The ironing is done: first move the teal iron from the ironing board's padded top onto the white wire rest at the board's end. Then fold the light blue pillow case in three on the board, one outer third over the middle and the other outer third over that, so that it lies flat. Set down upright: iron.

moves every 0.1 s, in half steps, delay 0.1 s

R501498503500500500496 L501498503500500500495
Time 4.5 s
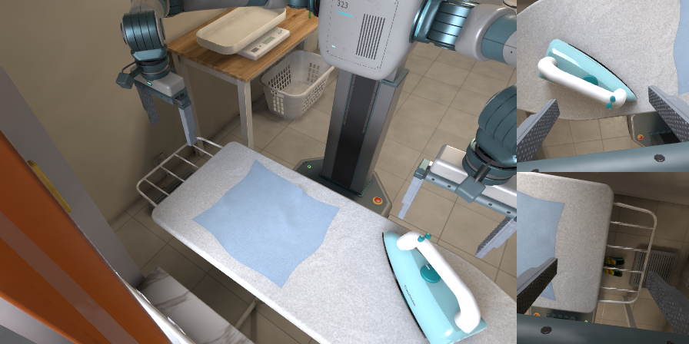C549 R443648410500600500420500560128e434595494 L582640329500600500419500559128e659584364

R500494513 L503498503499496502500
R499488525500500500494 L505500504500488506492
R498478547 L511502505502480513500
R496470566500500500492 L515504507502470520491
R497462583 L519506506503464524500
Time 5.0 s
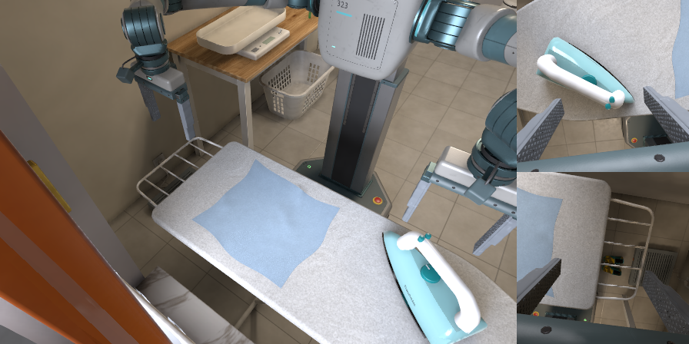C549 R443645417500600500420500560110e432594499 L584641329493600501413493549105e664586365

R496456593500500500492 L521508507504460526491
R495454597 L522508505504460528500
R494454599500500500491e484470585 L520508504504458528491
R496454601e488460591 L520508504504458528500
R496452601501500498492 L520508504504458526491
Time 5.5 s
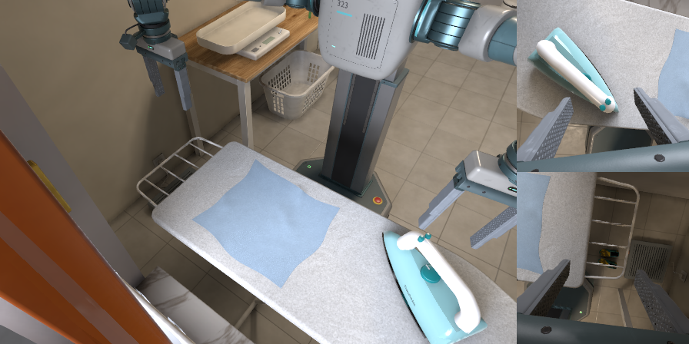C549 R442636437499600499420500559085e428589517 L588643329473596498406474522078e678592371

R496452601 L522508503504460526500
R496454601501500498492e495484582 L522508503504460526491
R494454599e499482584 L523510501504460528500
R494454601502500501494e503478585 L522510503504460528492
R495456597e505482579 L523510501504460528500
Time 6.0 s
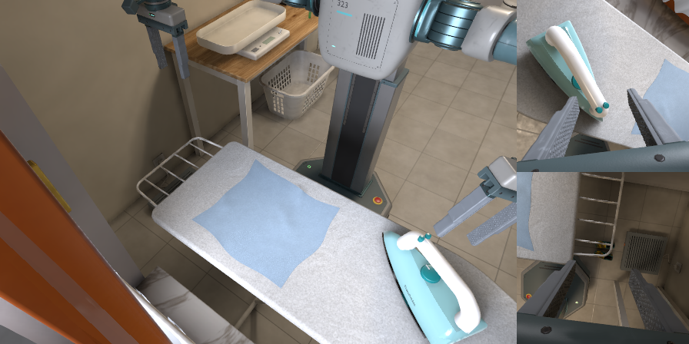C549 R441627455500600499420500559071e427584536 L592645329458591492409458497062e692598379

R497458589503500499497e506486569 L523508501504460526496
R498466575 L521508500504464522500
R499474558 L516506501503472518500
R498482539 L510502501502482513500
R497490522500500500500
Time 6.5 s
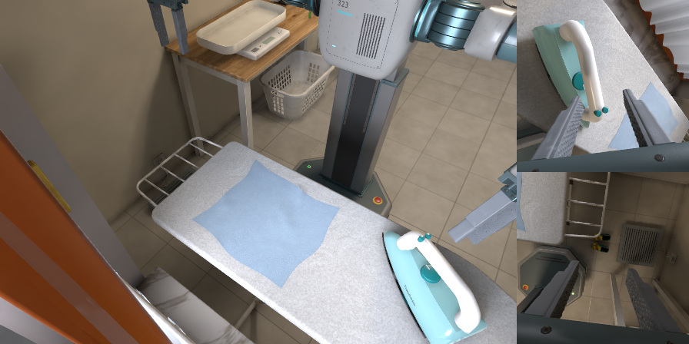C549 R440620470500600500420500559068e428583548 L596647329447583483421445474058e702603386

hold
hold
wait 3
R503498503
R503498505 L501496504
hold
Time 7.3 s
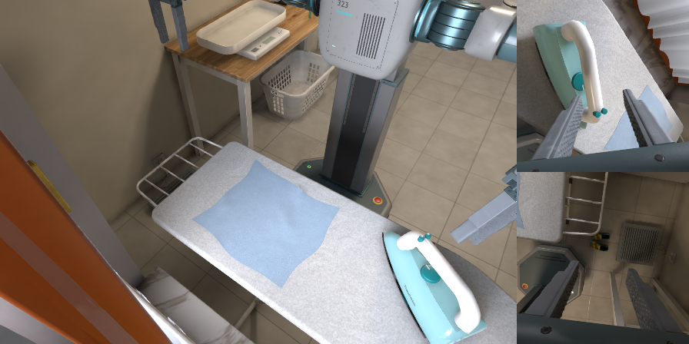C549 R440620470500600500420500559068e429583549 L596647329447583482421444474058e703603387

hold
hold
R501498503 L501502503
L497518501
L492536498500498500500
L485556493
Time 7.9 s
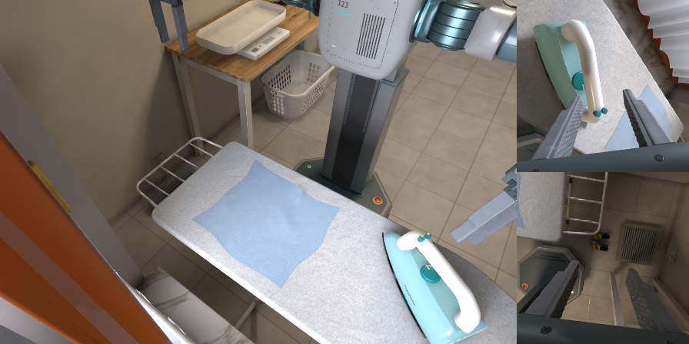C549 R440620471500600500420500560068e429583549 L596648329447583482421444474058e703603387

L482566490
L480566490500498500500
L478562491
L475552494
L473546494
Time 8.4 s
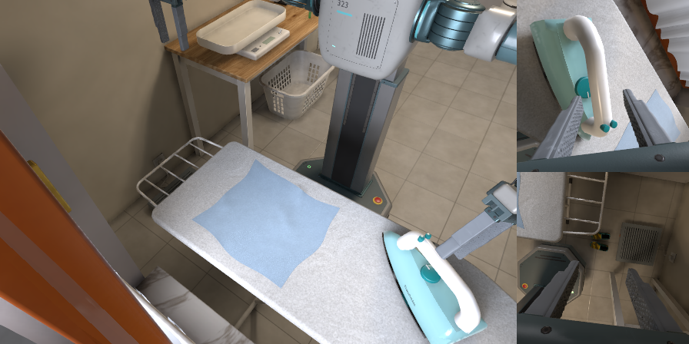C549 R440620470500600500420500559068e429583549 L592662327447583482422444473058e700605384

L475540494
L477534493
L485522495e481498486
Le490496493
L499502502
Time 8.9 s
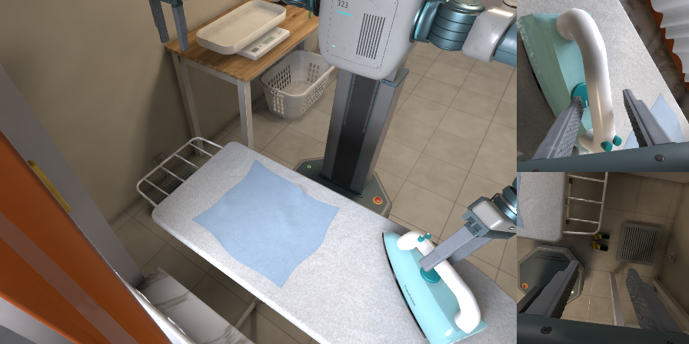C549 R440620470500600500420500559068e429583549 L587669325447583482422444473058e696605381

L501498504500500500460
L501498503500500500460
L499498502500500500460
L500496500499500502490
L498492499500500500490
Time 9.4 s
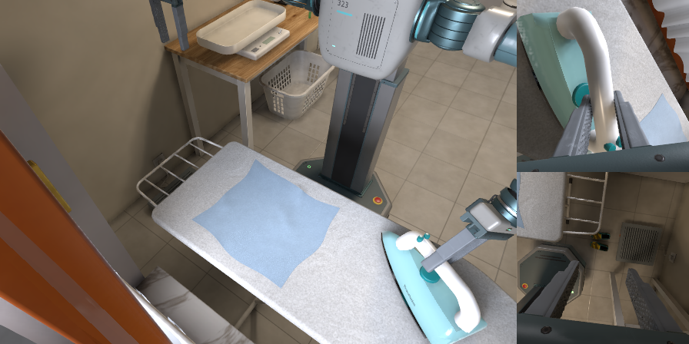C549 R440620471500600500420500560068e429583549 L588669325447583482422444473029e696605381

L500478500500500500490
L500458500
L499434502
L499416504
L500412506
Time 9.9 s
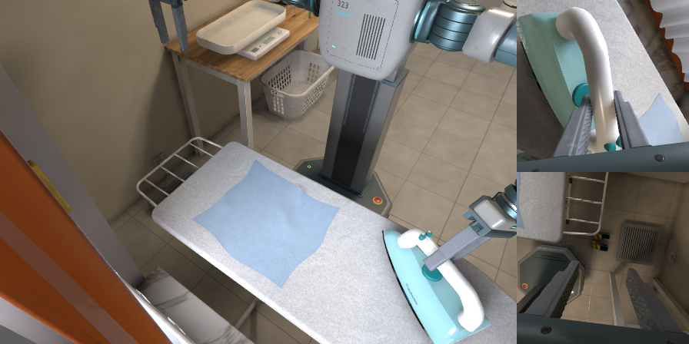C549 R440620470500600500420500559068e429583549 L587663325448584483421445472029e696604381

L501424504
L501448504
hold
hold
hold
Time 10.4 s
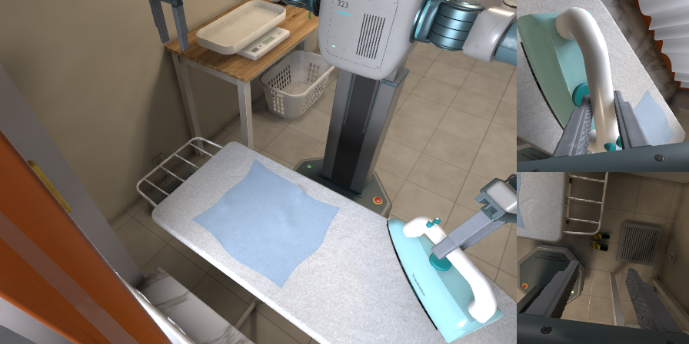C549 R440620470500600500420500560068e429583549 L587654325448583482421445472029e696603381

L501490504497500501500
hold
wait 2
L503490503
L498490506
L482488517499504502500
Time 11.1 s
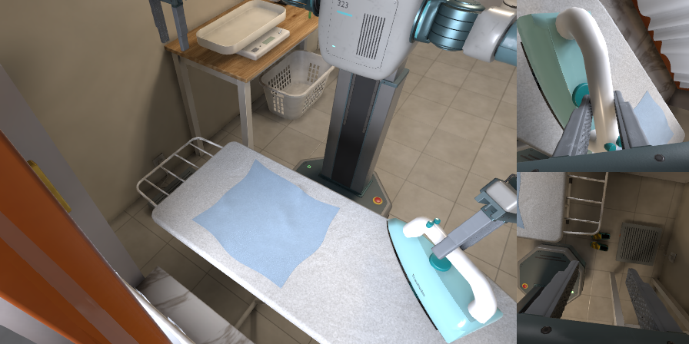C549 R440620470500600500420500560068e429583549 L587654325447583482422444473029e696603381

L458488533499508502500e474490482
L427486553499512502500e459484470
L404486566500516500500e440480458
L388484576500520500500e429480453
L382486583500522500500e419480450
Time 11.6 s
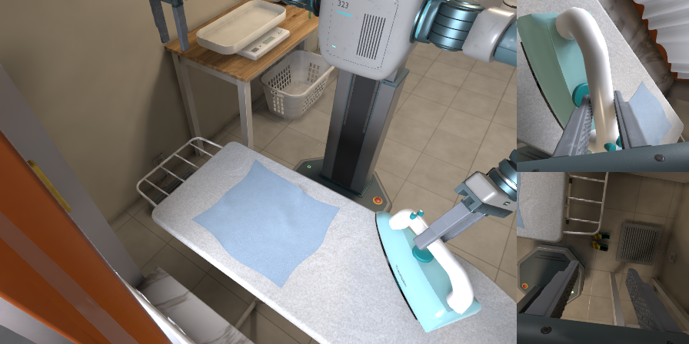C549 R440620470500600500420500560068e429583549 L573654334446583486420444479029e689600376

L380486582499522502500e413482450
L380486582499522502500e406476452
L382486583499522502500
L381486585500522500500
L382486583498520499500
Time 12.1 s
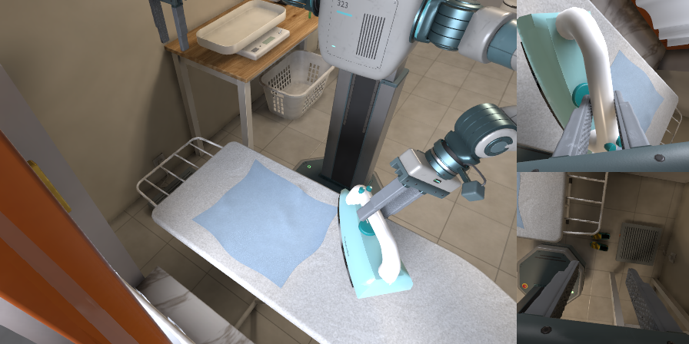C549 R440620470500600500420500560068e429583549 L548653350444583495417444492029e670596366

L380486582499522502500
L382488583499522502500e380486467
L382488583499522502500e372482473
L382488583499520502500e371480478
L385490581500520500500e369486484
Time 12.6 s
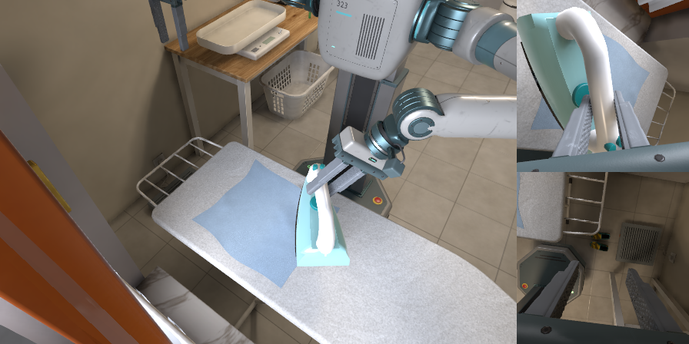C549 R440620470500600500420500559068e429583550 L525652365444583502417444504029e646593359

L385490581500520500500e367492490
L385490581499522502500e363496497
L383490581499522502500e363496503
L385492581499522502500e365498510
L385492581499520502500e365500517
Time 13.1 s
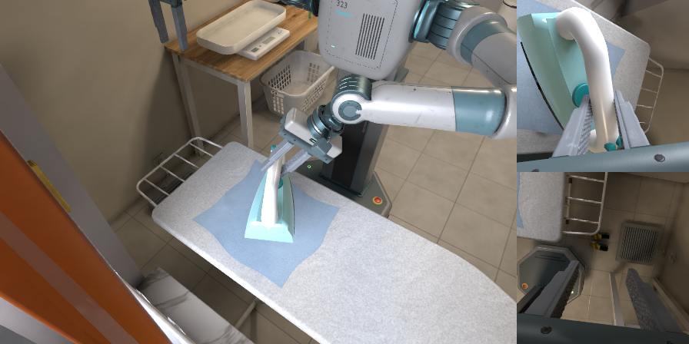C549 R440620471500600500420500560068e429583550 L498653383446583512419444517029e618591359

L386494582499520502500e363504524
L385492579499520502500e367506530
L387494580499522502500e367512536
L385494579499522502500e369516543
L387494580499520502500e367522551
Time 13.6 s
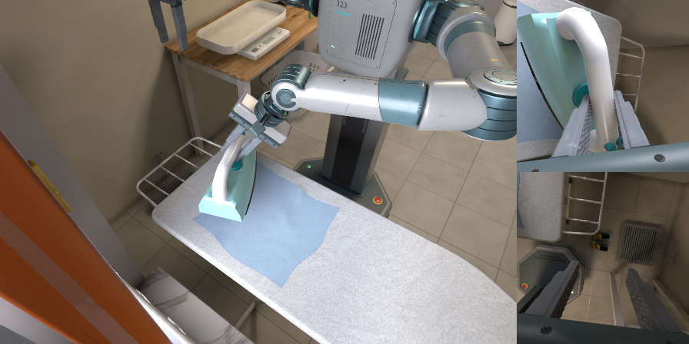C549 R440620471500600500420500560068e429583550 L473653400448583520422444530029e591593365

L388494578499520502500e371520558
L386494577499520502500e375522566
L388496578499520502500e372524575
L386496577499520502500e375528585
L388498578499520502500e376524595
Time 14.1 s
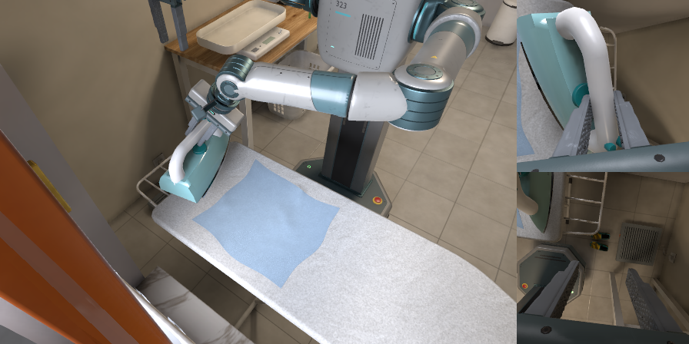C549 R440620471500600500420500559068e429583549 L449654416452583527427445541029e565597379

L393502575501520503500
L409518564499516504500
L430538549499512504500
L459556529
L486564512
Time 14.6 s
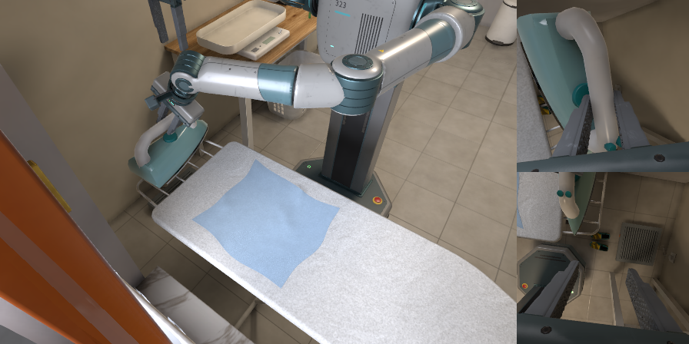C549 R440620471500600500420500560068e429583549 L429661429455583533433444549029e546604396

L502560501
L508548496500500500500
L507536498
L506526502
L506514502
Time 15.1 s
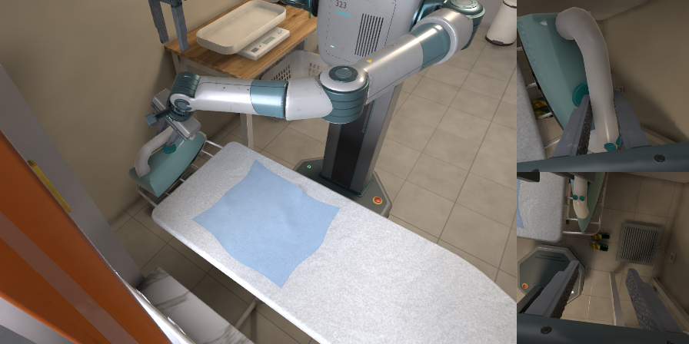C549 R440620470500600500420500559068e429583549 L429672429455583533433444549029e545612398

hold
hold
L502500501500500500529
L502496501
L510482495
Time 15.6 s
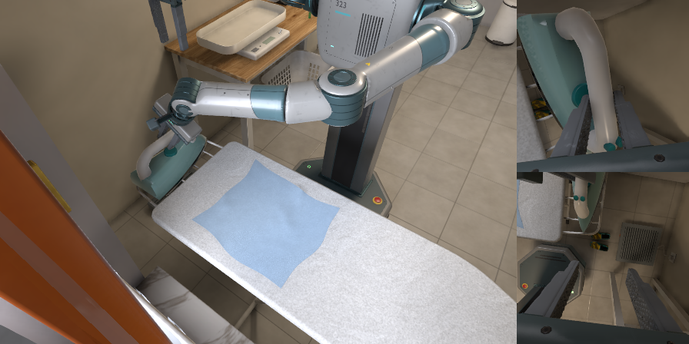C549 R440620471500600500420500560068e429583549 L429673429454583533434444549058e544612398

L520458489
L532426479
L540406473
L542408473
L536422480
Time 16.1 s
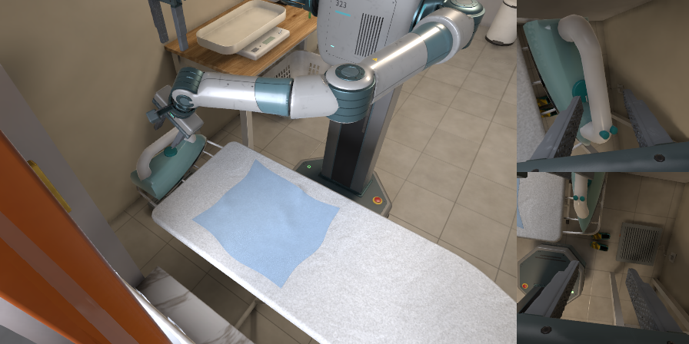C549 R440620471500600500420500560068e429583549 L433662426455583533433444549058e549604392

L523452488
hold
L504490499
hold
hold
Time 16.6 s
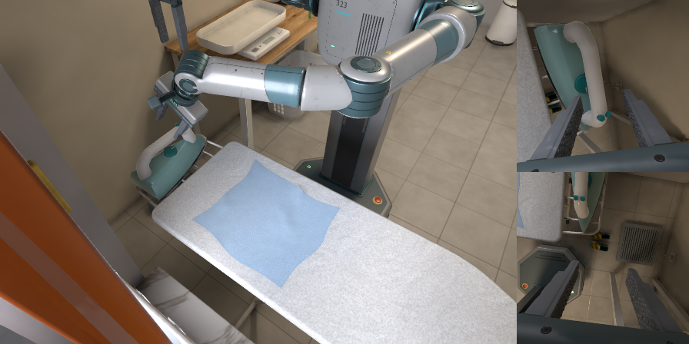C549 R440620471500600500420500560068e429583549 L436655423455583533433444549058e552601390

hold
hold
hold
L506498500
hold
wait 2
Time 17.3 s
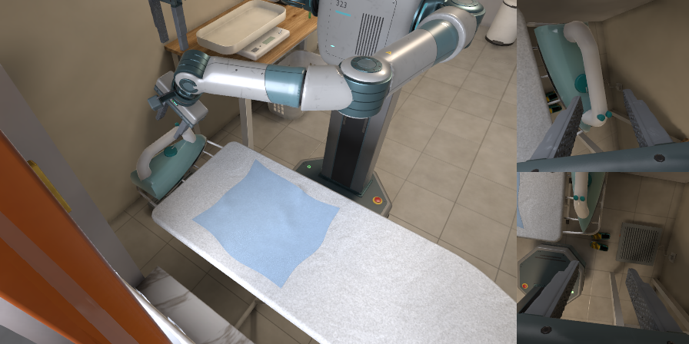C549 R440620471500600500420500560068e429583549 L436655423455583533433444549058e552601389

hold
R519506487 L513496485499500497500
R538518472 L522496469497500497500
R564534449 L534496444494500494500
R584544432e497492428 L544498426492500493500
R596550421 L552498414488498490500
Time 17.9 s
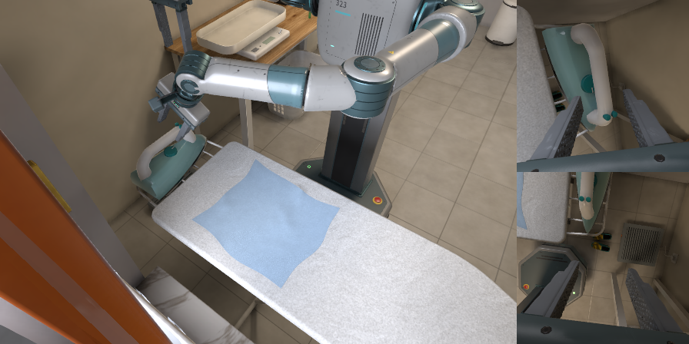C549 R448625464500600500420500559068e428582542 L440654416457585531432447551058e555600387

R601554418 L559498405488498490503
R603556419500502500500 L561500404487498490500
R603556419e510498386 L562502402487500490500
R603556419 L563506405487500490500
R603556417 L565510405487500490500e535490475
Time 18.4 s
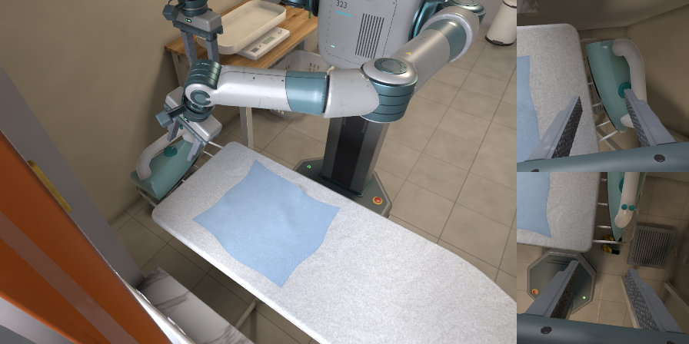C549 R468637447499600501420499560068e429581521 L452655396463590523428457555061e562597380

R603556417 L570516409487500490500e533488475
R603556417 L572520409487500488500e537496476
R603556419 L574524412487500488500e537502476
R605554420 L575526414487500488503e539504476
R605556420499500502500 L576530417487498490500e537506474
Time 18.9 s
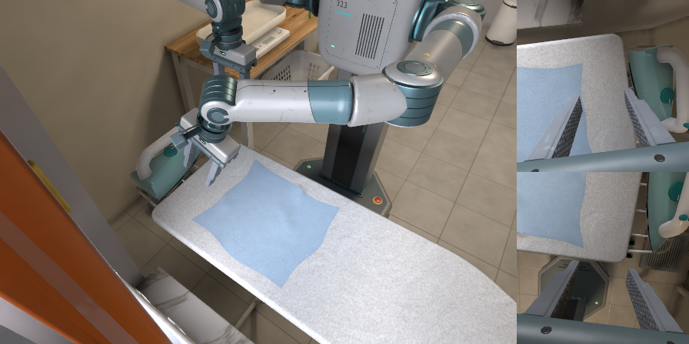C549 R486647431500600501420499560068e436583495 L464659379470594515425467558061e571595374

R605556420 L576532417487498490500e541506475
R605556420 L578534419487498490500e543508476
R603554417 L577538421487500490500e536512478
R603554419 L576538423487500490500e540512479
R603554419 L576538423487500490500e538512480
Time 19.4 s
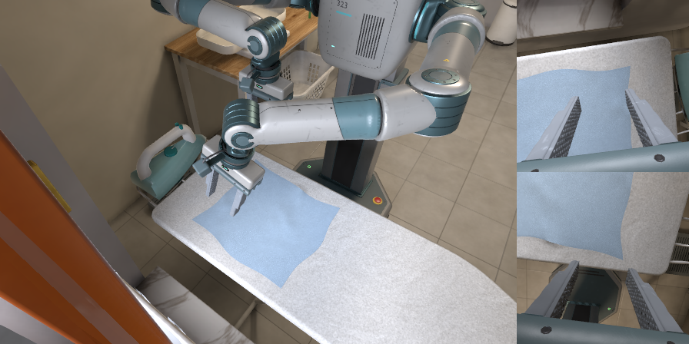C549 R507659414499600502420498560068e449587470 L480666362477597506423478560064e581596369

R604556421498502499500 L578536424487500490503e538514480
R604556421 L578538424489500488500e536514484
R602556421 L578538424487498488500
R602554421 L576538423487498490500
R600552422 L570534430487498490500
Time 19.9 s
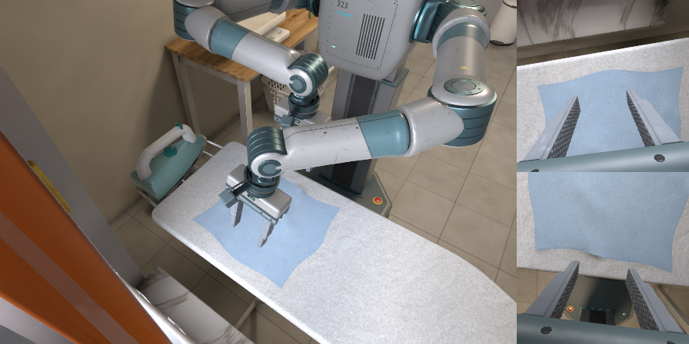C549 R530672396499600502421498561068e468595451 L497675344485599496421490561067e590598365

R594550427 L564530436488500490500
R580542439 L552524449
R560532454 L539518462494500494500
R536518473 L523510480
hold
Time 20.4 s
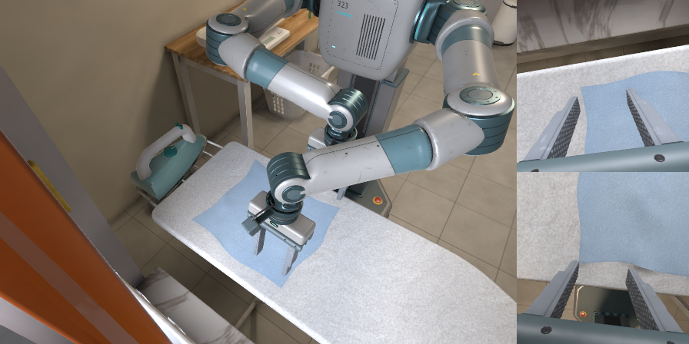C549 R546681383499600502421498561068e485602440 L507681333490599491421497561067e595600363

hold
hold
hold
hold
hold
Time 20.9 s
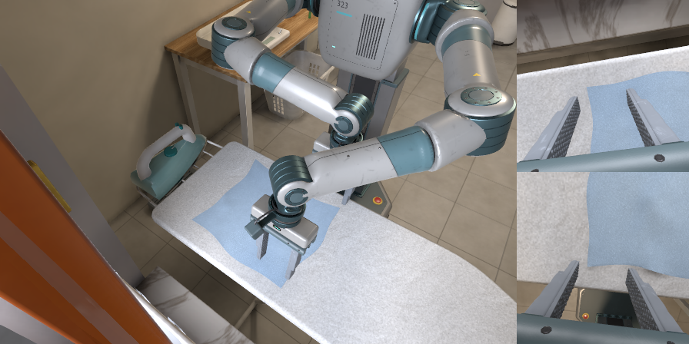C549 R546681383499600501421498561068e485602439 L507681333490599490421498561067e595600363

L499496504
hold
hold
R497516503 L497516503
R497536503 L497536503
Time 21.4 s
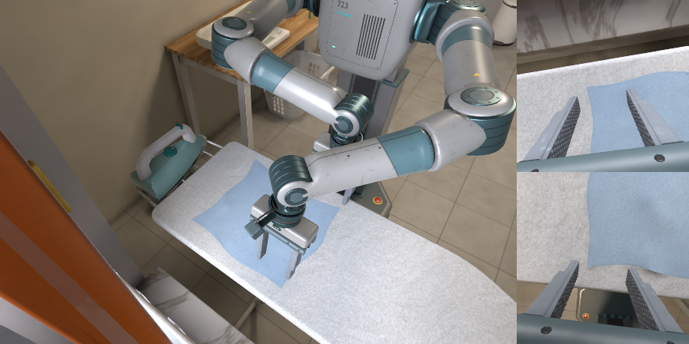C549 R546681383499600501421499561068e485602439 L507681333490599490421498561067e595600363

R495556503 L497556503
R496560501 L495562503
R497558501 L497558503
R499548502 L499546502
R501536504 L501534503
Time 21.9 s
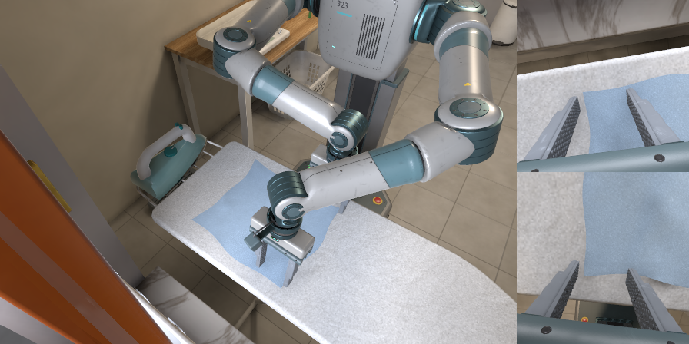C549 R546693383499600501421498561068e485609439 L506693333490599491421498561067e593607363

R501526504 L501524503
R499516504 L499516504
L499508504
hold
R499500502
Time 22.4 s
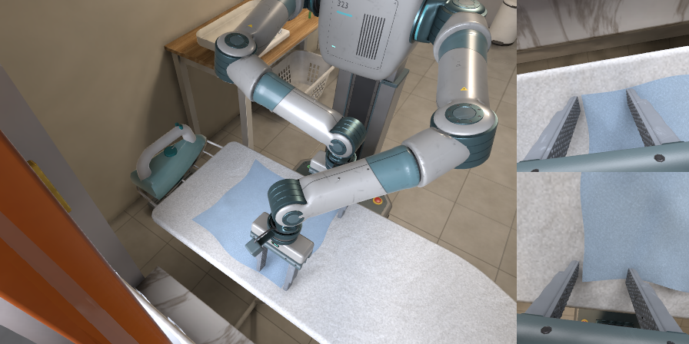C549 R546697383499600501421498561068e486612439 L507696333490599490421498561067e593609363

hold
R499500502500500500500
R499502502500500500486 L499500504498500499487
R497502503 L498502506
R499504504500500500485 L496504505498500499475
R496504505 L498504506
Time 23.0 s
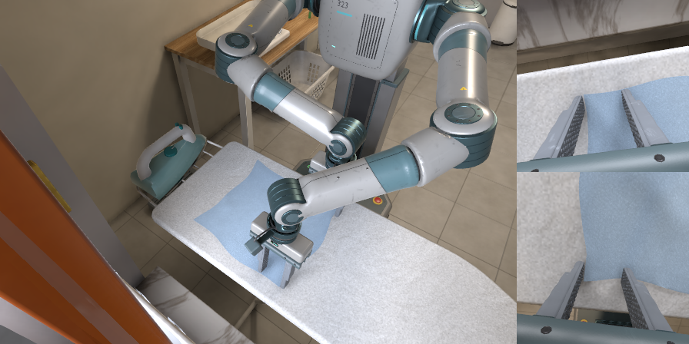C549 R545697383498600501421498561041e486612439 L506696333490599490421498561041e593609363

R498504506500500500490 L499504504500500500490
R498502506501500498490 L497504503500500500490
R499502504499500497490 L499502504500500500490
R498500506499500497490 L497500503500500500490
R498500506499500497490 L499500504499500497490
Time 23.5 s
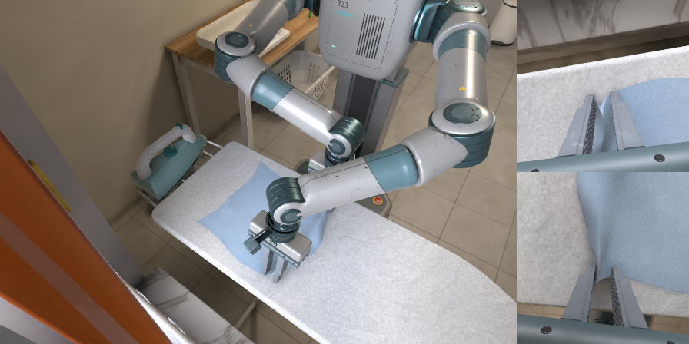C549 R544697384498600501421498561013e485611439 L505696334489599490421497561012e592609363

R498498506500500500490 L499500504499500497490
R498498506500500500494 L499498504498500499494
R498498506500500500494 L498498506500500500494
R496496505 L496496505
R496492505 L496492507
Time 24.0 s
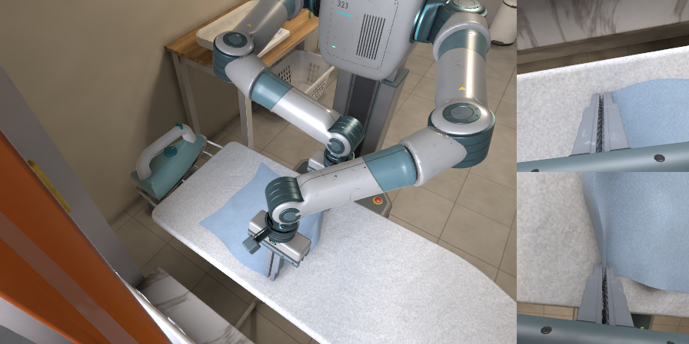C549 R544696384498600501421498561003e484611440 L505696334490599490421498561003e592609364

R494482506500500500495 L494482506
R493468508 L493468508
R493466508 L493466508
L496474507
R498488506 L498486506
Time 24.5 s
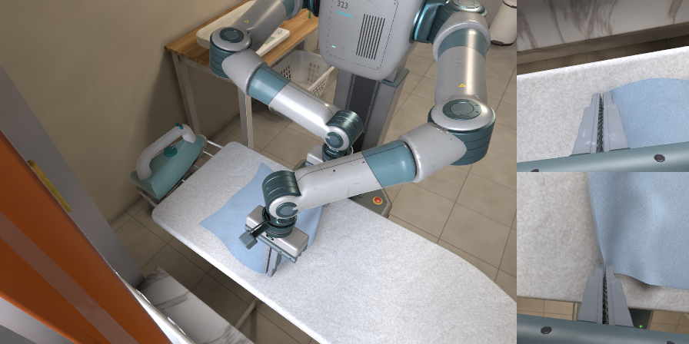C549 R543692385498600501421498561003e483608440 L504691335490599490421498561003e591607364

hold
hold
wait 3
R497498503
hold
hold
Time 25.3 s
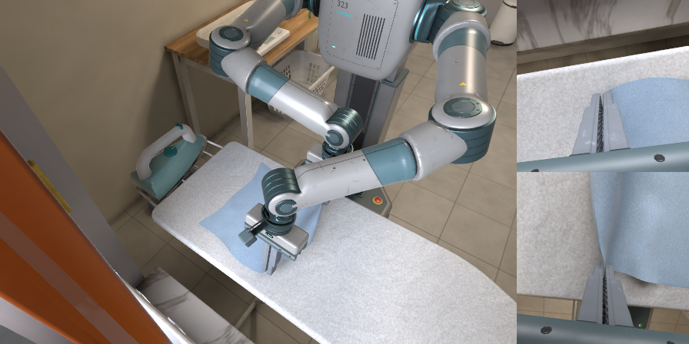C549 R543692385498600501421498561003e482608441 L504691335490599490421498561003e591606364

hold
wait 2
R493482508495500494500 L493482508495500494500
R487466515491500489500 L486468512491500489500
R479458521486500483500 L478458518486500483500
R475462526486500479500 L471462525485500481500
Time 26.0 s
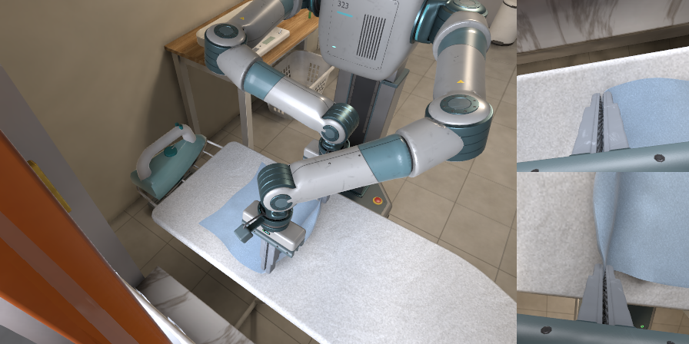C549 R541688386502600497421504561003e476607444 L502688336495599487421504561003e587604365

R471472527486500479500 L469470526483500480500
R471480527486500479500 L469480524483500480500
R469496526486500479500e425516560 L471494527483500480500
R471508527485500481500e428528561 L471506527485500481500e413506550
R473524527489500482500e438536558 L473524525486500483500
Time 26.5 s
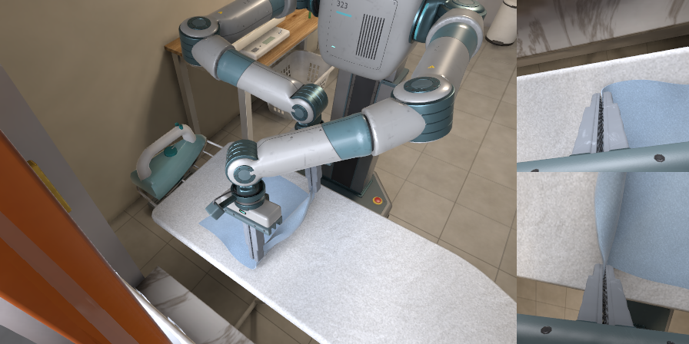C549 R535685391517598487423521560003e460608456 L496685341509597476423522560003e572601373

R476536524490500484500e450550552 L474534521488500486500
R477544520491500489500e461550544 L479544519489500488500
R483544516492500491500e469548539 L483542516490500491500
R488530513e479532527 L488530513
R493514508497500497513e486514517 L493514508497500497513
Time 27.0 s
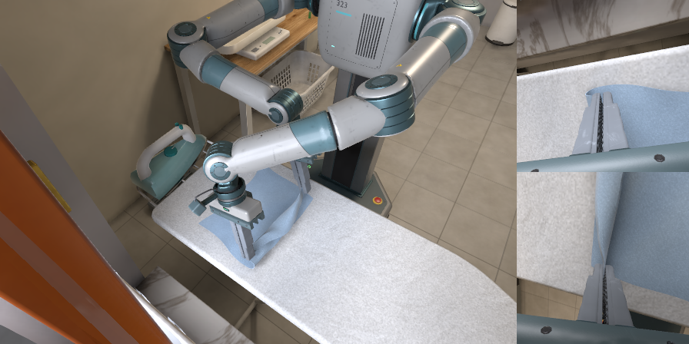C549 R530693395525595480425532558005e452617465 L491693345517594469425533558003e561606381

R495502509e493504508 L494502506
R491494510500500500522 L493496510500500500535
R483490516 L484488516
R477482520500500500516 L478482523500500500516
R474472523 L473470525
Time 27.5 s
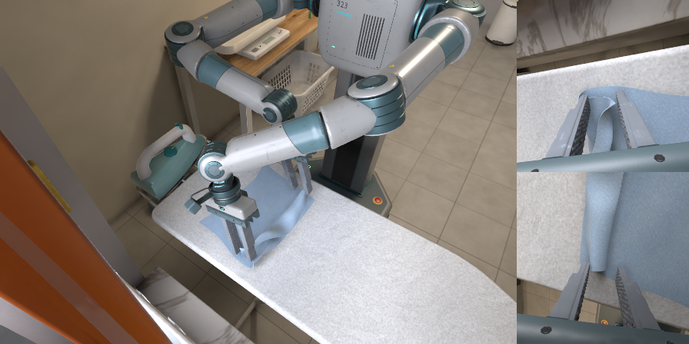C549 R527692398526595480425532558055e449616468 L487692347517593469425533558054e558606384

R474464523 L474464523500500500500
R482468517 L482468517
hold
hold
hold
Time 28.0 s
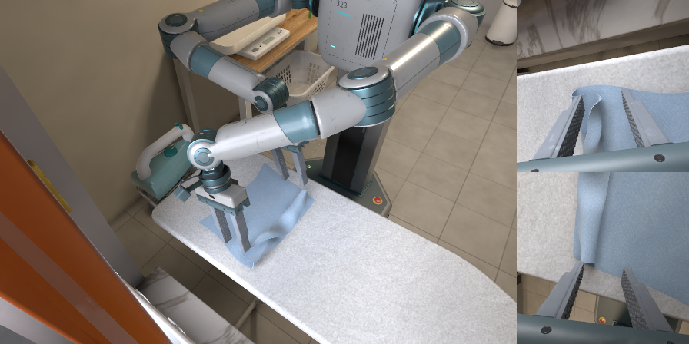C549 R524687400526595480425532558055e446613472 L484688350517593469425533558054e554604387

hold
hold
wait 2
R504498499 L506498502
hold
hold
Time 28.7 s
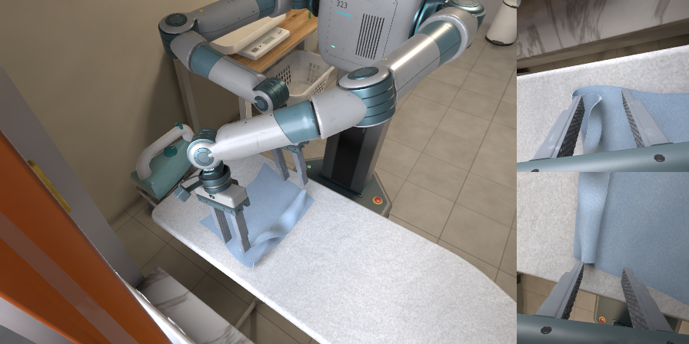C549 R524687400526595480425532558055e446613472 L484688350517593469425533558054e555604386

L504496501
hold
hold
hold
R509478492499500502500 L515478500
R514460481499500504486 L529462501501500503486
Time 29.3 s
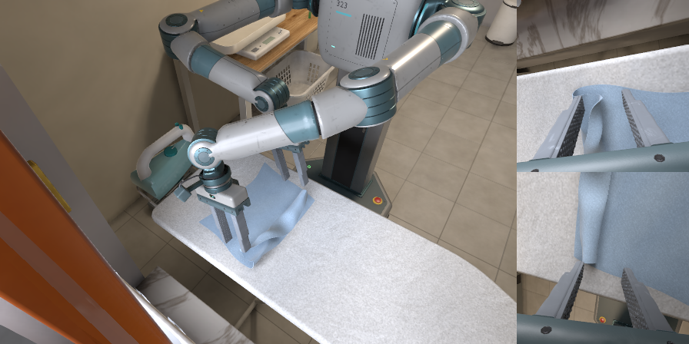C549 R524687400526595480425532558055e446613471 L485687350517593469425533558054e555604386

R525456462500500515500 L554458500510498507500
R534470446499502525478 L580470500519498512469
R539488437499502535500 L599488499527496515500
R538500432498502539485 L606504502530496518485
R535506434498502541500 L606512504534494519500
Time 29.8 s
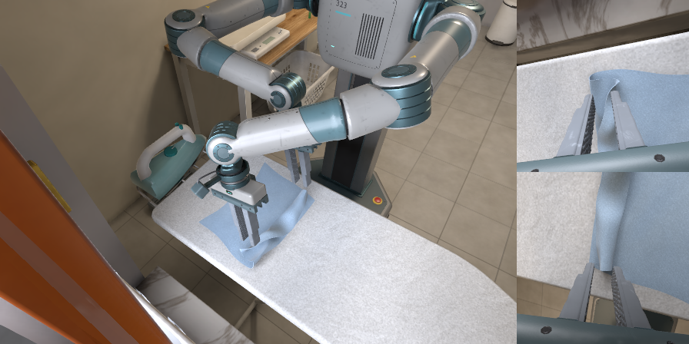C549 R529682391512597480422522558013e459605457 L497682349511597478423522559010e576597372

R532510437496502539489 L601516506534494519493
R530518444495502536500 L582528507529496515500
R525530453496502532500 L560542508522498511500
R513542471497502522500 L531552508
R502550488 L508552509
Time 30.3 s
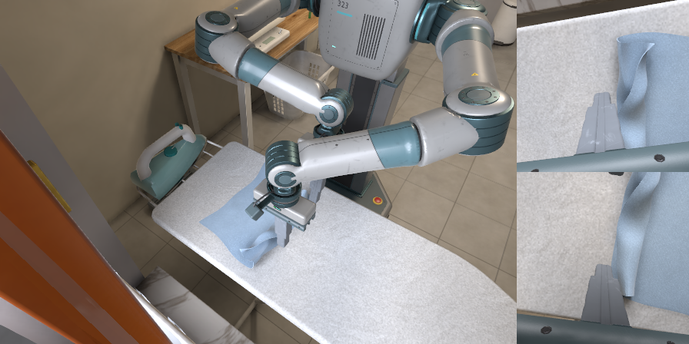C549 R535686378487597479419502559000e480602442 L515688350500600498420502560000e597602362

R485544508 L484540518502500501500
R473534521 L469524526
R463518530 L458510533
R458508535 L458504535
R455502536 L455500536e450504518
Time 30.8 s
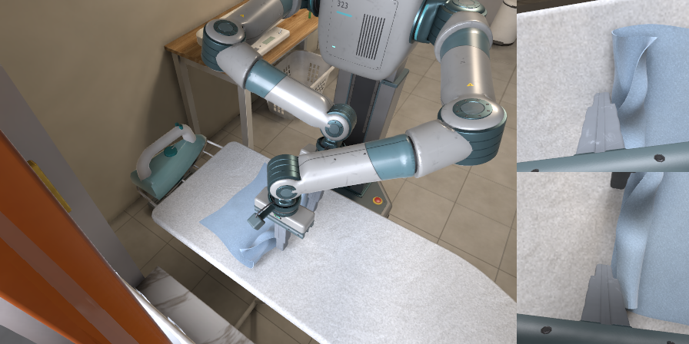C549 R531694381484596478420500560000e476605444 L510695354500600500420500560000e592606363

R453500536 L455500536e448504517
R453498538 L453498536e448504519
R453498538 L455500538e450508520
R453498538 L453498538e449508522
R453498536 L455498536e451506522
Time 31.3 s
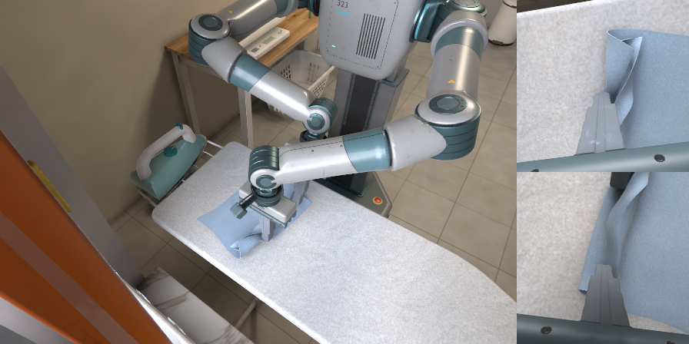C549 R521694388484596478420500560000e466604451 L500695361500600500420500559000e583606367

R453498536 L455498536
R453498538 L455498536
R455496538 L453496536
R453488538 L453488538
R456468532 L458468533
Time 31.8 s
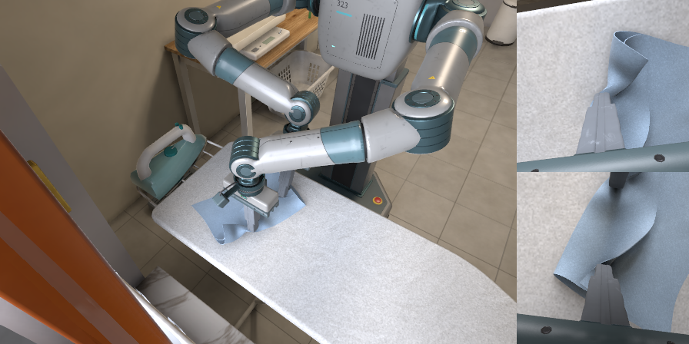C549 R512694394484596478420500560000e458603459 L492694367500600500420500559000e574607372

R461448530e470460535 L463448530
R471438525 L471436525
R479440521 L479440521
R487458515 L488460513
L494478506
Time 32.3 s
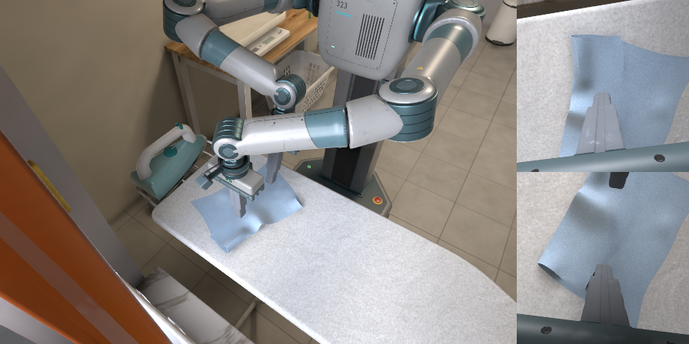C549 R505683400484596478420500560000e452595465 L485684373500600499420500560000e569602375

hold
hold
hold
hold
R503498511503504499510 L489496509497504501510
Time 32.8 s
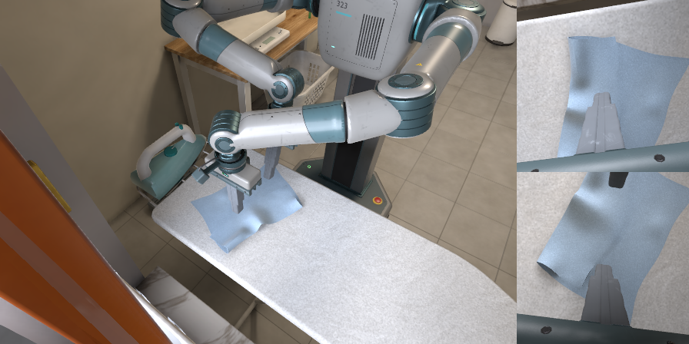C549 R505682400484596478420500560000e452594466 L484683373500600500420500560000e569601376

R503498524506510494526 L472496516497510503526
R505496539510518488500 L448496526494518505500
R503496551513524485519 L431494533492524506519
R506496561514528481500 L418494541489528507500
R507496565517528480515 L410492545489530509515
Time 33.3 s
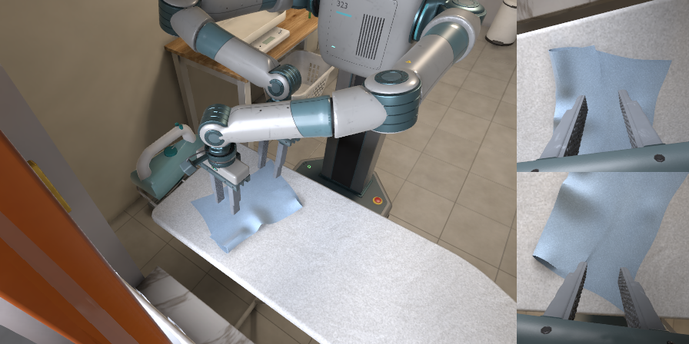C549 R505682409490599487429502570058e449595469 L472683379496600495429501570058e561602381

R509496566517528480500 L413492544489530509500
R509496559516526482508 L419492540489528507507
R507496550513524485500 L435494532492522506500
R507498538510518488500 L452494525494518506500
R505498523 L472496514
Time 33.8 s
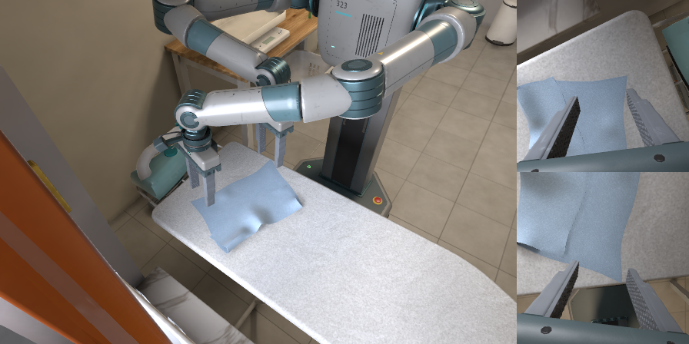C549 R506682419500600497442502582068e444597475 L457682386491599491442502581067e549603393

L489496507
hold
R502498501502500501500
R502498501
hold
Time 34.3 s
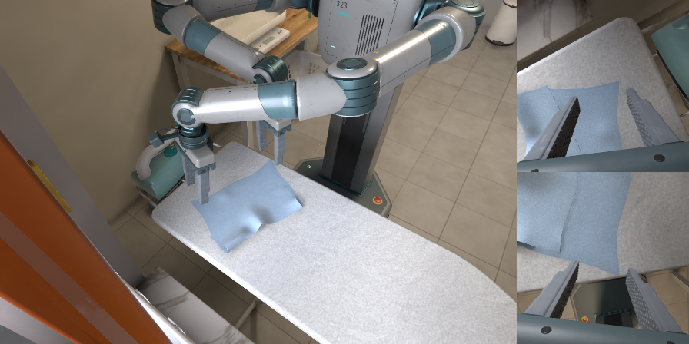C549 R506682420501600499443502582068e444598476 L456682386489599490443502582067e548603393

hold
R504516501 L502516501
R503536503 L503534499
R505554506 L501554498
R503562505e502538494 L501560498
R503558503e502534494 L503558499
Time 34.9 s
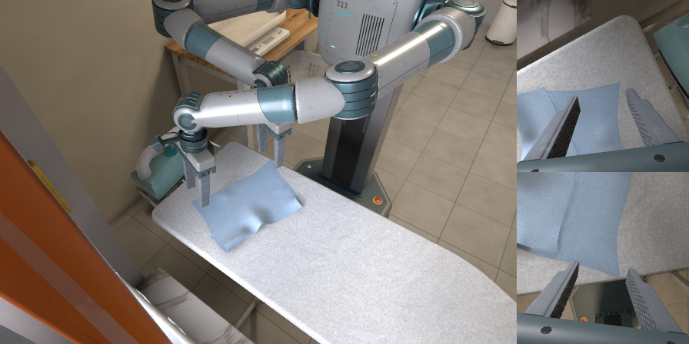C549 R506689420501600499443502582068e444602475 L456689386490599490443502582067e547608394

R504548501 L502548501
R504536501 L504536501
R504528501 L504526501
hold
L504506501
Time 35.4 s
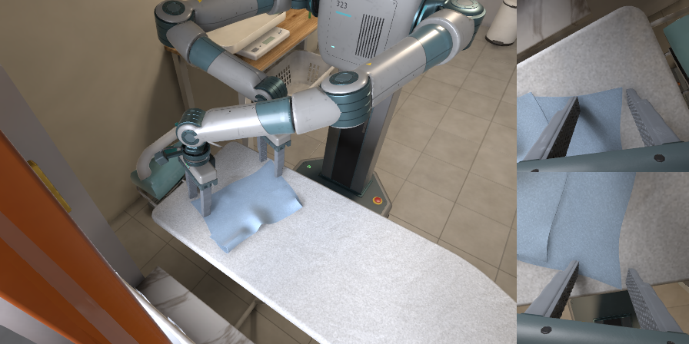C549 R507697421501600499443502582068e444607474 L456696386490599490443502582067e547613395

hold
hold
R503502499500500500486 L504504501500500500486
R503502499500500500473 L506504500500500500473
R503502497
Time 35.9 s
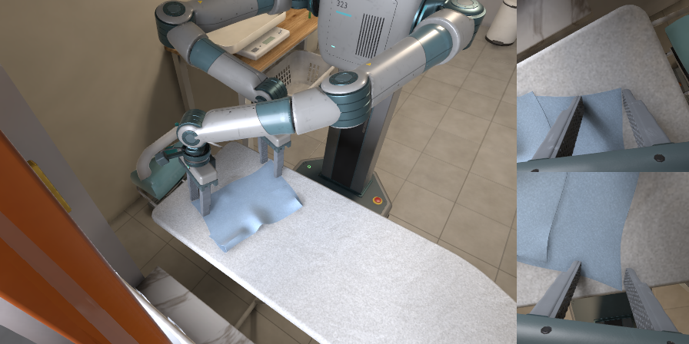C549 R507697420501600498443503582041e444607475 L456696385490599490443503582041e547613395

R503502499502500501490 L506504502502500501490
R503502497502500501490 L506504500502500501490
R503502499502500501490 L506504502502500501490
R503500497502500501490 L506502500502500501490
R503500499502500501490 L506502502502500501490
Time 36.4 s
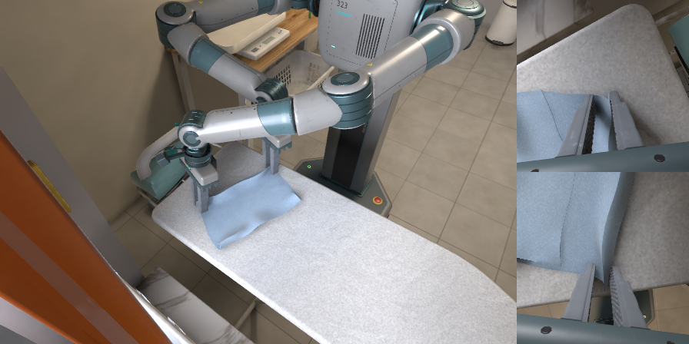C549 R507697419501600498443502582021e444607474 L457696385490599490443503582021e547612395

R503498497500500500490 L506500502502500501490
R501498496500500500494 L506500500500500500494
R503496497500500500494 L506498500500500500494
R503496497 L508498496
R505492497 L508494496
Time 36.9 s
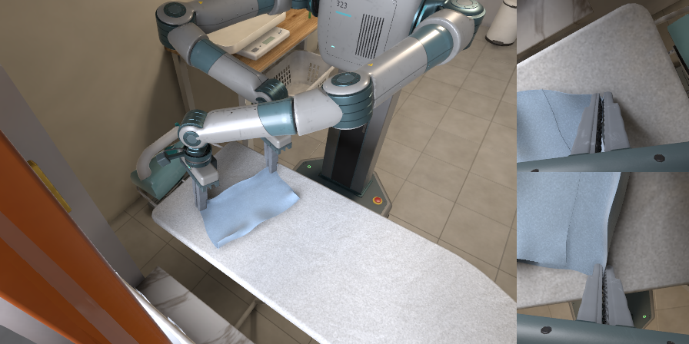C549 R507696419501600499443502582003e445607473 L457696385490599490443502582005e548612394

R505488497 L508488496
R508476496 L508476494500500500495
R508466494 L510466495
R508470494 L508470496
L507480498
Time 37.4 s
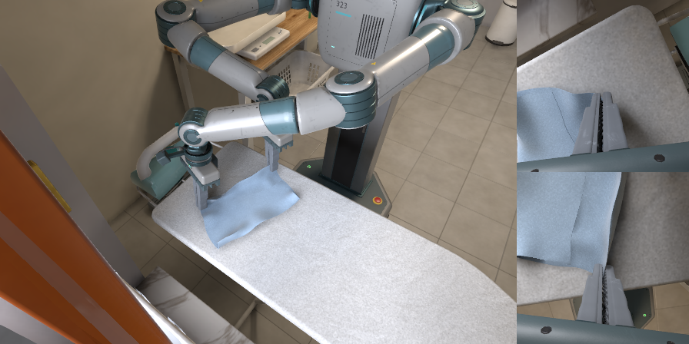C549 R508692418501600498443502582003e445604473 L458692383490599490443503582002e549610392

hold
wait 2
R502498501
hold
R504492499503500503500 L504490499503498503500
R510480495508500507500 L507478492508498507500
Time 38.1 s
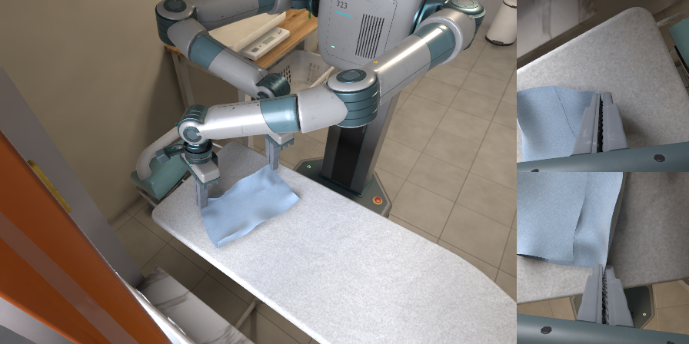C549 R508691417501600499443501582003e446604472 L458691383489599491443502582002e549609392

R516468488513500510500 L509468484515500511500
R522464482517500514500 L516464476519500512500
R524468476519500514500 L519468472521500515500
R526474470521500515500 L522474469521500515500
R527482468521500515500 L525482468521500515500
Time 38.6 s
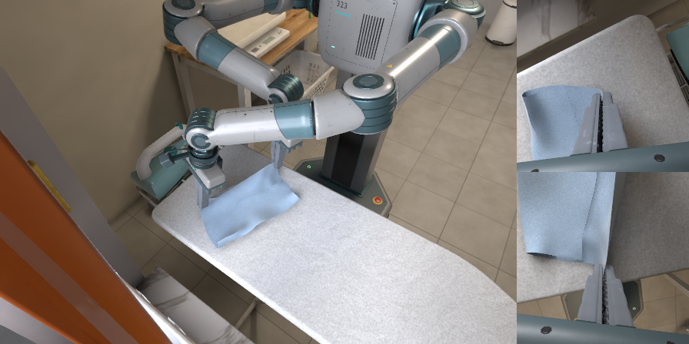C549 R512685413492599512443486581003e455598461 L461685378481598503443486581002e558608384

R529488467521500515500 L527488467521500515500
R530494465521500515500 L528494465521500515500
R528502465521500515500 L528500465521500515500
R527512467519500514500 L527512467519500514500
R524524470517500514500 L527524468517500514500
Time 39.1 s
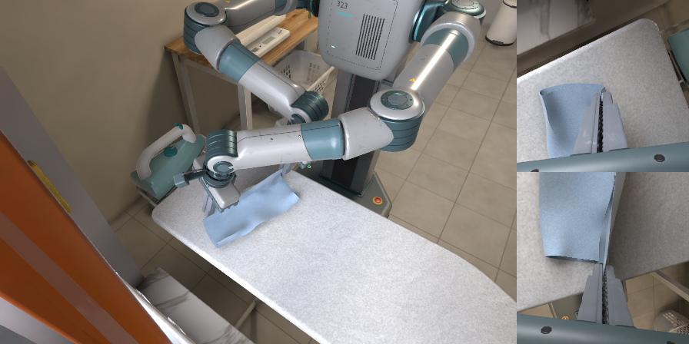C549 R518685405482595526446468578003e471599448 L466685370471594517445469578002e568613376

R523532472513500510500 L523532472515500511500
R520536475512500510500 L520534475513500510500
R514530481508500507500 L517528480510500507500
R510518488 L510518488
R507506492502500501513 L507504492501500503513
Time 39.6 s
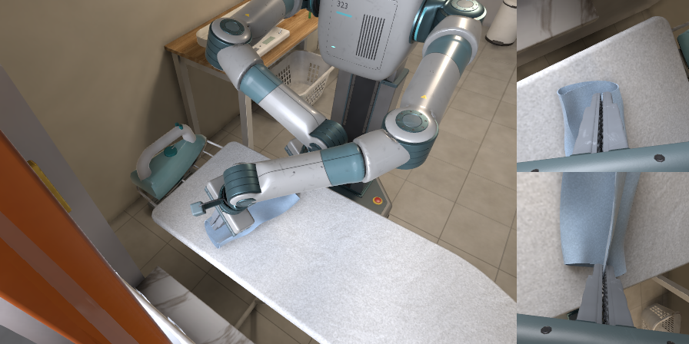C549 R521691401477591533448459575003e483604440 L470691366466591525448460575002e574620373

R507498492500500500500 L507498492
R508496494 L509494492e494492500
R506496495 Le491484501
R503496499 Le489478503
R500496500500500500512 L502498501500500500512e488476505
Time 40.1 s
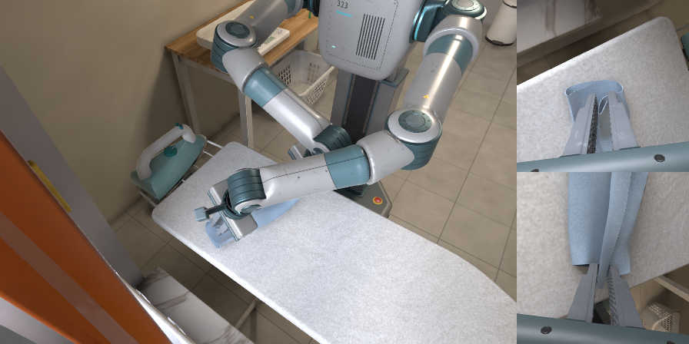C549 R522691399477591534448459575027e485605439 L471691364466591525448460575027e575618372

R507494492 L509494492
R517492480 L516490482
R517492478 L517490480e498490499
L512492487e493486502
R505496497 Le490480505
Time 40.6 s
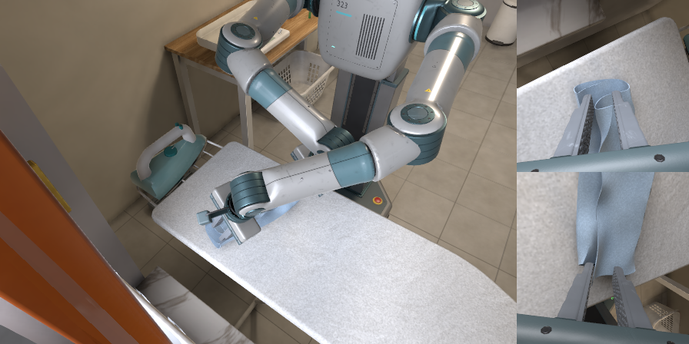C549 R524690396477591534448459575028e489605437 L473690361465590525448459575027e576614371

R503492499498500499518 L504492499500500500518
R510480488 L512480489e496472501
R517472480 L517472480e500472500
R516476482 L516476482
hold
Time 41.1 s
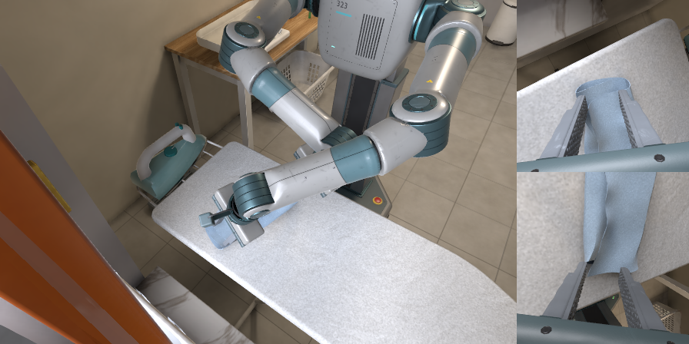C549 R526687393477591533448460575046e492604436 L475687358465590525448459575045e577608370

L504494499
hold
hold
hold
hold
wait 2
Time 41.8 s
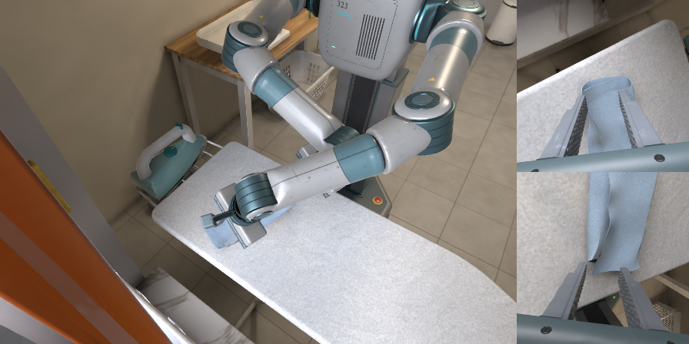C549 R527687392477591533448460575046e492603436 L475686357465590525448459575045e577607370

L498498506
R497498503
hold
L499498504
hold
hold
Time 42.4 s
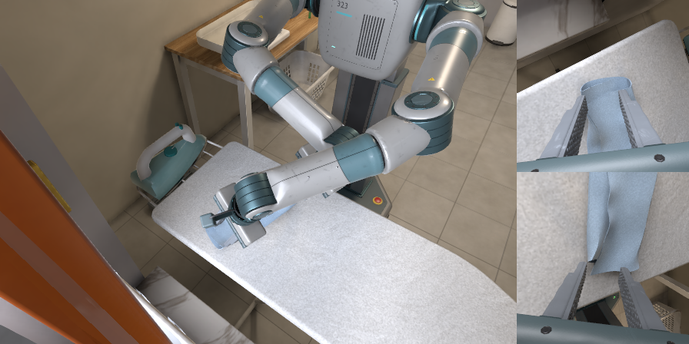C549 R526687392477591533448460575046e492603436 L475686357465590525448459575045e577607370

hold
R501478503496500499503 L501476503495500496503
R501454504491500495507 L506454502490500493507
R494426513484500491500e447444528 L518424503485500489500
R483410526479500485504e421430545 L537412507479500485505
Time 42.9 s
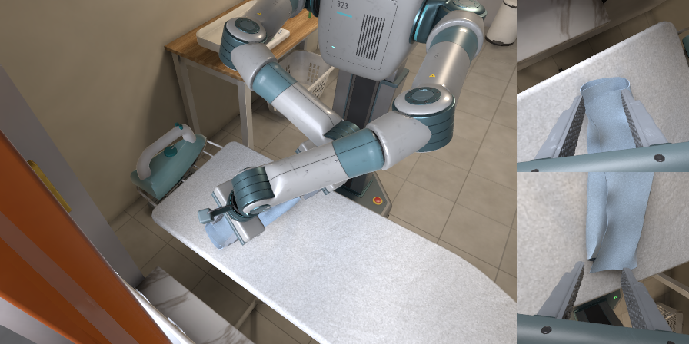C549 R526681393479593530447463576053e489599438 L476681357468592521447464577052e577602370

R467408546478500483500e394432565 L565408512478500485500
R454414565476500482505 L589414517476500482504
R444420579476500482500 L607422521476500482500
R440424584476500482504 L613426521474500482505e570394499
R440428586476500482500 L615430521476500482500e568398504
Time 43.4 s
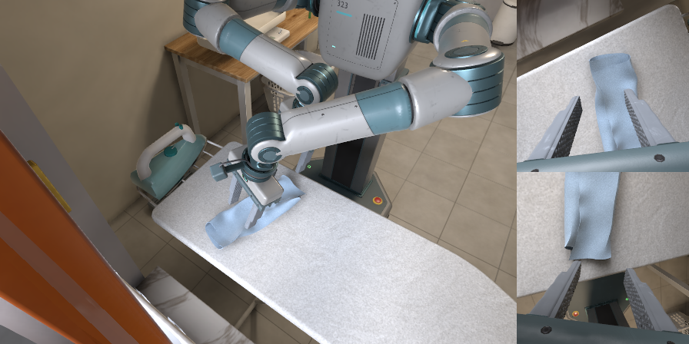C549 R517664405490599513444484581066e464586455 L493664360479598505444484581066e590579368

R441432582478500483500 L609432519478500483500
R451444571483500486500 L593444518482500484500
R462456553488500490500 L571456514487500488500
R480476531494500494500 L543476509492500491500
R491488514 L522488503
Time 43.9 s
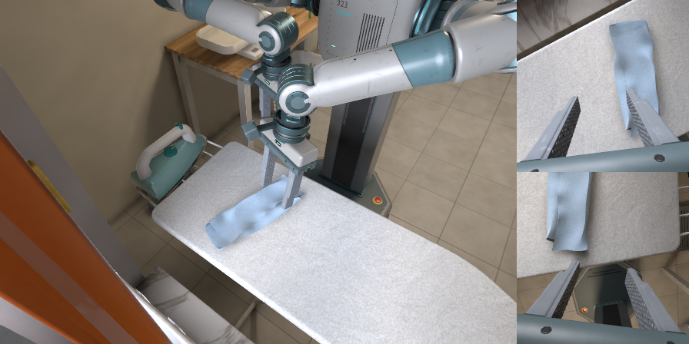C549 R508653418500600500443500582066e447581476 L510653363488599492443500582066e601564370

hold
L504498501
hold
hold
hold
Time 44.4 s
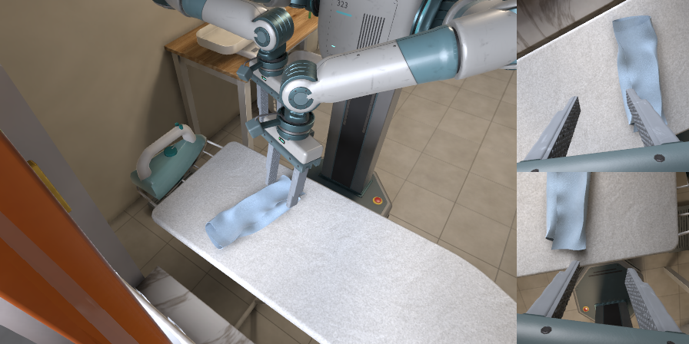C549 R508653418500600500443500582066e446581477 L511653363489599492443500582066e601563370

hold
hold
hold
hold
hold
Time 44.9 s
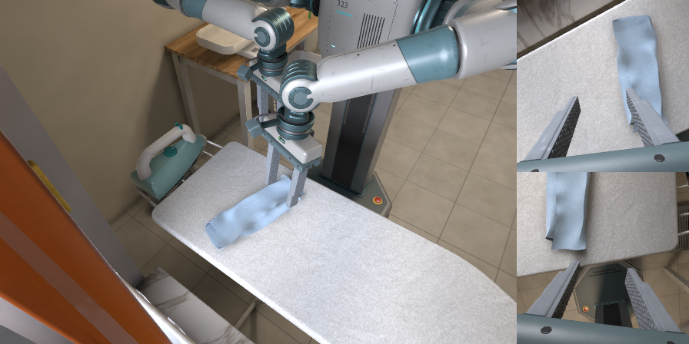C549 R508653418500600500443500582066e446581476 L511653363489599492443500582066e601563370

hold
hold
hold
hold
hold
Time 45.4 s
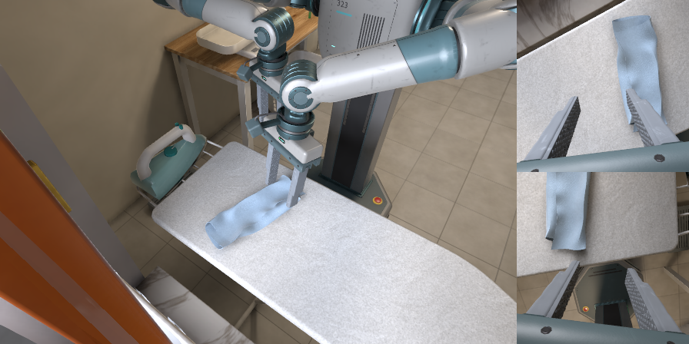C549 R508653418500600500443500582066e446581476 L511653363489599492443500582066e601563370

done
